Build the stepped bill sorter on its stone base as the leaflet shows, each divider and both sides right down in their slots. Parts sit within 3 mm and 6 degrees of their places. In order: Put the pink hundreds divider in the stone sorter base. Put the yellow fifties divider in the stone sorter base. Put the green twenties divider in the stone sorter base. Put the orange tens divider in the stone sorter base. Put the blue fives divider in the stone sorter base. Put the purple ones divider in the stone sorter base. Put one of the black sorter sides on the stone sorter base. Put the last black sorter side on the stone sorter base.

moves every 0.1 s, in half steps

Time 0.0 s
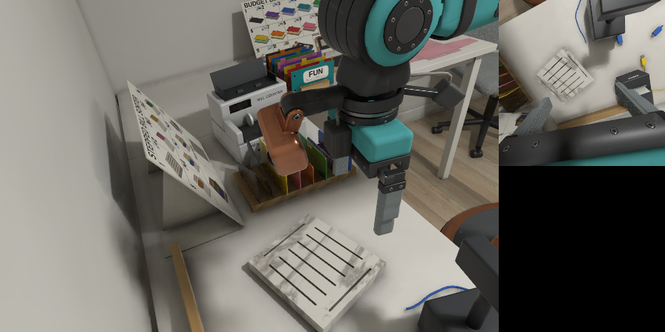C537 R525580335500600501522501402110

R501498502500500500460
R499500510500496500460
R498502525500488500460
R492506546500476500460
R486510569500464500460
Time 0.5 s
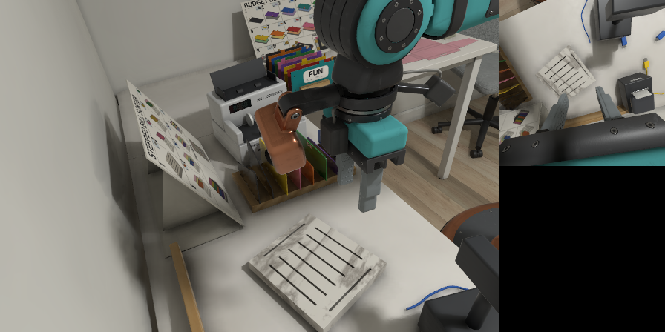C537 R525581337500600501527501404048

R481512584500456500476
R478514594500452500500
R479516595500450500500
R480516597500450500500
R480516597500450500500
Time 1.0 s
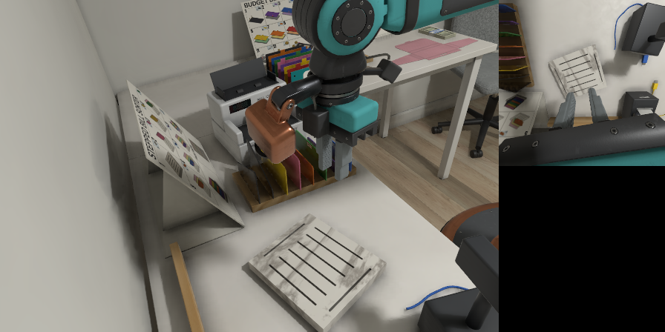C537 R520584357500600500559500419024

R478516598501450502500
R477516596501450502500
R478516594501450502500
R479516592500450500500
R482516593500450500500
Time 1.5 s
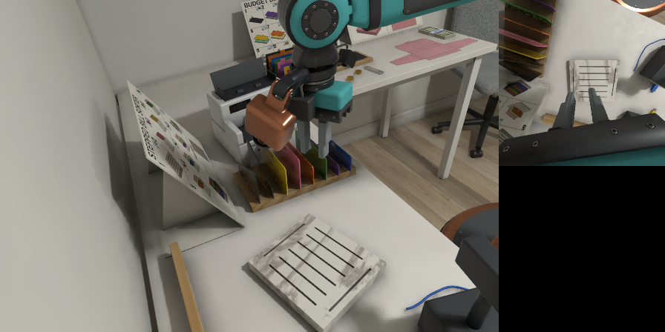C537 R515588375499600499583500444024

R483516595500450500500
R484514596501448502500
R484514596501448502500
R481514596501450502500
R480516597502450499500
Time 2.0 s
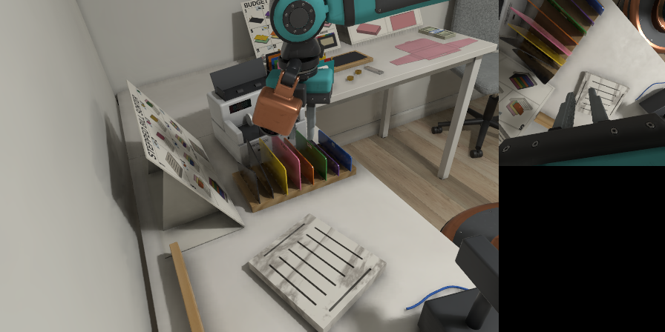C537 R512591392499600499596501473024

R479516595502450499500
R479518595502450499500
R480520594501450502500
R480526594501450502500
R480534594501450502500
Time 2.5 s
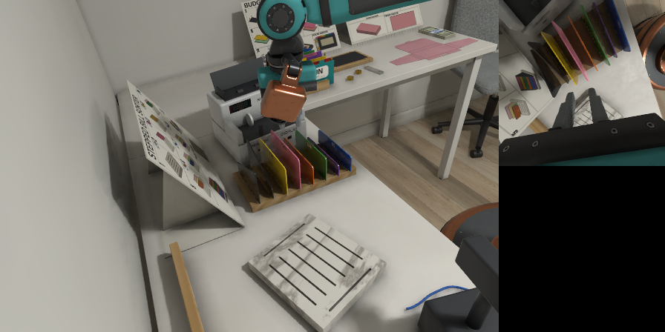C537 R507596413499600499599501511024

R481548591502452499500
R482564586502454499500
R487574568502464499500
R492572543
R500554522501490502500
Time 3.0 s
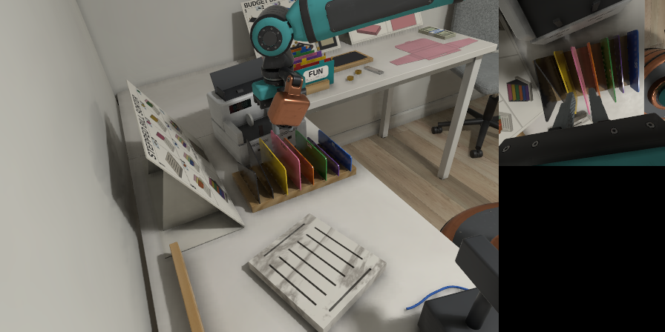C537 R504609427500600499593500536024

hold
hold
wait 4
R503496498
R503494498
hold
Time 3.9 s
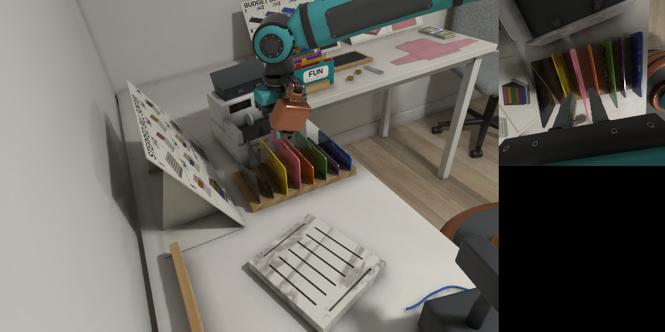C537 R504612427500600499593501537024

hold
hold
R503500498
R501512497
R501526497
R499544498
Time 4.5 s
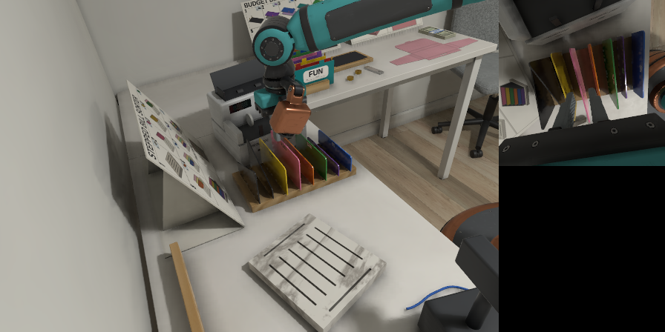C537 R504614427500600499593501537024

R500554500
R502552499
R501542497
R502524496
hold
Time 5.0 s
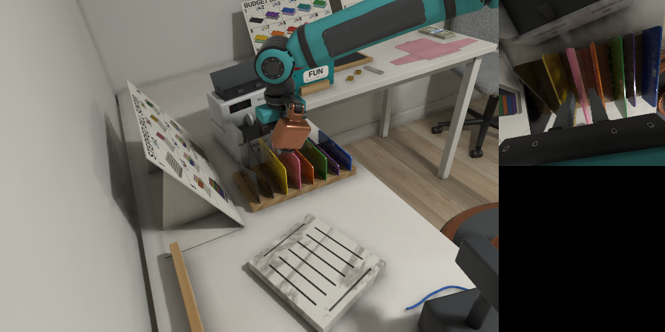C537 R504623427500600499593501537024

hold
R502498499500500500476
hold
hold
hold
R502494499
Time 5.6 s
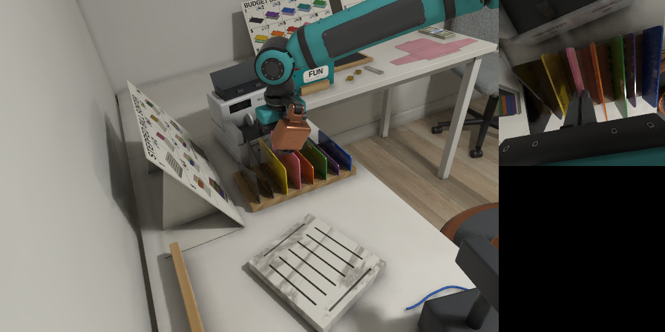C537 R504623427500600499593500537002

R501472497
R499444498
R499404496
R500376488
R500360467500496500500
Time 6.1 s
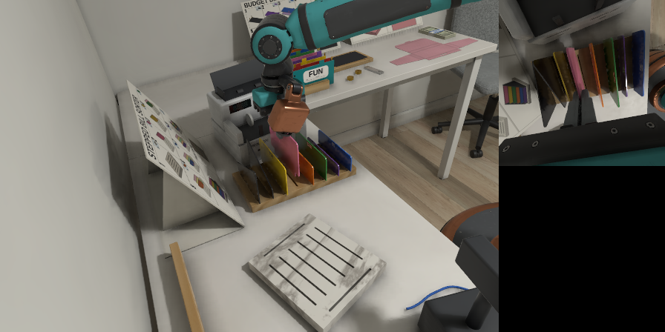C537 R504609426500600499593501537002

R498362442500492500500
R495388408500488500500
R494420382500486500500
R496458362500484500500
R498486351500484500500
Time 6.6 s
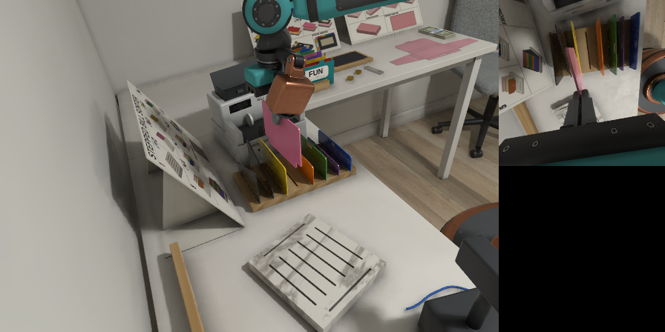C537 R502591407500600500590500544002

R497506346498484501500
R496514345498482501500
R496522345498482501500
R496524345498482501500
R499526345499482498500
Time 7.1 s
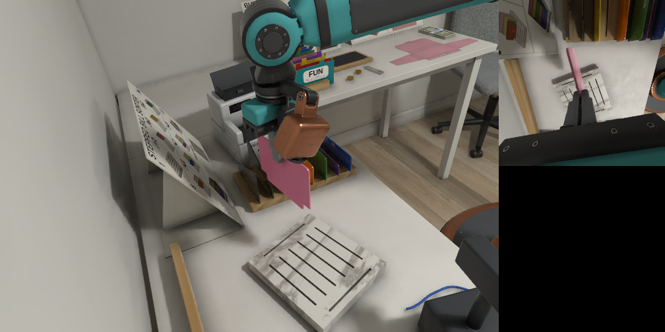C537 R501595376500600500584500554002

R499524345499482498500
R497528346497482499500
R496538352498484501500
R497564375498486501500
R497586404498490501500
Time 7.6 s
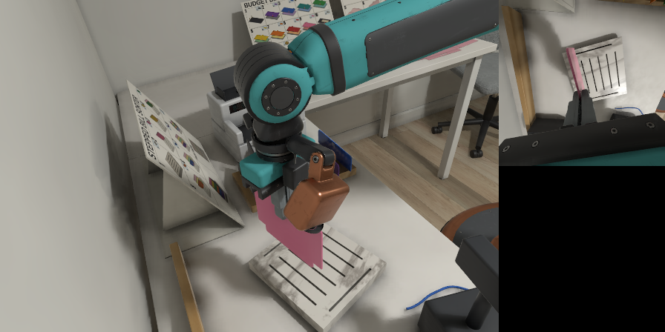C537 R500601350500600500578500563002

R499594443
R498584475
R500556493
hold
hold
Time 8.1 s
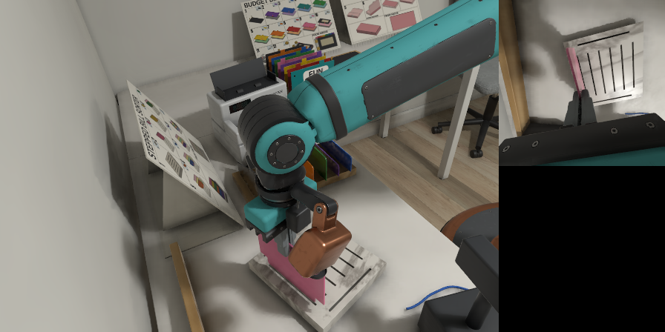C537 R499616343500600499576501565002

hold
hold
hold
hold
R502498503
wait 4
R501500502
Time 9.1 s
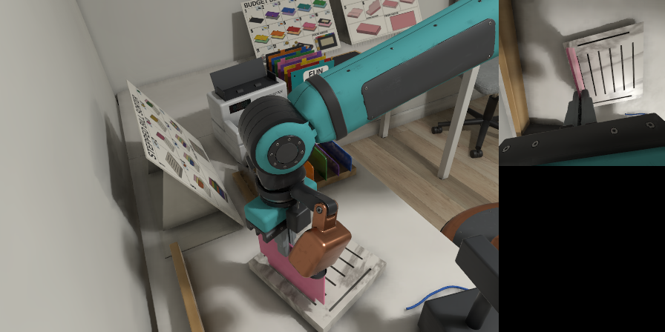C537 R499616343500600499576501565002

R501504502
R501508502
R503512501
R503512501
R503514501
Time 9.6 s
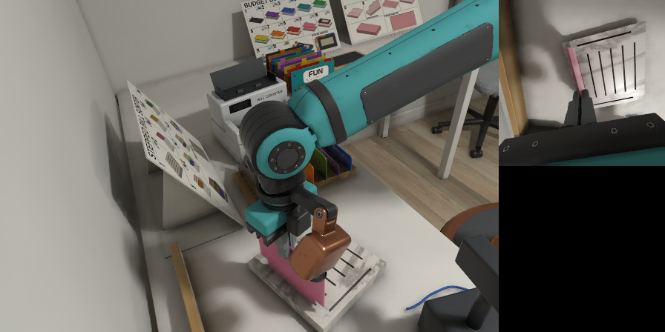C537 R499618343500600499576501565002

R503512501
R503514501
R503512501
R503512501
R501512502
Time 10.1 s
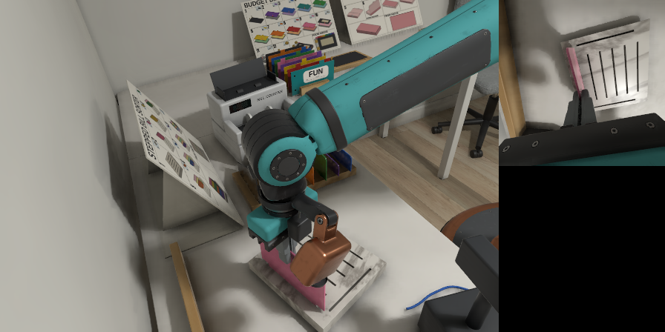C537 R499622343500600499576501565002

R501512502
R501510502
hold
hold
R501504502502500499515
R501504502502500499509
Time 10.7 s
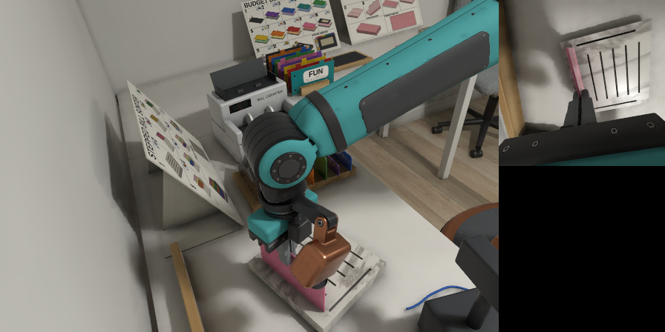C537 R499623343499600499576501565006

R501502502
R503490501
R503468501
R502448503
R500424519
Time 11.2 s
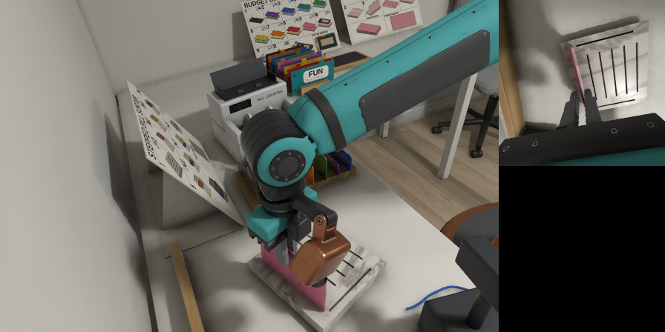C537 R499620343500600500576500565011

R499410539498504501507
R499418575500508500500
R497440605500512500500
R495468628500516500500
R496488636500516500500
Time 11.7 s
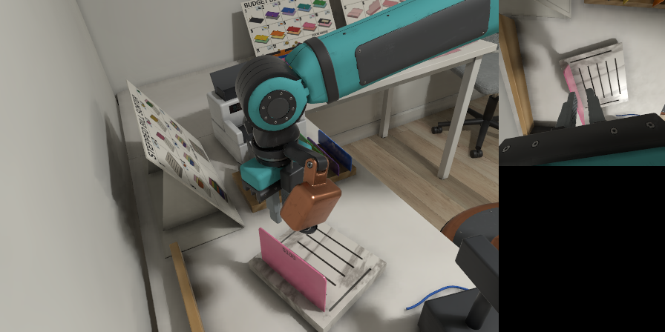C537 R499607358500600499579501561018

R495496639500516500500
R495496639500516500500
R494498640503516501500
R494498640503518501500
R493500639503518501500
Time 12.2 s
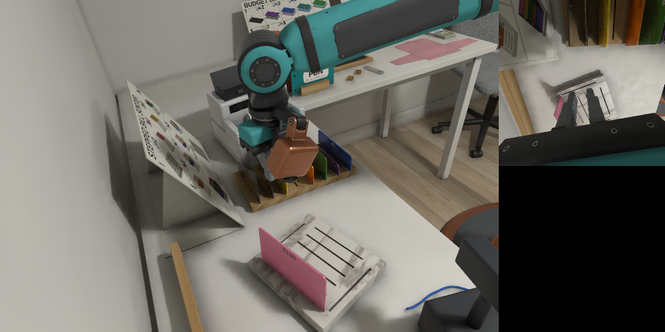C537 R497607385500600499586501551018

R493498639500518500500
R494502638500516500500
R496508636502516499500
R495524628503514501500
R495538613503514501500
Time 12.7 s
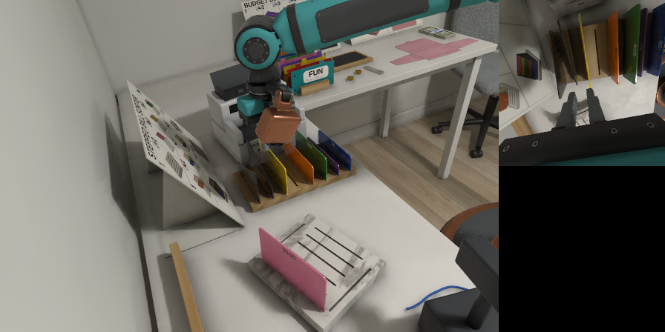C537 R496607410500600498591501542018

R496550582
R500550550
R501536523
R503520508
hold
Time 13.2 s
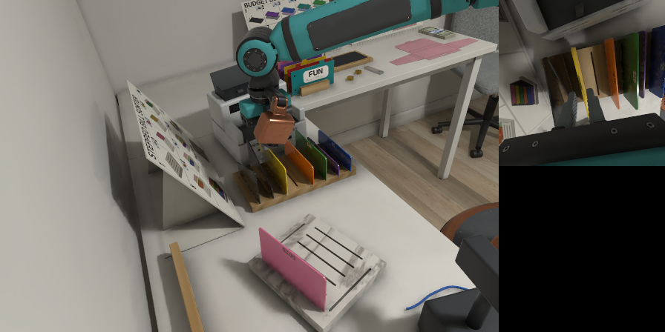C537 R496617424500600499593501537018

hold
R502498499500502500500
hold
hold
hold
R502518499
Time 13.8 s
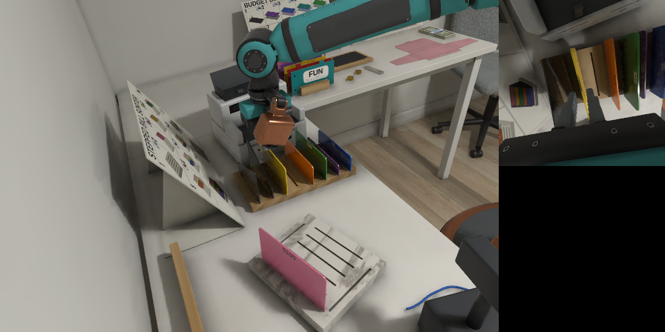C537 R496617424500600499593500537018

R502540499
R501554497
R501552497
R502534496
hold
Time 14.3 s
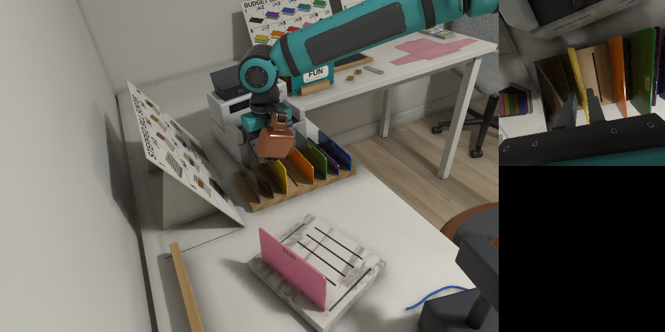C537 R495626424500600499593500537018

hold
R502498499500500500482
hold
hold
R502498499
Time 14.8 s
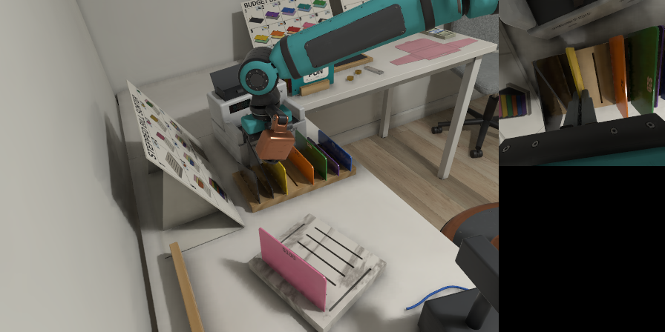C537 R495627424500600499593500537002

R502494499
R503474498
R503448498
R506414491
R511392481501498502500
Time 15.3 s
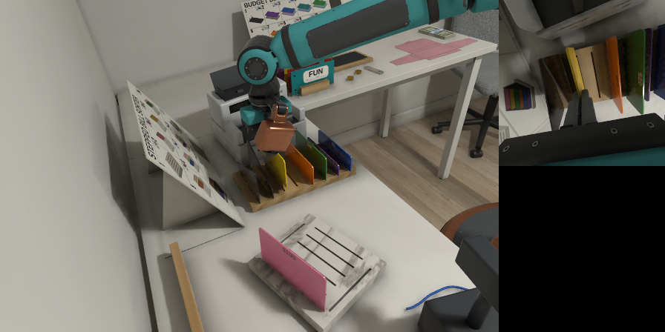C537 R496621424500600499593500537002

R522392450500494500500
R535408418500488500500
R546440388500486500500
R551470373500484500500
R550494365500482500500
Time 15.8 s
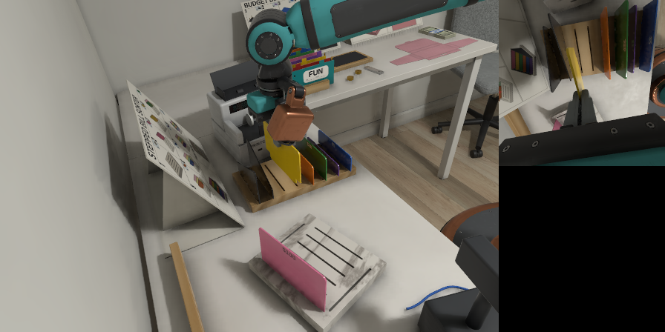C537 R502605408500600500590500543002

R542506360500482500500
R534512358498482501500
R526514357497482499500
R516514356497482499500
R504514356499482498500
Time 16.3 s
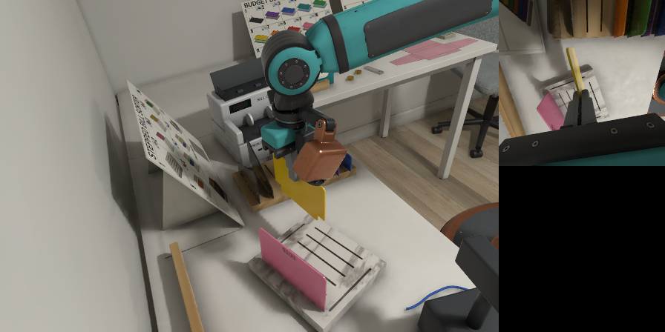C537 R508607378500600500584500555002

R493516354500482500500
R486518354498482501500
R486528361498484501500
R489542381498486501500
R494554418
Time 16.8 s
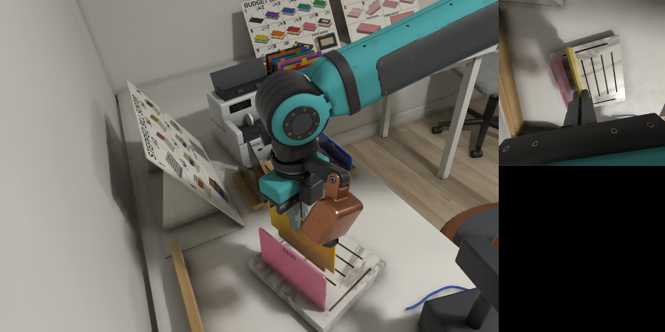C537 R505613351500600500577500564002

R498556456497494499500
R499542484
hold
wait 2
R501498502
hold
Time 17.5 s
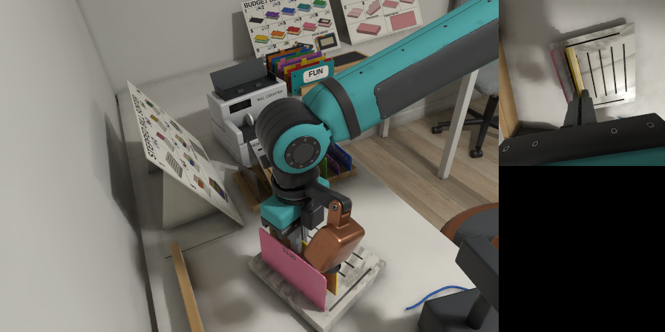C537 R505620347500600499576501565002

R501500502
R499502506
R499506506
R499510506
R499512503
R501512502
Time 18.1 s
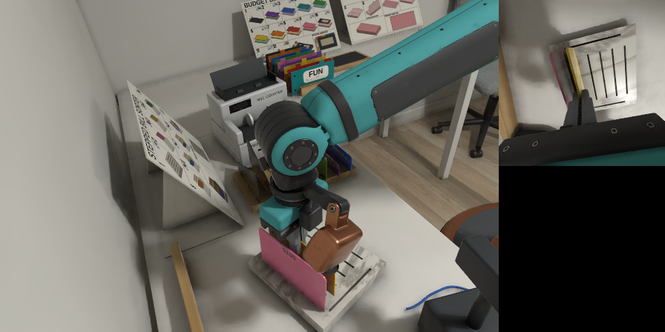C537 R504622348500600499576501565002

R501512502
R501510502
R501512502
R499512503
R501512502
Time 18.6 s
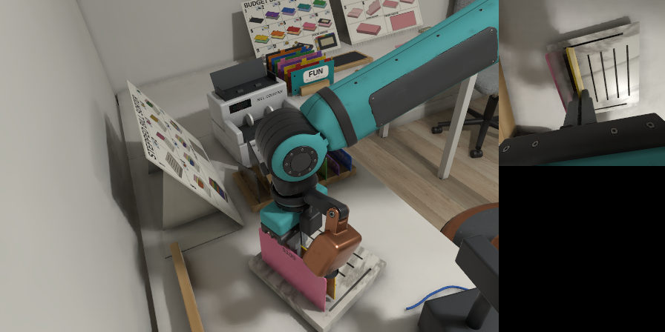C537 R504624348500600498576501565002

R501512502
R501510502
hold
hold
R499502503500500500515
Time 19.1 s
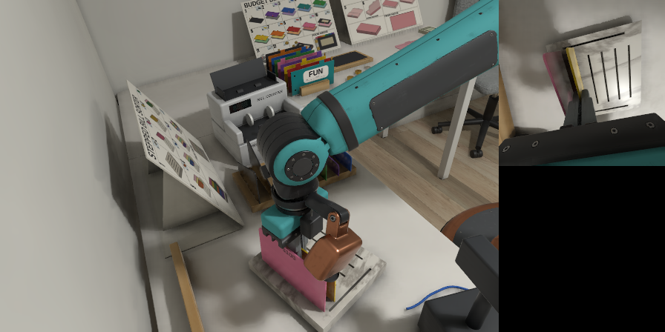C537 R504626348500600499576501565002

R499500503500500500509
R501498502
R503488501
R504470499
R504446502501500502507
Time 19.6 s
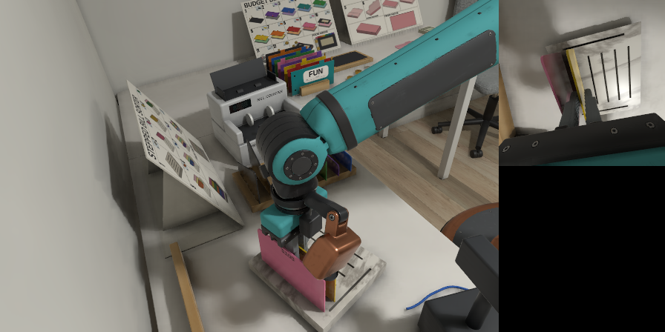C537 R504625348500600499576501565011

R505414511501502502500
R508396531500504500500
R516410568500508500500
R521440606500512500500
R524476632500514500500
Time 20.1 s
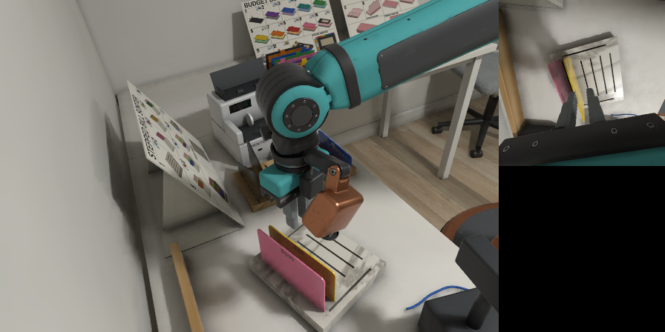C537 R506609356500600499578501562018

R525496644500516500500
R526508646502516499500
R529512643502516499500
R530514645502516499500
R530514645502516499500
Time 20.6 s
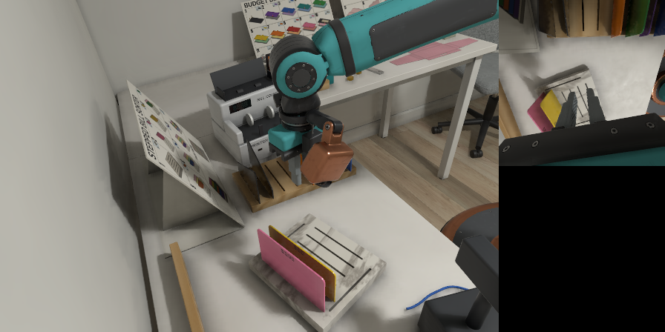C537 R511610384500600499584501554018

R529514646503516501500
R529514646503516501500
R529514646501516502500
R530518645500516500500
R529520643502516499500
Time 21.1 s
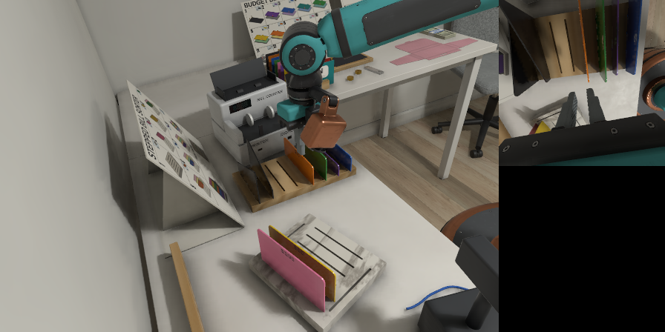C537 R517613413499600498590501544018

R527522636502516499500
R521530608503512501500
R516538576503508501500
R510532541
hold
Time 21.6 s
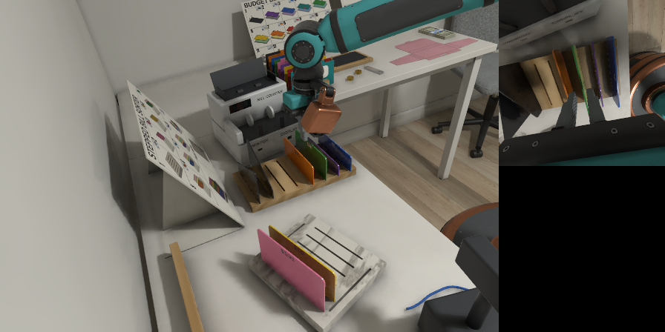C537 R521620433500600499593501537018

hold
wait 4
R501498497
hold
hold
R502516496
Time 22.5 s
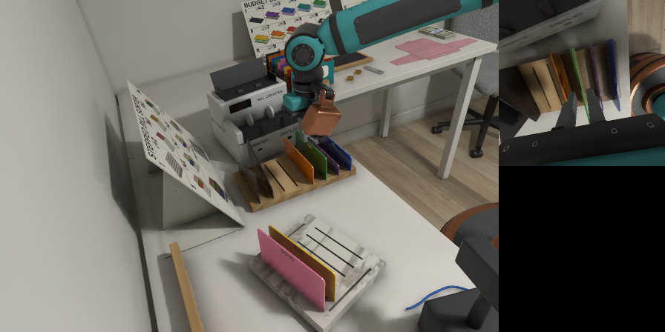C537 R521621434500600500593501537018

R502536496
R501548494
R501546497
R501530497
hold
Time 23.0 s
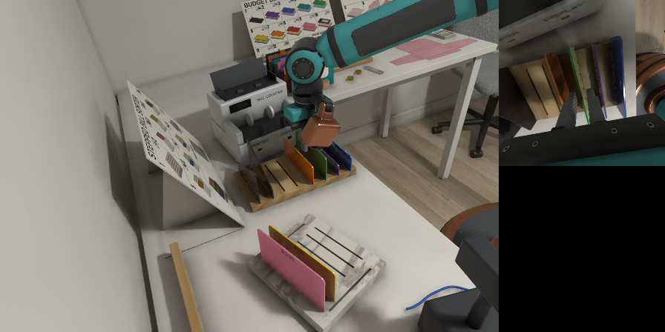C537 R521628433500600500593500537018

hold
R502500499500500500482
hold
hold
hold
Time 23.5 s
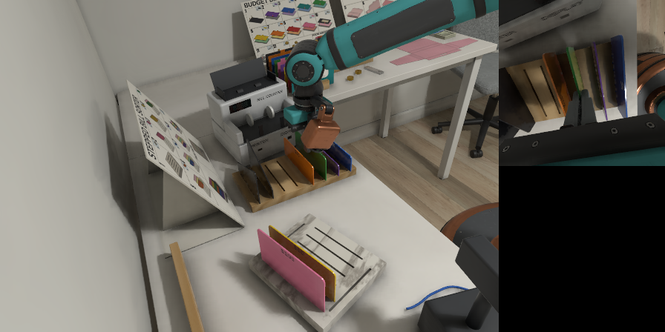C537 R521629434500600500593500537002

R502494499
R502476499
R503452498
R502416496
R501390487
R499378465500496500500
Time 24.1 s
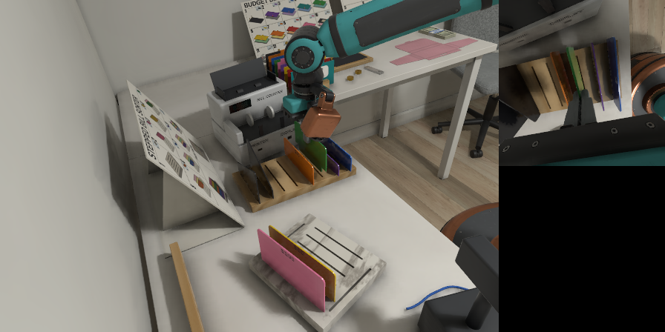C537 R521619433500600499593500537002

R496382438500494500500
R491412406500490500500
R487448385500486500500
R484482370500484500500
R484504362498484501500
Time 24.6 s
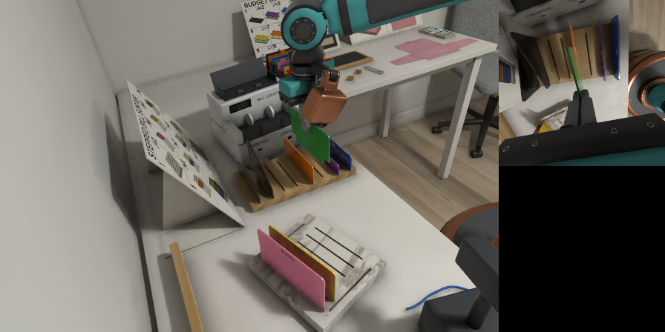C537 R518604416500600500590500543002

R485514360498484501500
R486520358498484501500
R486522358498484501500
R485522360498484501500
R483524361498484501500
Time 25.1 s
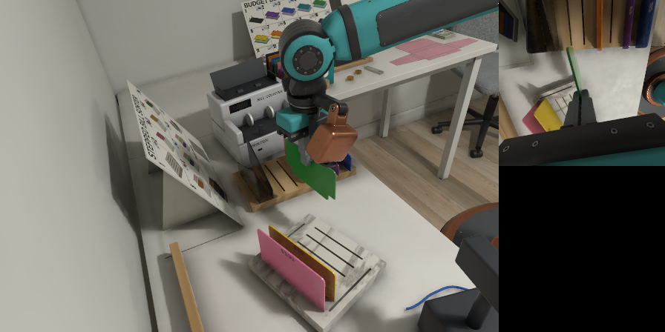C537 R515607389500600500585500553002

R483524361497482499500
R481524362499482498500
R482524363499484498500
R484534374498486501500
R488548391498488501500
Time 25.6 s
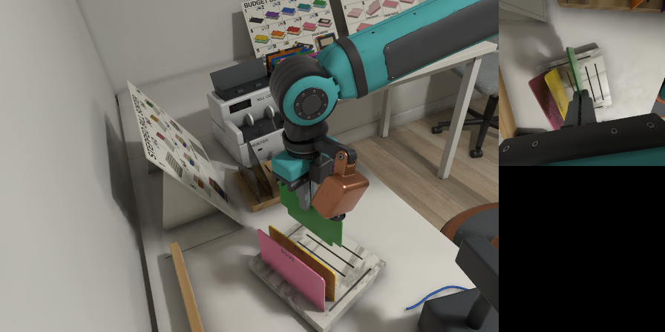C537 R511612362500600500579500562002

R492558426
R497558459
R499542484
R501522497
hold
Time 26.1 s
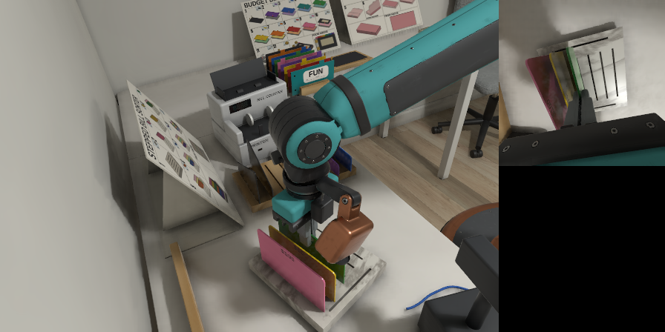C537 R509622352500600499576500565002

R501500502
hold
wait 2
R503498501500498500500
R501498502
hold
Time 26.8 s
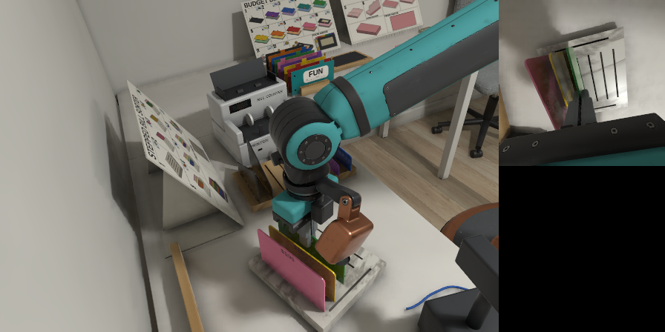C537 R509623352500600499576501565002

hold
hold
hold
R504500499
R508504497
R508508497
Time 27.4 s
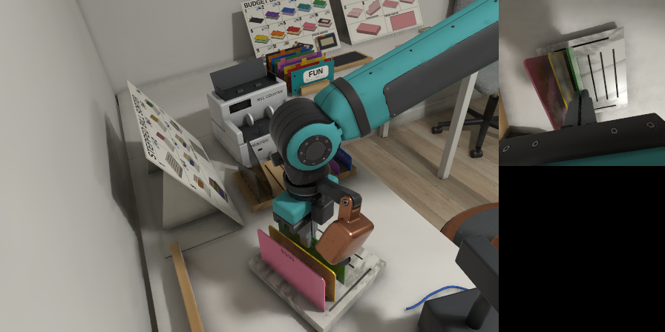C537 R509623352500600499576501565002

R507512496
R503514498
R502514499
R501512502
R503512501
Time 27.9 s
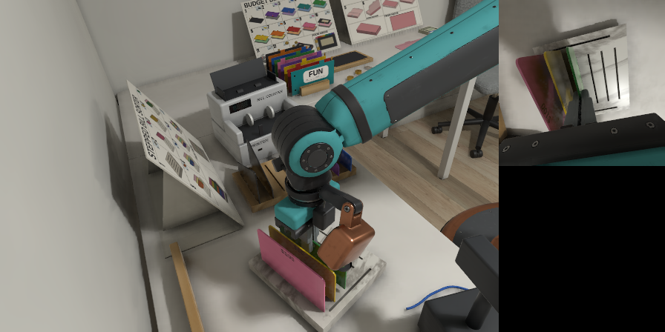C537 R510626352500600499576501565002

R502514499
R502512499
R502512499
R502510499
R503508501
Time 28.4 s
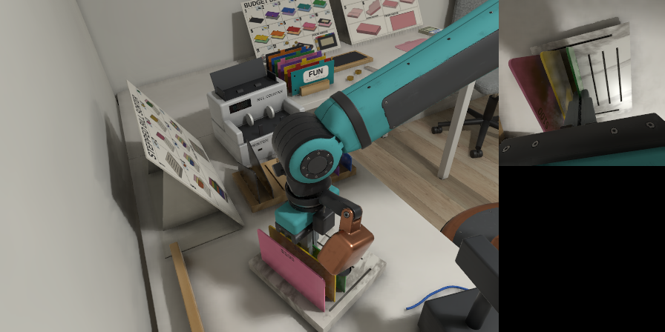C537 R510628352500600499576501565002

hold
hold
R503504498500500500514
R503504498500500500509
R503502498
R503490501
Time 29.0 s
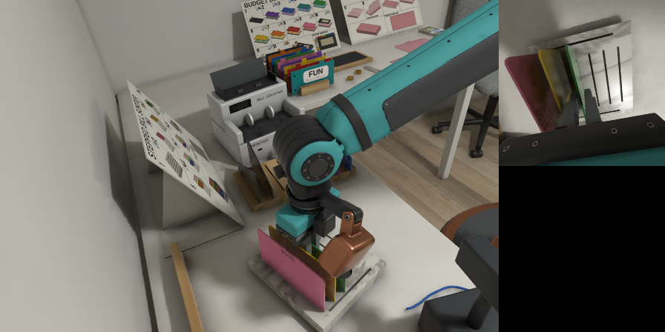C537 R510629351500600499576501565011

R502472503
R502450506
R504422517500502500500
R505406533500504500507
R505410566500508500500
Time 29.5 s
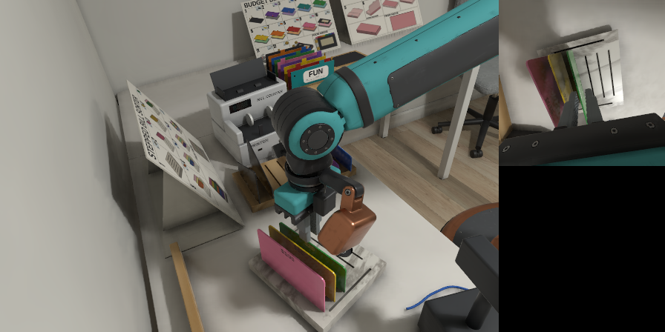C537 R510618354499600499576501564018

R506430597500512500500
R506456623500516500500
R506476637500516500500
R505490640502516499500
R503498639502516499500
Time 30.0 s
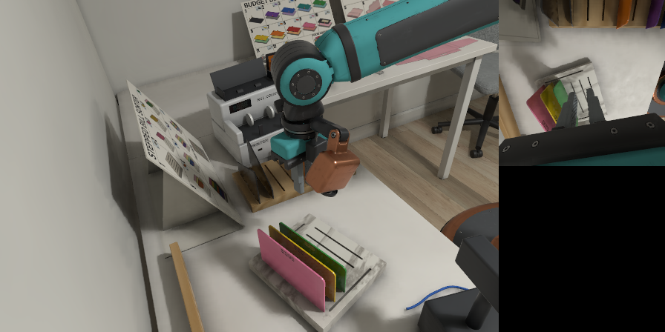C537 R511610378500600499583501556018

R504502638502518499500
R507502639503518501500
R506504637503518501500
R503506636503516501500
R503512636500516500500
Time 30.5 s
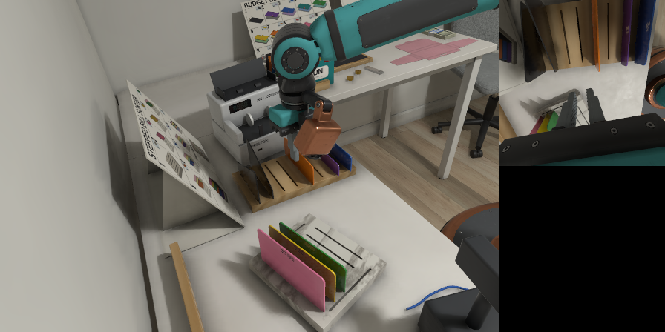C537 R512611406500600499589501546018

R503520636500516500500
R504536627500516500500
R504552612503514501500
R502560580503510501500
R501556549503506501500
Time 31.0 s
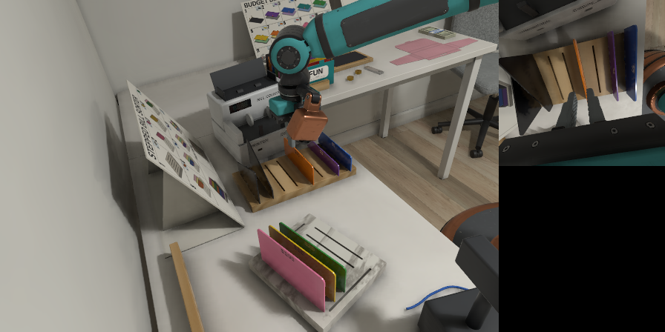C537 R512620428500600499593501538018

R503538522
R503520508
hold
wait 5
R501496497
hold
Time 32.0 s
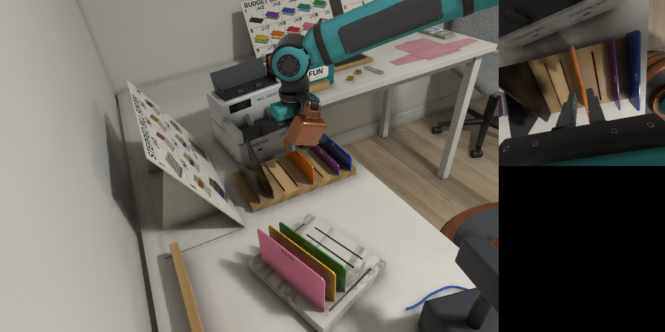C537 R512624430500600499593501537018

hold
hold
R503516501
R505536504
R503548505
R501546504
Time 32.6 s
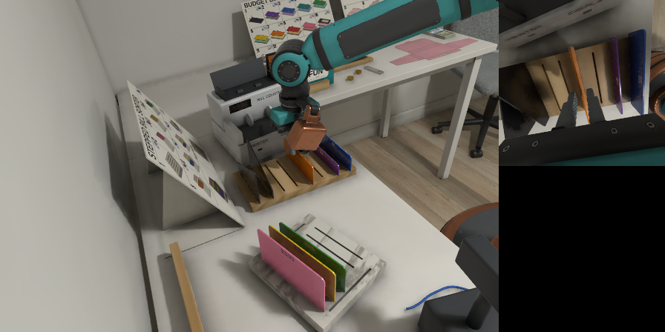C537 R513628430500600499593501537018

R501532502
hold
hold
R502498499500500500482
hold
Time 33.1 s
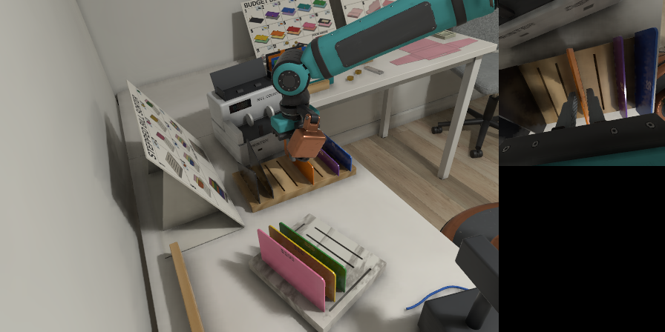C537 R512632431500600499593501537017

hold
hold
R502494499
R502476499
R502452499
R503418493
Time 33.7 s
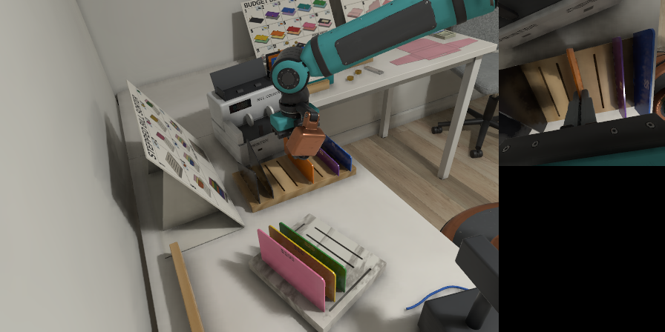C537 R512631431500600499593500537002

R504398481500498500500
R505404449500494500500
R506426415500490500500
R507458386500486500500
R507480371500484500500
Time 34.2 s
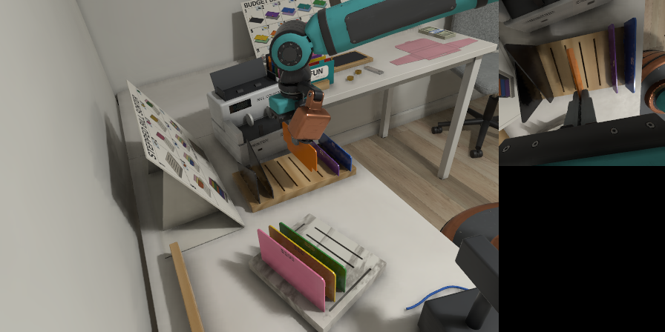C537 R513614420500600500591500541002

R508496363500482500500
R509502360500482500500
R510504358498482501500
R510506358498482501500
R508506359497482499500
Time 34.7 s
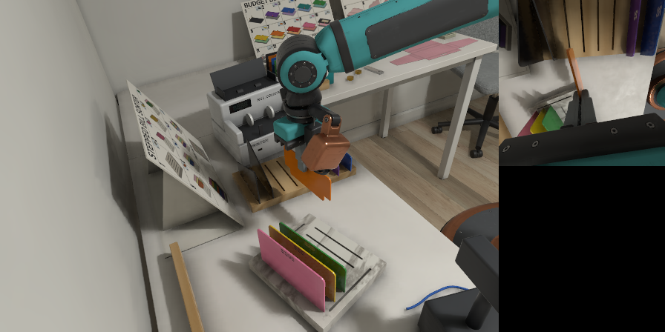C537 R514614393500600500586500552002

R506506360497482499500
R506504360497482499500
R507506361498482501500
R507522371498484501500
R507538390498486501500
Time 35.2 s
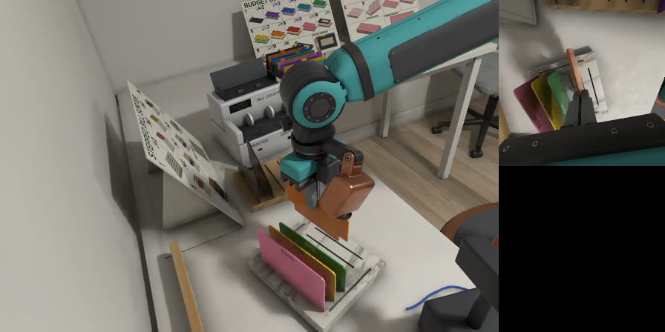C537 R514616366500600500579500562002

R504554426
R504556462500494500500
R501542487
hold
hold
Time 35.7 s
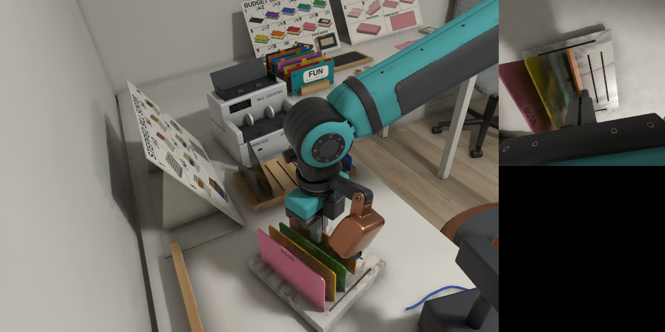C537 R515625356500600500576500565002

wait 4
R501498502
hold
hold
R501500502
R501504502
R501508502
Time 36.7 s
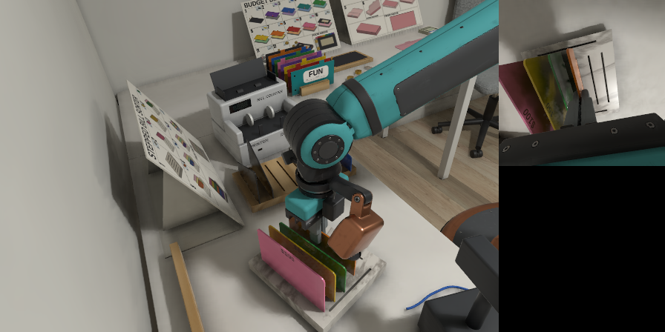C537 R515626357500600500576500565002

R503510501
R503512501
R503512501
R501512502
R501512502
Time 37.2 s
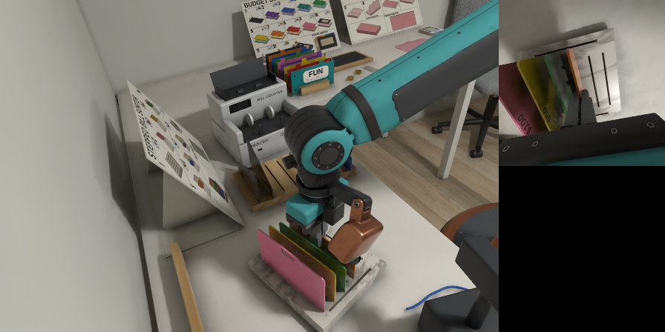C537 R515629357500600499576501565002

R501512502
R501512502
R501512502500500500500
R501514502
R501512502
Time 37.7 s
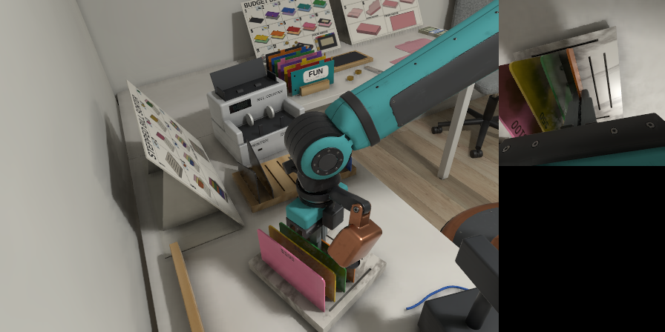C537 R515632357500600499576501565002

hold
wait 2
R503506501500500500514
R503504501500500500509
R503504501
R503492501
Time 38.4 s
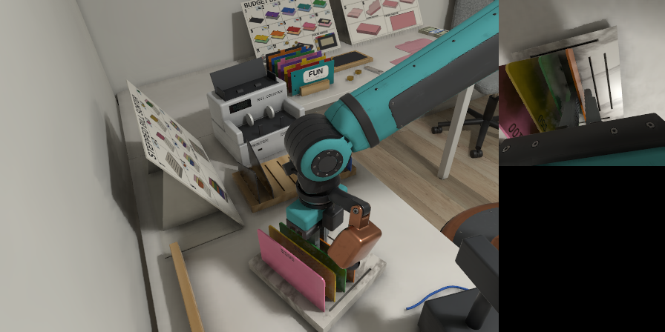C537 R515633357500600499576501565011

R503468501
R502444503
R505412516500502500500
R510390537500504500507
R521396572500508500500
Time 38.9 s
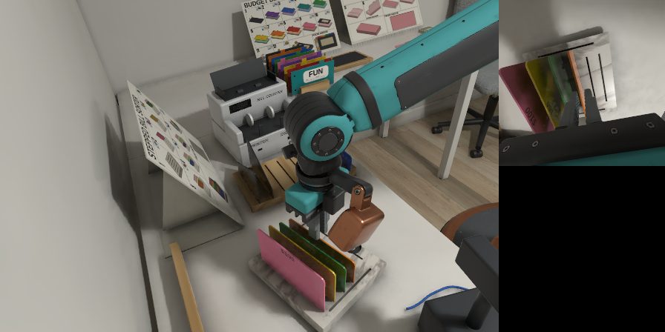C537 R515622359500600499576501565018

R530416605500512500500
R538450628500514500500
R540472638502516499500
R540490646502516499500
R540500648502518499500
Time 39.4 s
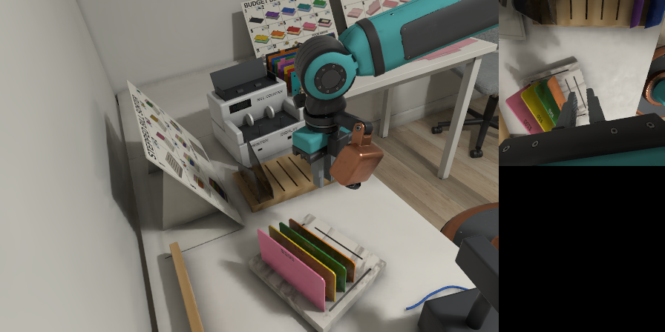C537 R522611382500600499582501557018

R541506650503518501500
R543510649503518501500
R543514649503516501500
R543514649502516499500
R541518650502516499500
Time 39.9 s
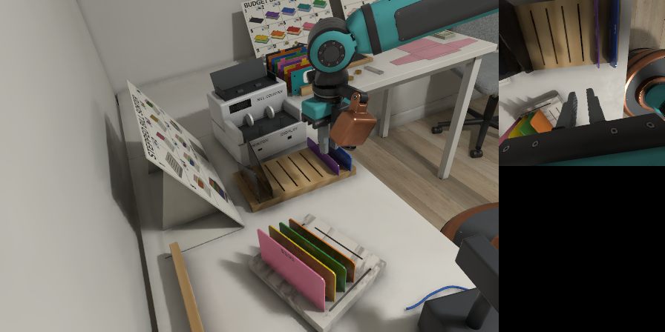C537 R530613411500600499588501548018

R539524647502516499500
R536538639503516501500
R533552624503514501500
R526562591503510501500
R518562557
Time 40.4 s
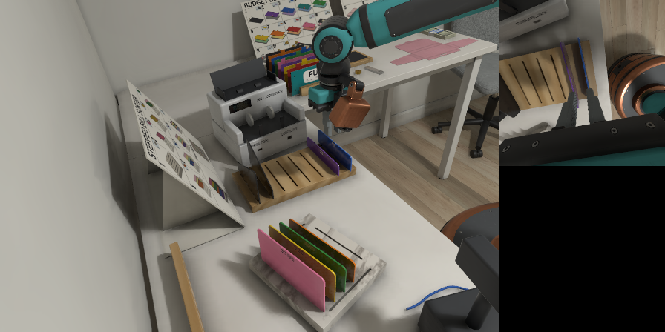C537 R536620437499600499592501538018

R510546527502504499500
hold
hold
hold
hold
hold
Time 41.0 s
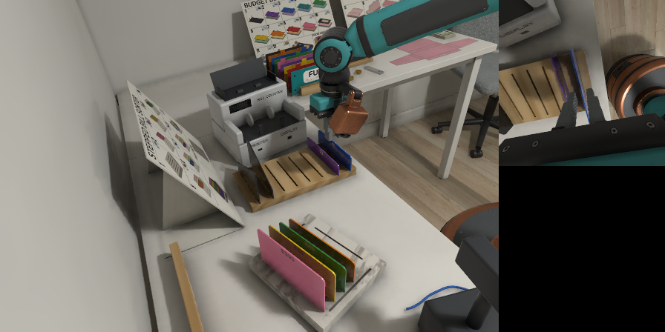C537 R538627441500600499593500537018

hold
hold
R502498496
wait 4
R503516498
R502534496
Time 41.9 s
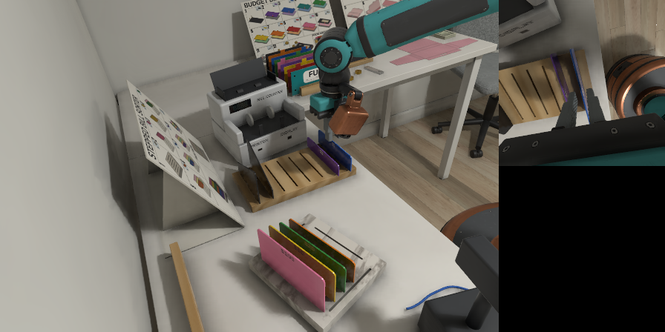C537 R538627441500600499593500537018

R502548496
R502546496
R503530498
hold
hold
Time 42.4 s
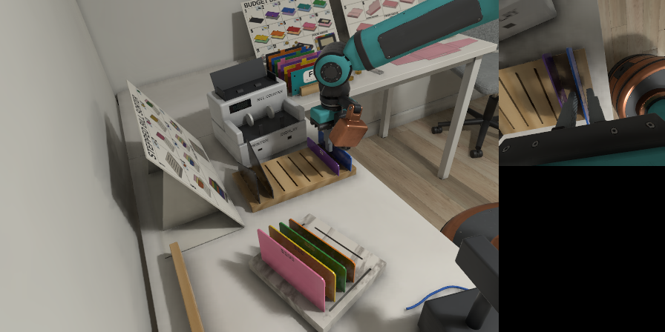C537 R538635440500600499593500537018

R502498499500500500482
hold
hold
hold
R502494499
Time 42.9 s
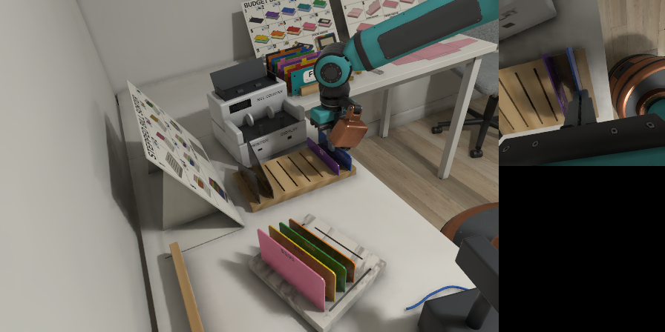C537 R538635440500600499593500537002

R502474499
R503446498
R500412493
R496390479501498502500
R487402444501494502500
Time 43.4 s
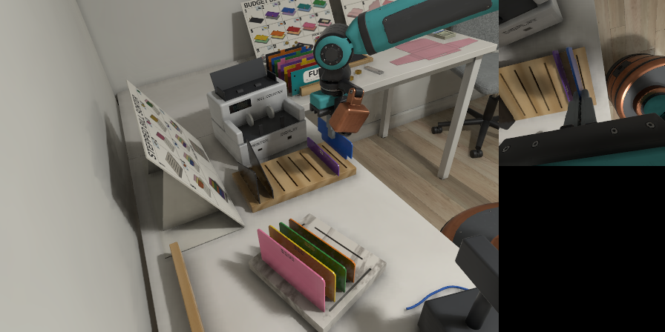C537 R537624439500600499593500537002

R479432406500488500500
R474466373500484500500
R472486358498482501500
R470498352498482501500
R470504352498482501500
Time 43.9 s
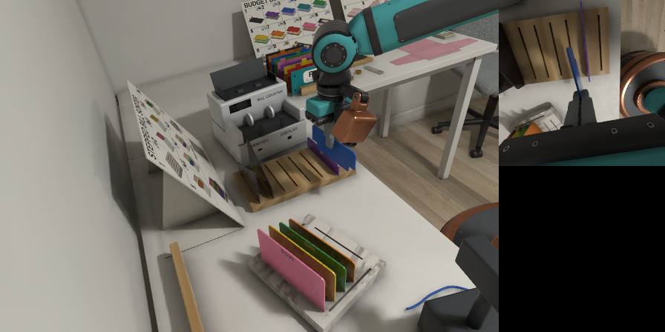C537 R531616414500600500588500547002

R469506353497484499500
R470508352497482499500
R471508354497482499500
R471508354498482501500
R472510356498482501500
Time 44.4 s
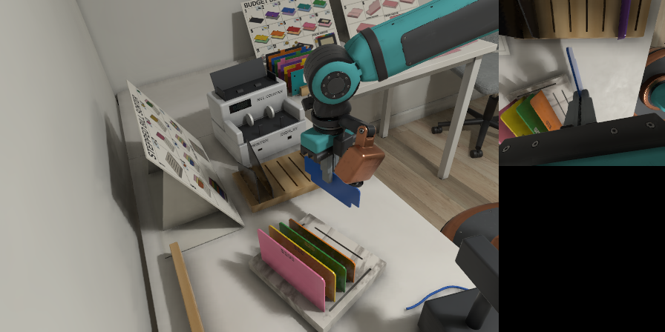C537 R525618386500600500582500557002

R473512357498482501500
R475524363498484501500
R478536378498486501500
R485548412
R493552449
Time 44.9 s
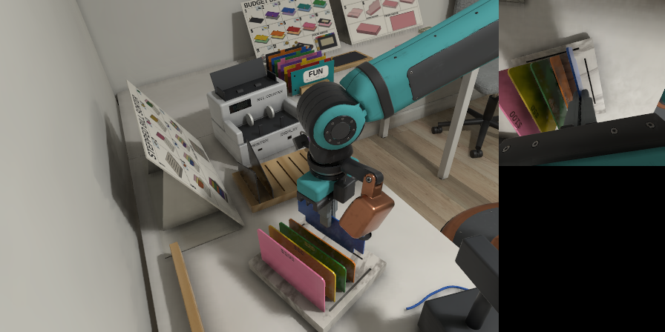C537 R520624362500600500576500564002

R500540481
hold
hold
R502500499
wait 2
R502500499
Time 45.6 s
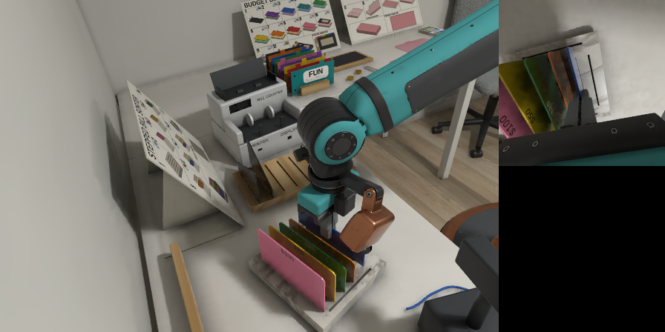C537 R520628361500600499576501565002

R502504499
R502510499
R502514499
R503514501
R503514501
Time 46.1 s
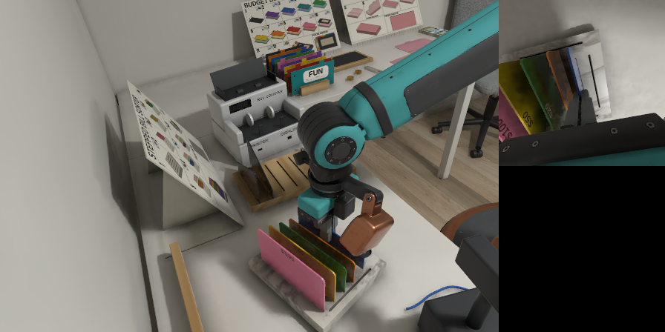C537 R520630360500600499576501565002

R503512501
R501512502
R501514502
R501512502
R503512501
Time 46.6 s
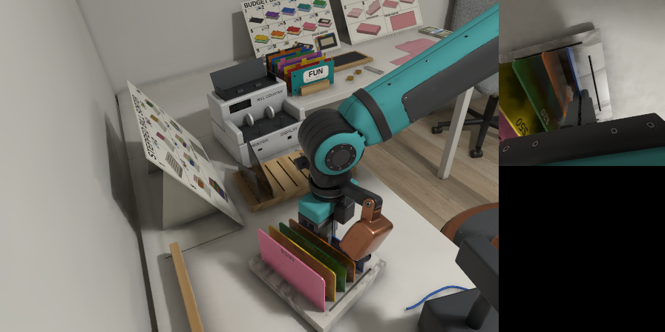C537 R520634361499600499576501565002

R502512499
R502510499
hold
hold
R503508501500500500515
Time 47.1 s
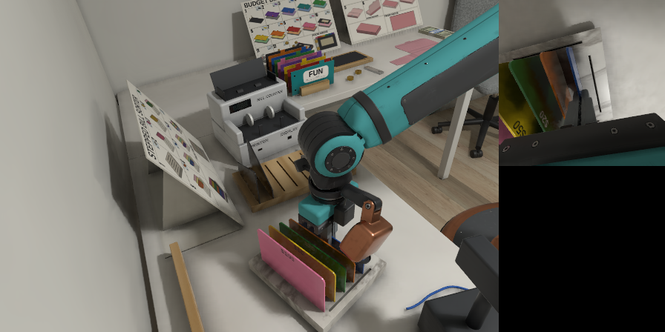C537 R520634361500600499576501565002

R503506501500500500509
hold
R502490499
R502470499
R501444502500500500507
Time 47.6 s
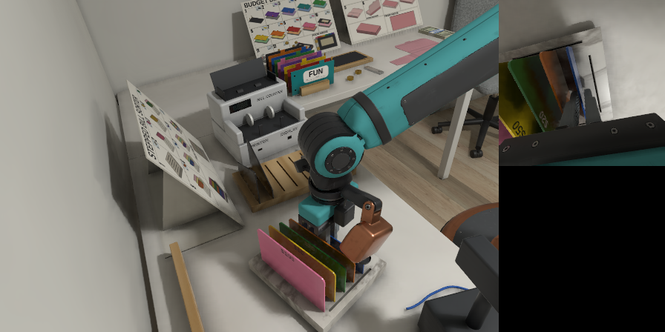C537 R520634360500600499576501565011

R504412517
R505394537500504500500
R511412572500508500500
R516444604500514500500
R521482630500516500500
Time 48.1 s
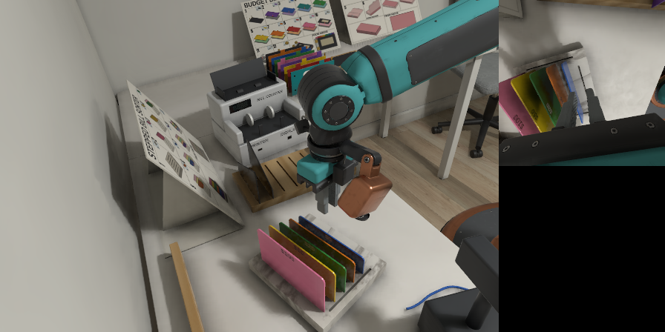C537 R522618372500600499579501561018

R522504643500518500500
R521514649502518499500
R520518652502520499500
R519516653503520501500
R518514655503520501500
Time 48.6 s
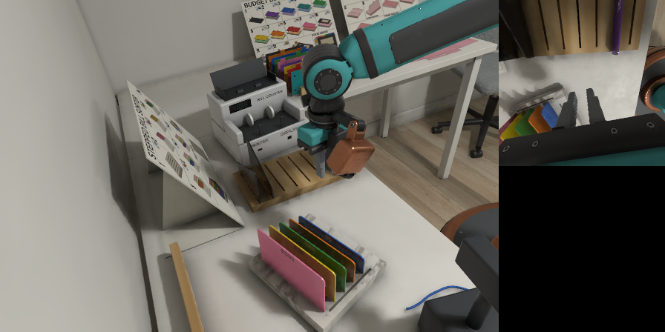C537 R525621401500600498586501551018

R520514654503518501500
R519514653502518499500
R520520647502518499500
R518524637503518501500
R515534607503514501500
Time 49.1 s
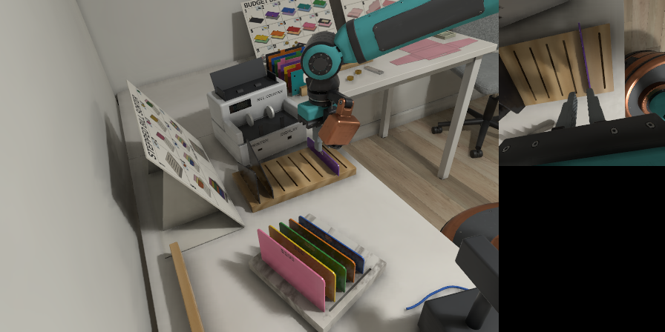C537 R529625430500600498592501540018

R509540573
R506532539
hold
hold
hold
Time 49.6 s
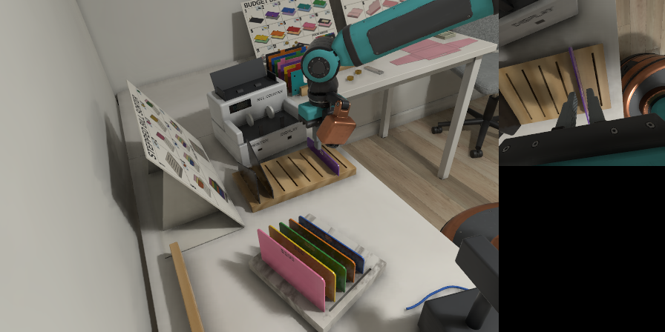C537 R530630437500600499593501537018

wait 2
R500516500
R498532501
R497544499
R497542499
R499528498
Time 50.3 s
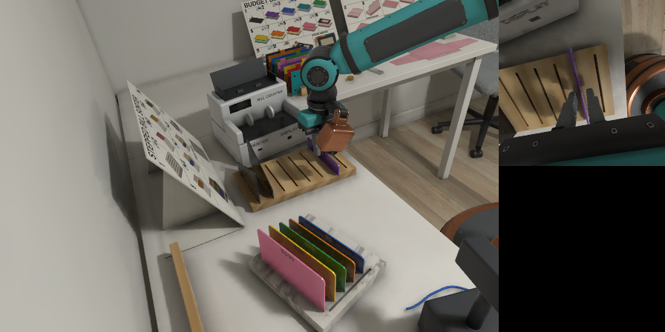C537 R529636437500600499593500537018

hold
hold
R502498499500502500482
hold
hold
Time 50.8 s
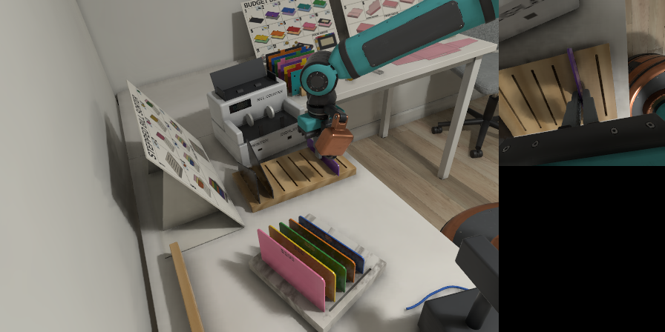C537 R529638437500600499593500537003

hold
R502494499
R500476500
R500452500
R498418494
R499394484500498500500
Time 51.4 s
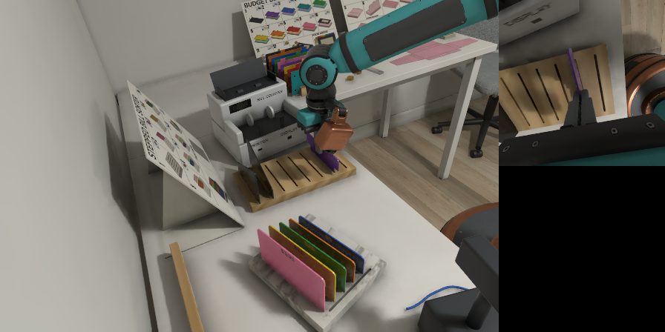C537 R529632437500600499593500537002

R499388458500494500500
R502396430500490500500
R498422398500486500500
R495448379500484500500
R493476366498482501500
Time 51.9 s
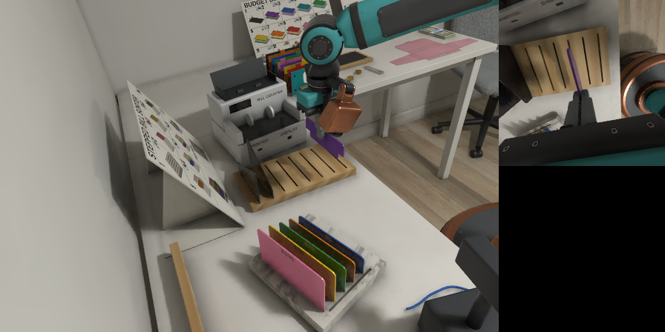C537 R528615426500600500591500542002

R492496360498482501500
R493510358498482501500
R495516360498482501500
R495520360498482501500
R496524359498480501500
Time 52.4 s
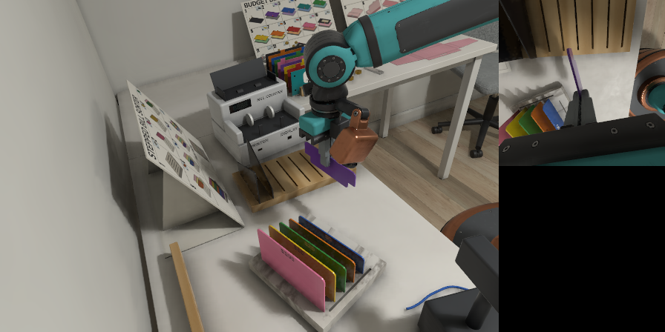C537 R526615396500600500585500553002

R495526357497480499500
R496530359499482498500
R497544371497484499500
R498556387498486501500
R500564423498490501500
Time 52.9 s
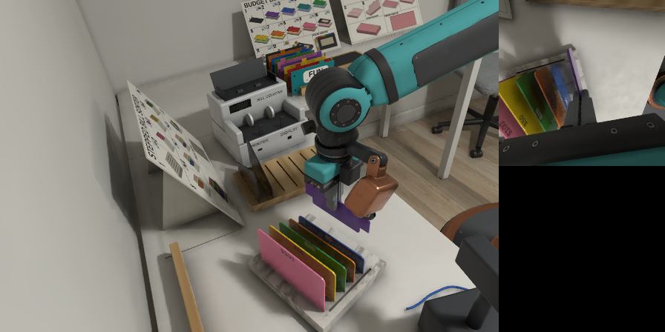C537 R525622370500600500578500563002

R501560458
R502542484
hold
hold
R503500501
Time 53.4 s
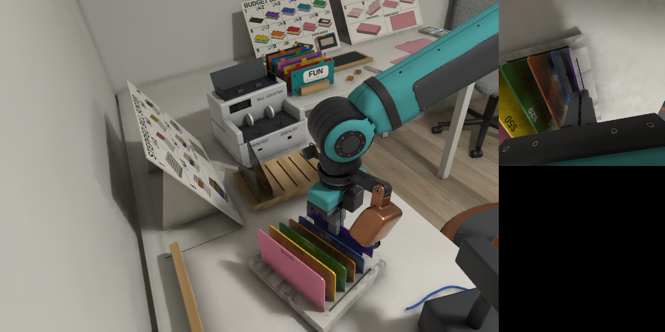C537 R525631365500600499576501565002

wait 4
R501498502
hold
hold
R501500502
R502504506
R502508506
R502510506
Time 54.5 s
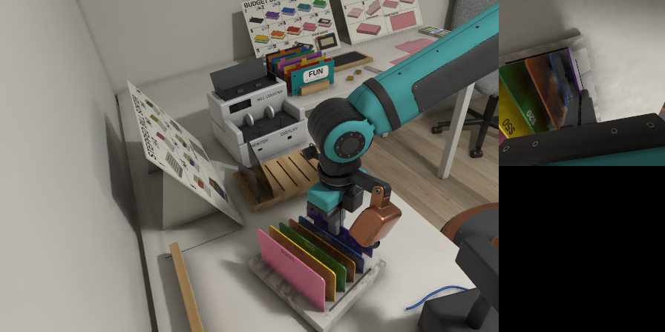C537 R525632365500600499576501565002

R502512503
R504512502
R503512501
R503512501
R503516501
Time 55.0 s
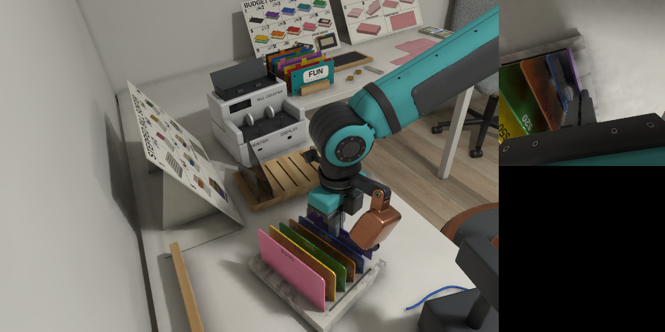C537 R525634366499600500576501565002

R501520502
R502522503
R502518503
R502512503
hold
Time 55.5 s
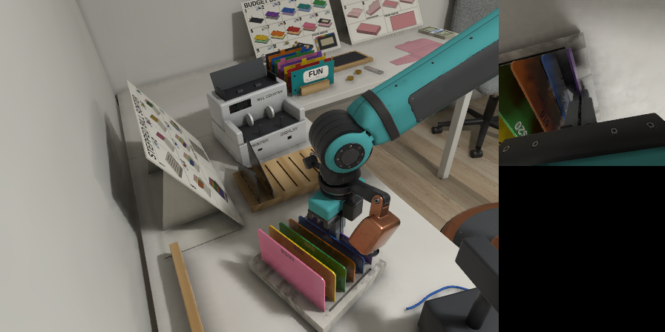C537 R525637365499600499576501565002

hold
R502504503502500499514
R502504503502500499509
R502502503
R503490501
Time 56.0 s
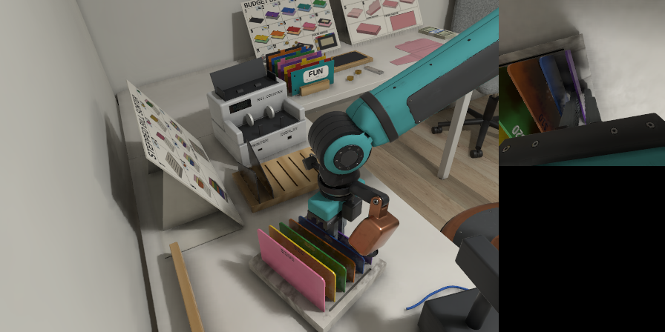C537 R525638366500600499576501565011

R503470501
R500446500
R495418508500502500500
R484398520500504500507
R462398544500508500500
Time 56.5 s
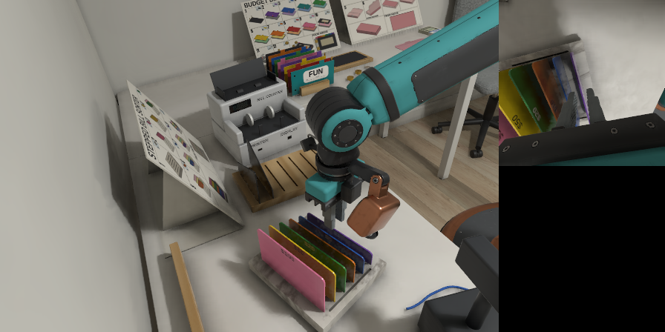C537 R524627367500600499577500564018

R440412568500512500500
R419434589500516500500
R410452600500518500500
R407466606500520500500
R405478610501520502500
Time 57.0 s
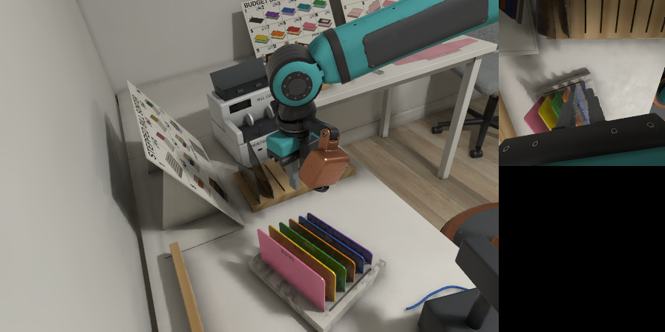C537 R508613385500600498583501555018

R404484608501520502500
R404490606503520501500
R405496603503520501500
R407506602503520501500
R413520597501518502500
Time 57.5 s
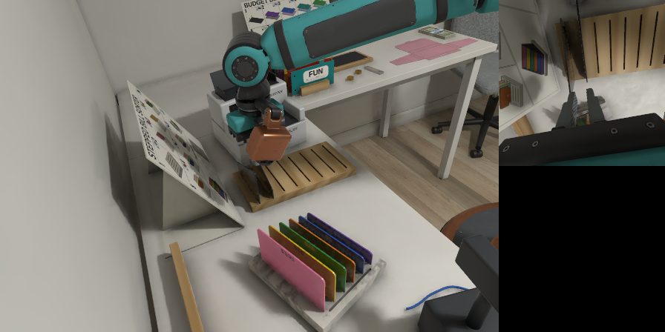C537 R490612404500600499590500544018

R424536588501516502500
R445548565501512502500
R467552541
R486538519
hold
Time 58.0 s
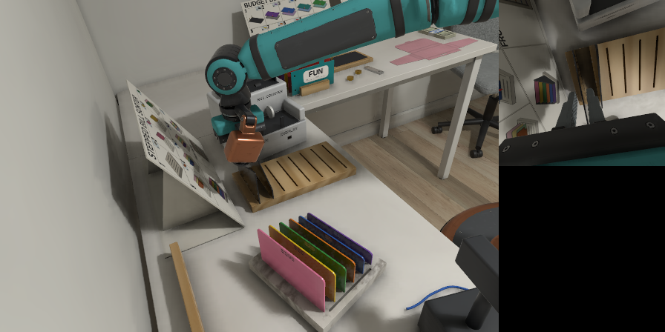C537 R479621417500600499593500537018

hold
R502500499500500500500
R502498499
hold
R502506499
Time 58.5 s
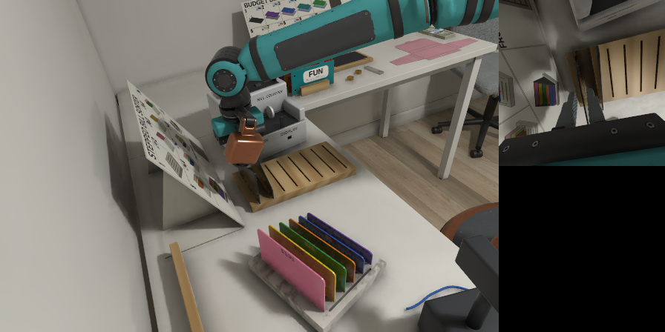C537 R479622417500600499593501537018

R502522496
R504536495
R504542495
R502532496
hold
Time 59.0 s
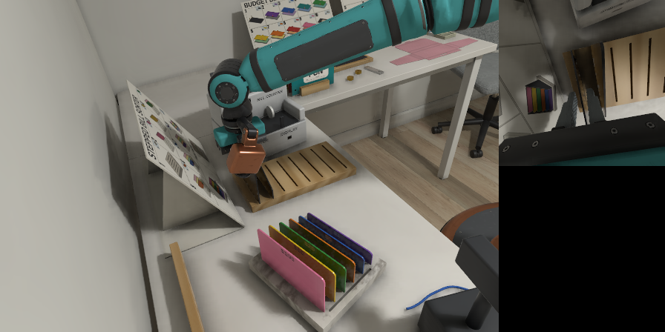C537 R479629417500600499593500537018

hold
hold
R502498499500500500482
hold
hold
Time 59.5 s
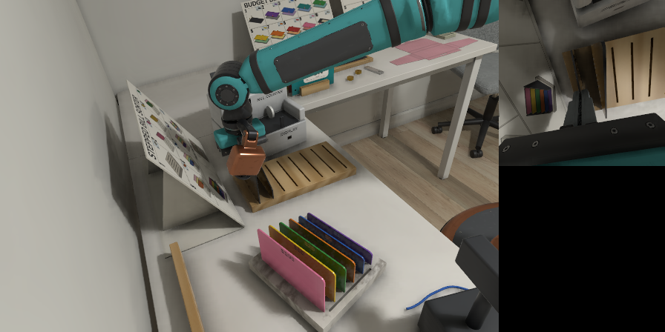C537 R479630417500600499593500537002

hold
R502486499
R503464498
R503432493500504500500
R505400485500508500500
R509392473500518500500
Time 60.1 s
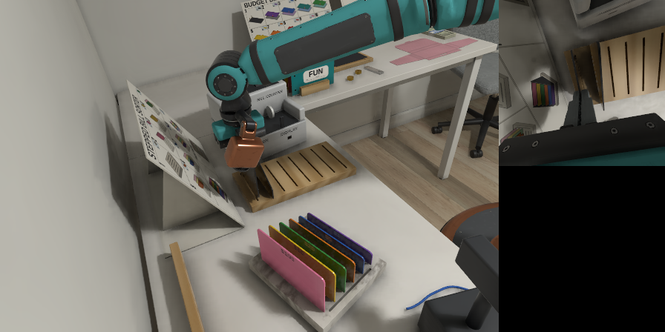C537 R479624416500600499593500536002

R517406460500532500500
R522430450500542500500
R525452443500548500500
R524466439500548500500
R526476438500548500500
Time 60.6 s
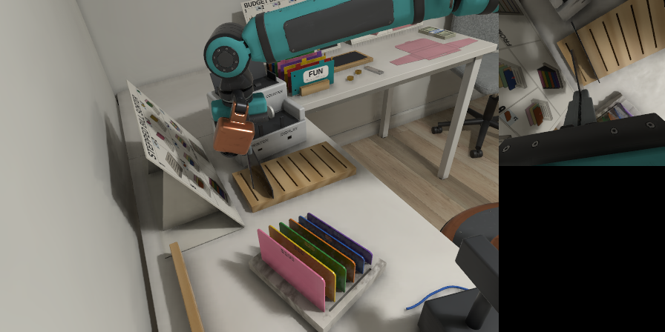C537 R483608407500600500599500510002

R526484438500548500500
R528488441500550500500
R528492441500550500500
R528496441500550500500
R527498439500550500500
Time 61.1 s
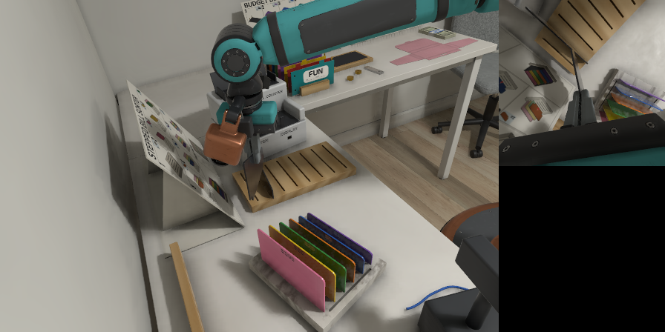C537 R487606396500600500597500476002

R527502439498550501500
R527504439498548501500
R526506438500548500500
R528512436500548500500
R528518436500550500500
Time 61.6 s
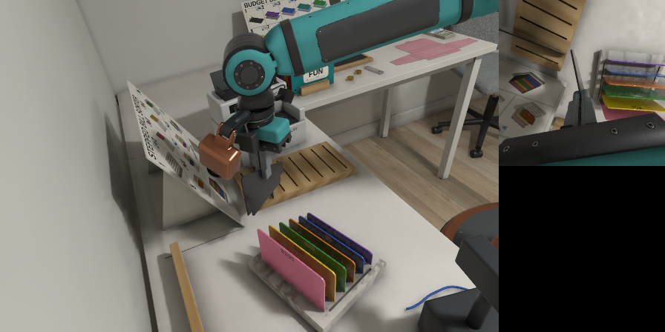C537 R492608384500600500584500445002

R532534436499546503500
R535554437500542500500
R533568445500532500500
R524570460
R516554477
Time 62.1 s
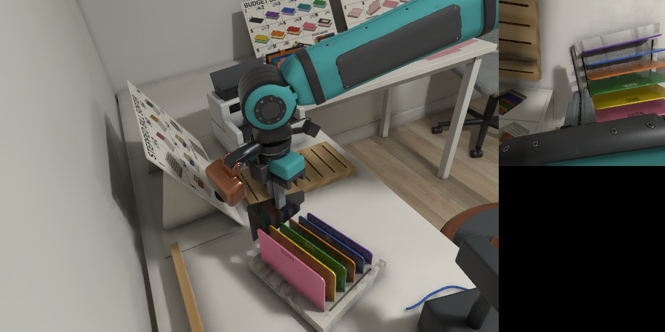C537 R498618372500600500566500425002

R508532490
hold
hold
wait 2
R502500499
R503504498
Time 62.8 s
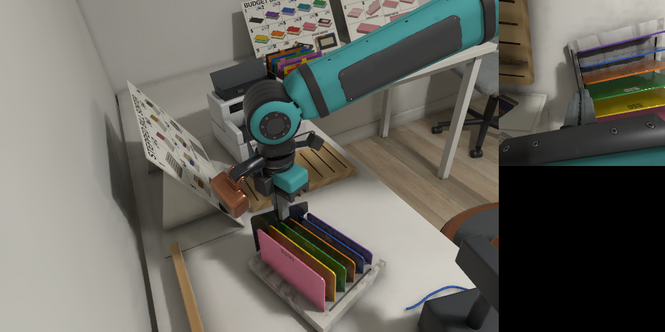C537 R499622371500600500565500424002

R505508497
R503512498
R502512499
R500512500
R500512500
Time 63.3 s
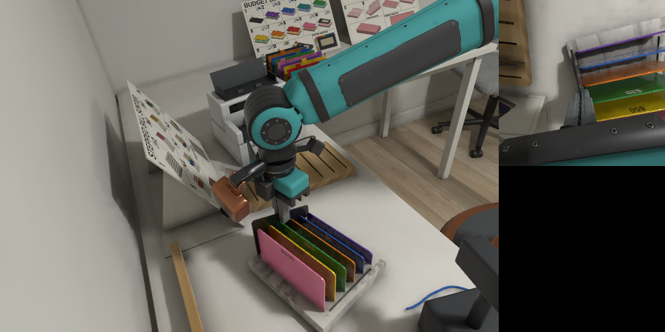C537 R499625371500600500565500424002

R503512501
R503514501
R503514501
R501512502501500502500
R501512502
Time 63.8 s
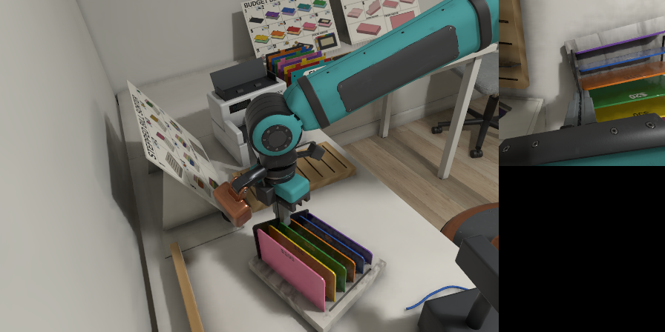C537 R499628371500600500565500424002

R501510502
hold
hold
hold
R500504500500500500514
R500502500500500500509
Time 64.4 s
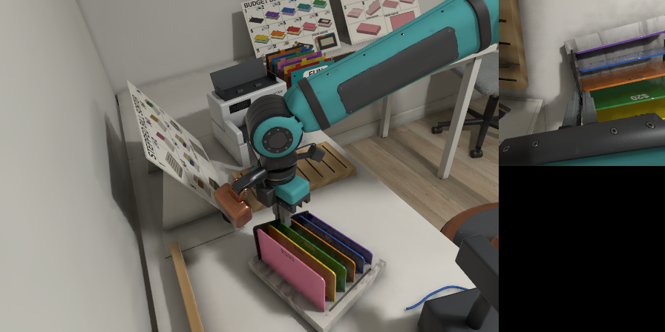C537 R499629371500600500565500424015

hold
R503490501
R504468499
R503444501
R501410504501504502500
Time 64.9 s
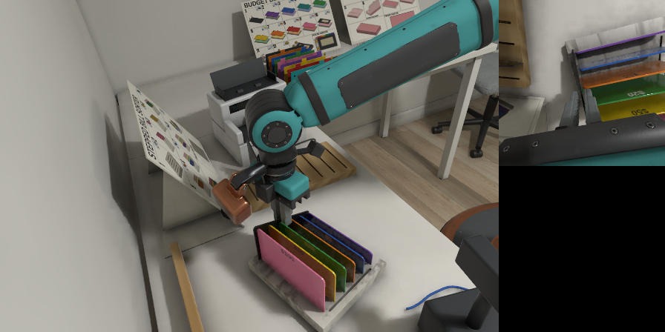C537 R499625371499600500565500424011

R498390511501510502507
R495398522500524500500
R493420533500536500500
R491454542500546500500
R491480544500550500500
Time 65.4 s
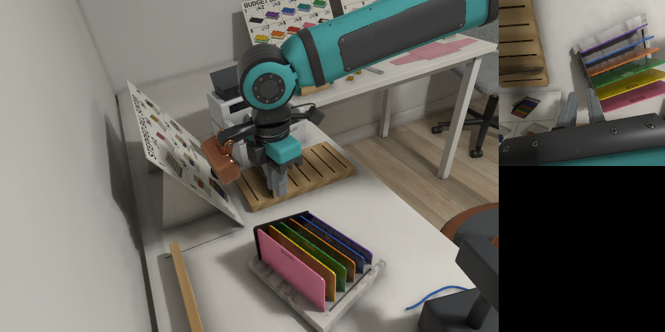C537 R498609376499600500549500413018

R490498547500550500500
R490506547500550500500
R490508547500550500500
R490508547502552499500
R490508547502552499500
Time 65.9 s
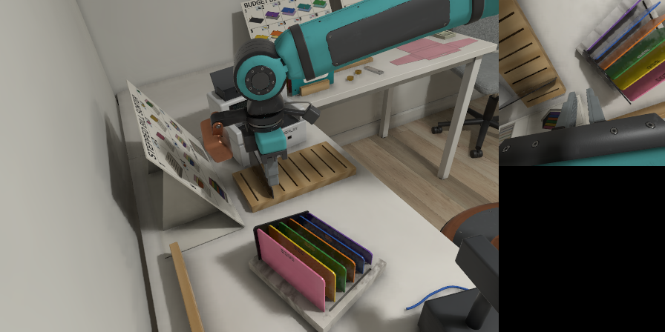C537 R496610386500600500516500401018

R490508547502552499500
R492506546500550500500
R493506548501550502500
R492506546501550502500
R492508546501550502500
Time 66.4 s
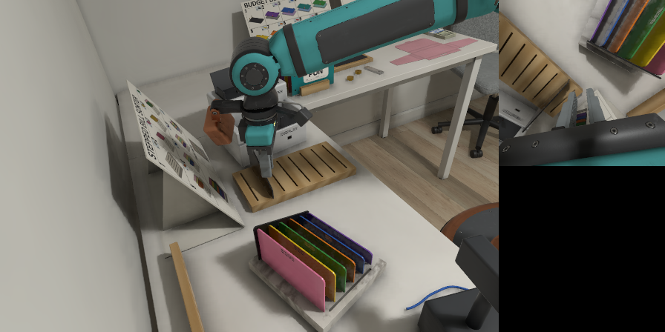C537 R494612395500600500481500402018

R492508546500550500500
R494506545500550500500
R495506547500552500500
R493506548500552500500
R492508546502552499500
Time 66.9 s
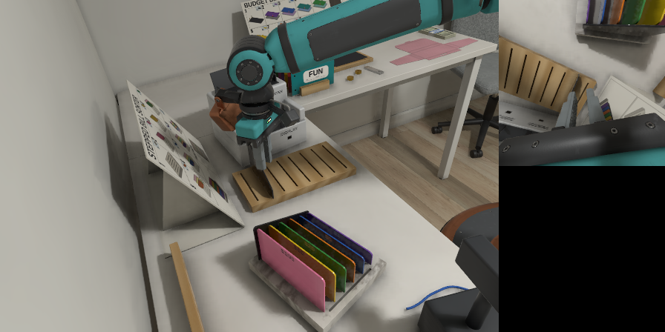C537 R492614404500600500448500415018

R491508544502550499500
R492508543502550499500
R492508543501550502500
R492506546501550502500
R492506546501550502500
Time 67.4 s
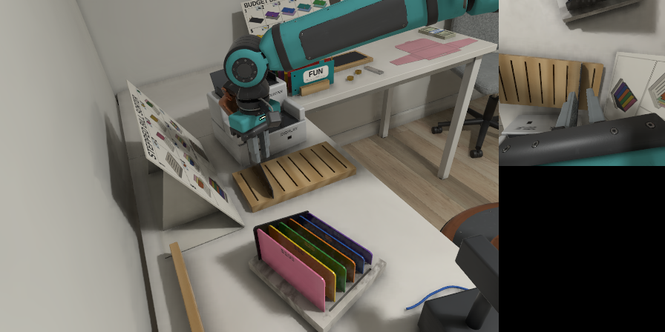C537 R490616413500600500422500438018

R491508544500550500500
R491514542500548500500
R491526534500538500500
R495534525500526500500
R499528513502514499500
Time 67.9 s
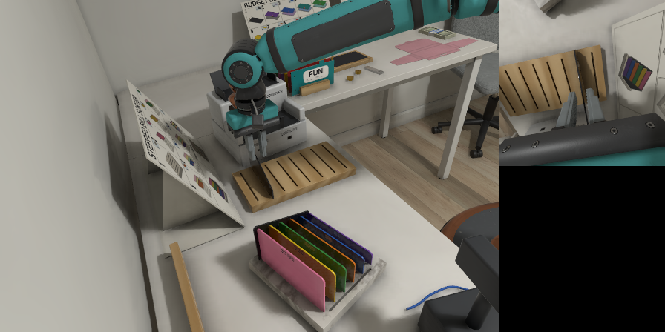C537 R489621421500600500408500461018

R502516506
hold
hold
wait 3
R502496496
hold
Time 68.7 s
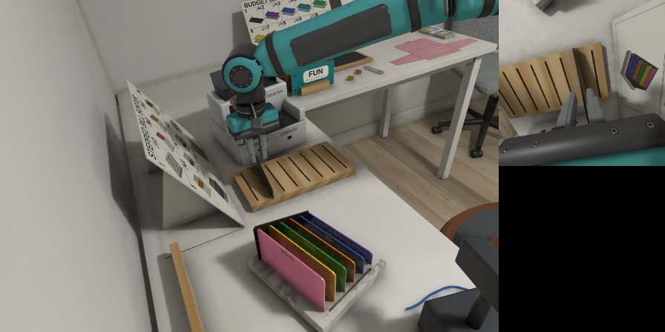C537 R489622421501600501407501463018

hold
hold
hold
R503512498
R502528496
R502538496
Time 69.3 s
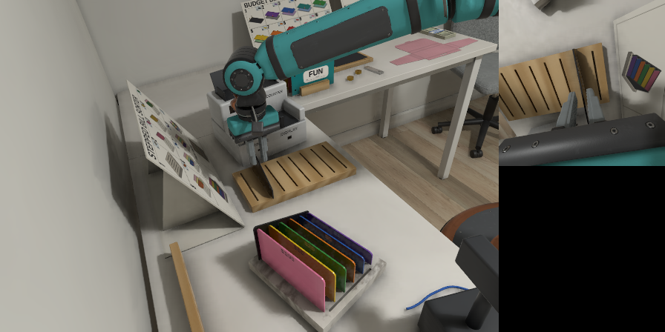C537 R489625421501600501407501463018

R502538496
hold
R503512498
hold
R502498499500500500482
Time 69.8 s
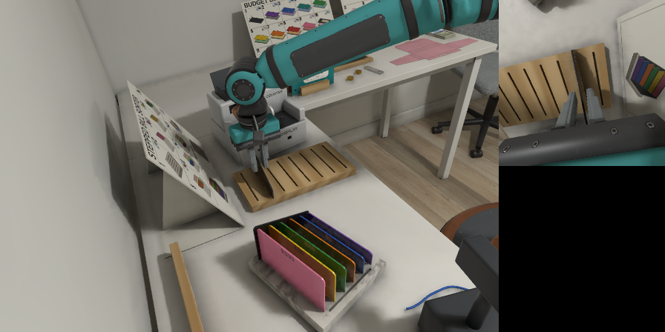C537 R489629420501600501407501463018

R502498499
hold
hold
R502494499
R502472499
R502444499
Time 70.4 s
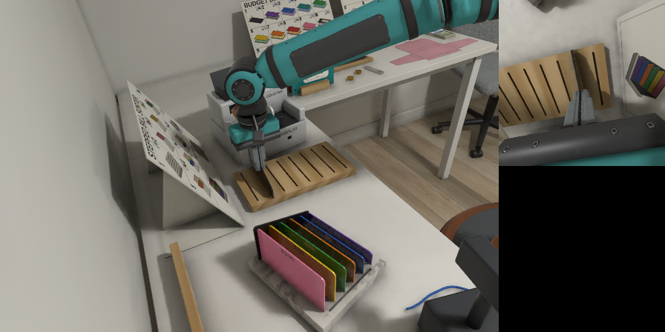C537 R489629420501600501407501463002

R506408494501496502500
R511386483501490502500
R521392460500478500500
R533416438500464500500
R539446422500454500500
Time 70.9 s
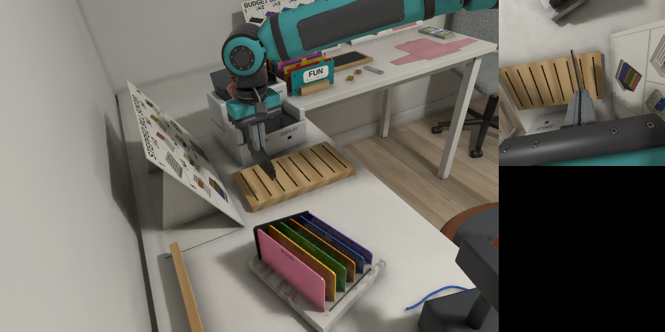C537 R490612417500600501410501457002

R545466416500448500500
R547474414498448501500
R547478414497448499500
R547478414497448499500
R546478413500446500500
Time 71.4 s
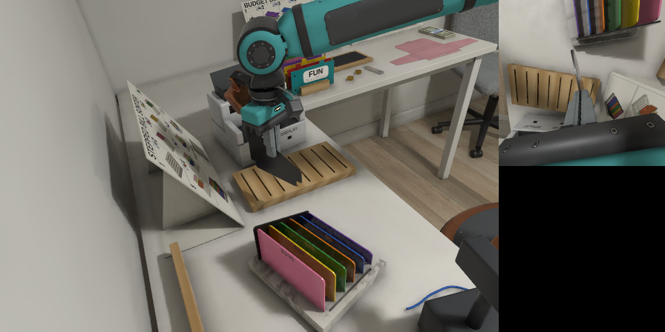C537 R499605399500600501433501426002

R546478413500446500500
R547480414500446500500
R547480414500448500500
R547480414500448500500
R547480414500448500500
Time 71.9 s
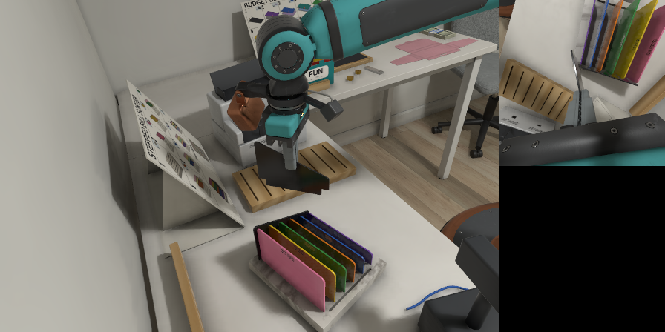C537 R507602382500600501464501407002

R548480416497448499500
R547480414497446499500
R546480413497446499500
R546478413500446500500
R545478411500448500500
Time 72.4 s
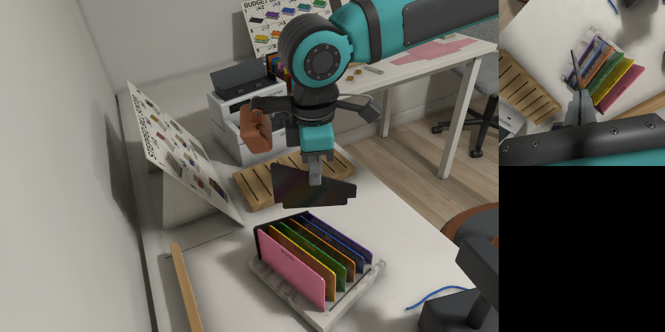C537 R516598365500600501500501400002

R546480413500448500500
R546480413497448499500
R545480416497448499500
R545482416497448499500
R543490417500446500500
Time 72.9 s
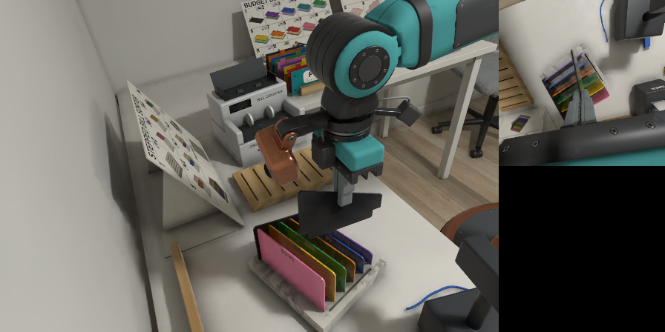C537 R524595348499600501536501407002

R541506420500448500500
R530544437500452500500
R518586457499462498500
R503620483499472498500
R492632503
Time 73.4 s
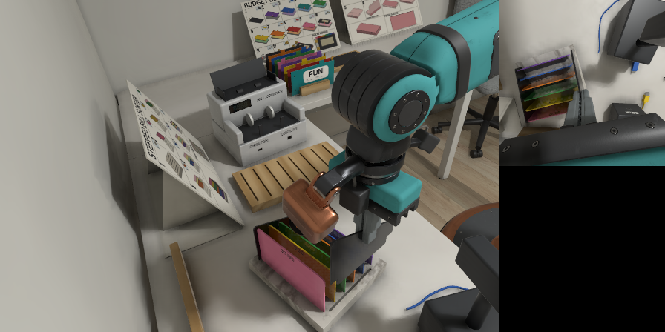C537 R529605336500600501562501422002

R488616515498492501500
R489588517
R494552513
R498524508
hold
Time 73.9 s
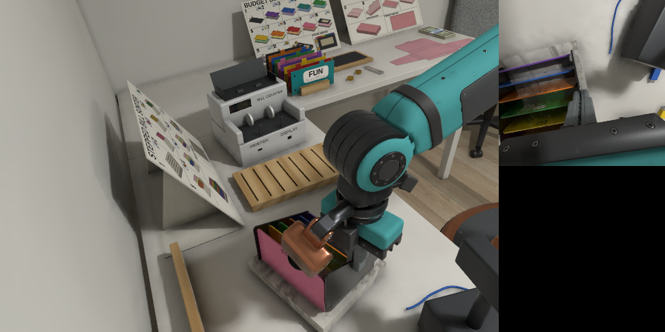C537 R527622338499600500565500424002

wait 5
R501498502
hold
hold
R499500503
R499504503
R497508502
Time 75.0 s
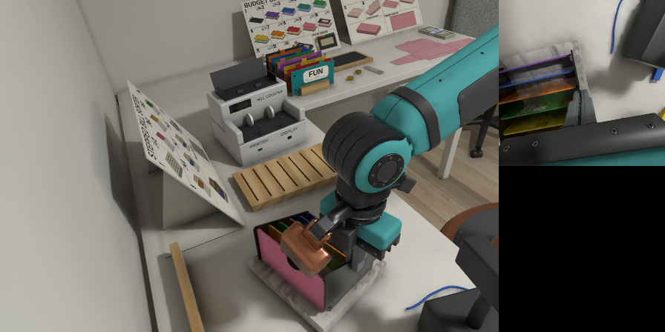C537 R527623339499600500565500424002

R497512502
R498512501
R499514503
R501512502
R501512502
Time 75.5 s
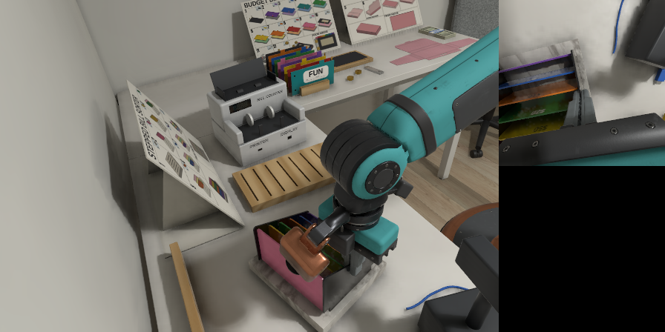C537 R526626339499600500565500424002

R500514500
R500512500
R500512500
R500512500
R501510502
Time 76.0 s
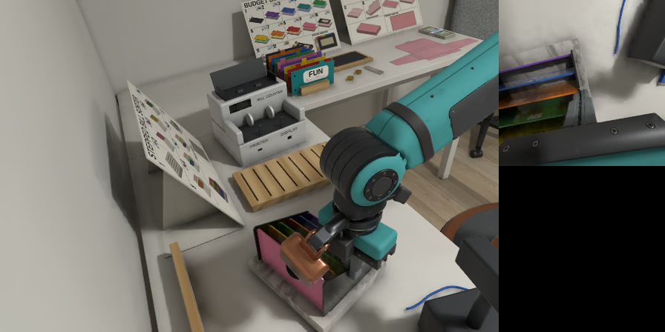C537 R526628339500600500565500424002

hold
hold
R500506500500500500514
R500504500500500500509
hold
R503490501
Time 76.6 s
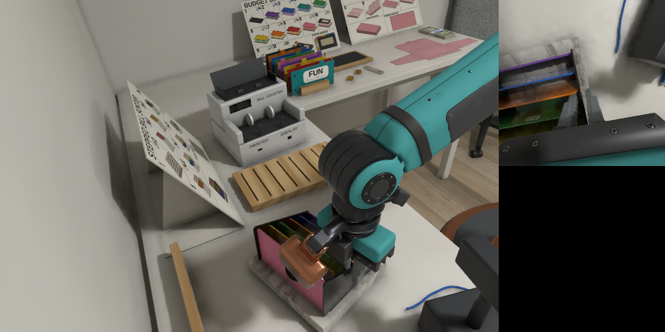C537 R526630339500600500565500424016

R503468501
R503442501
R504408502501500502505
R510382508500500500539
R523372521
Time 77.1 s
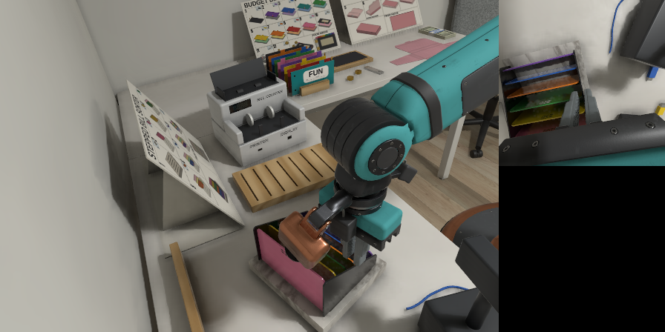C537 R526615339499600500565501424011

R537378535
R547404543
R546434541
R533464529
hold
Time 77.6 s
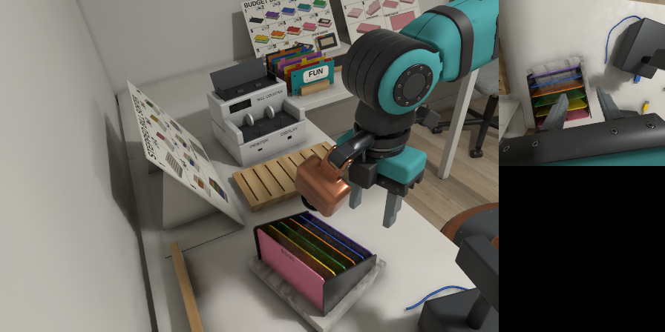C537 R534600346499600500565500424050

hold
hold
hold
hold
hold
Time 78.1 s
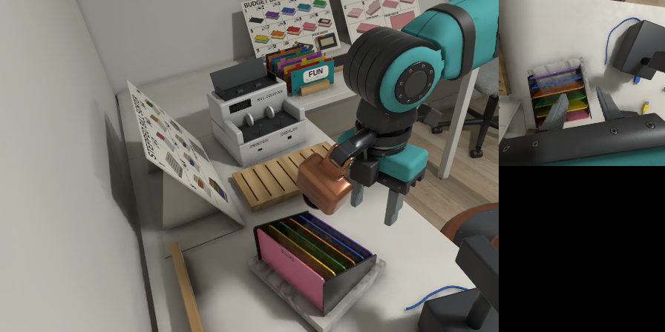C537 R534600346500600500565500424050

hold
hold
hold
hold
hold
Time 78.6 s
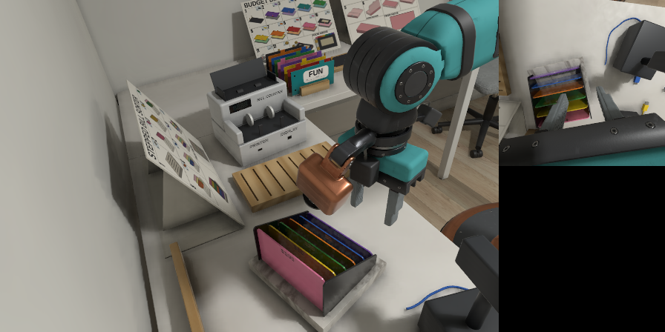C537 R534600346500600500565500424050

done
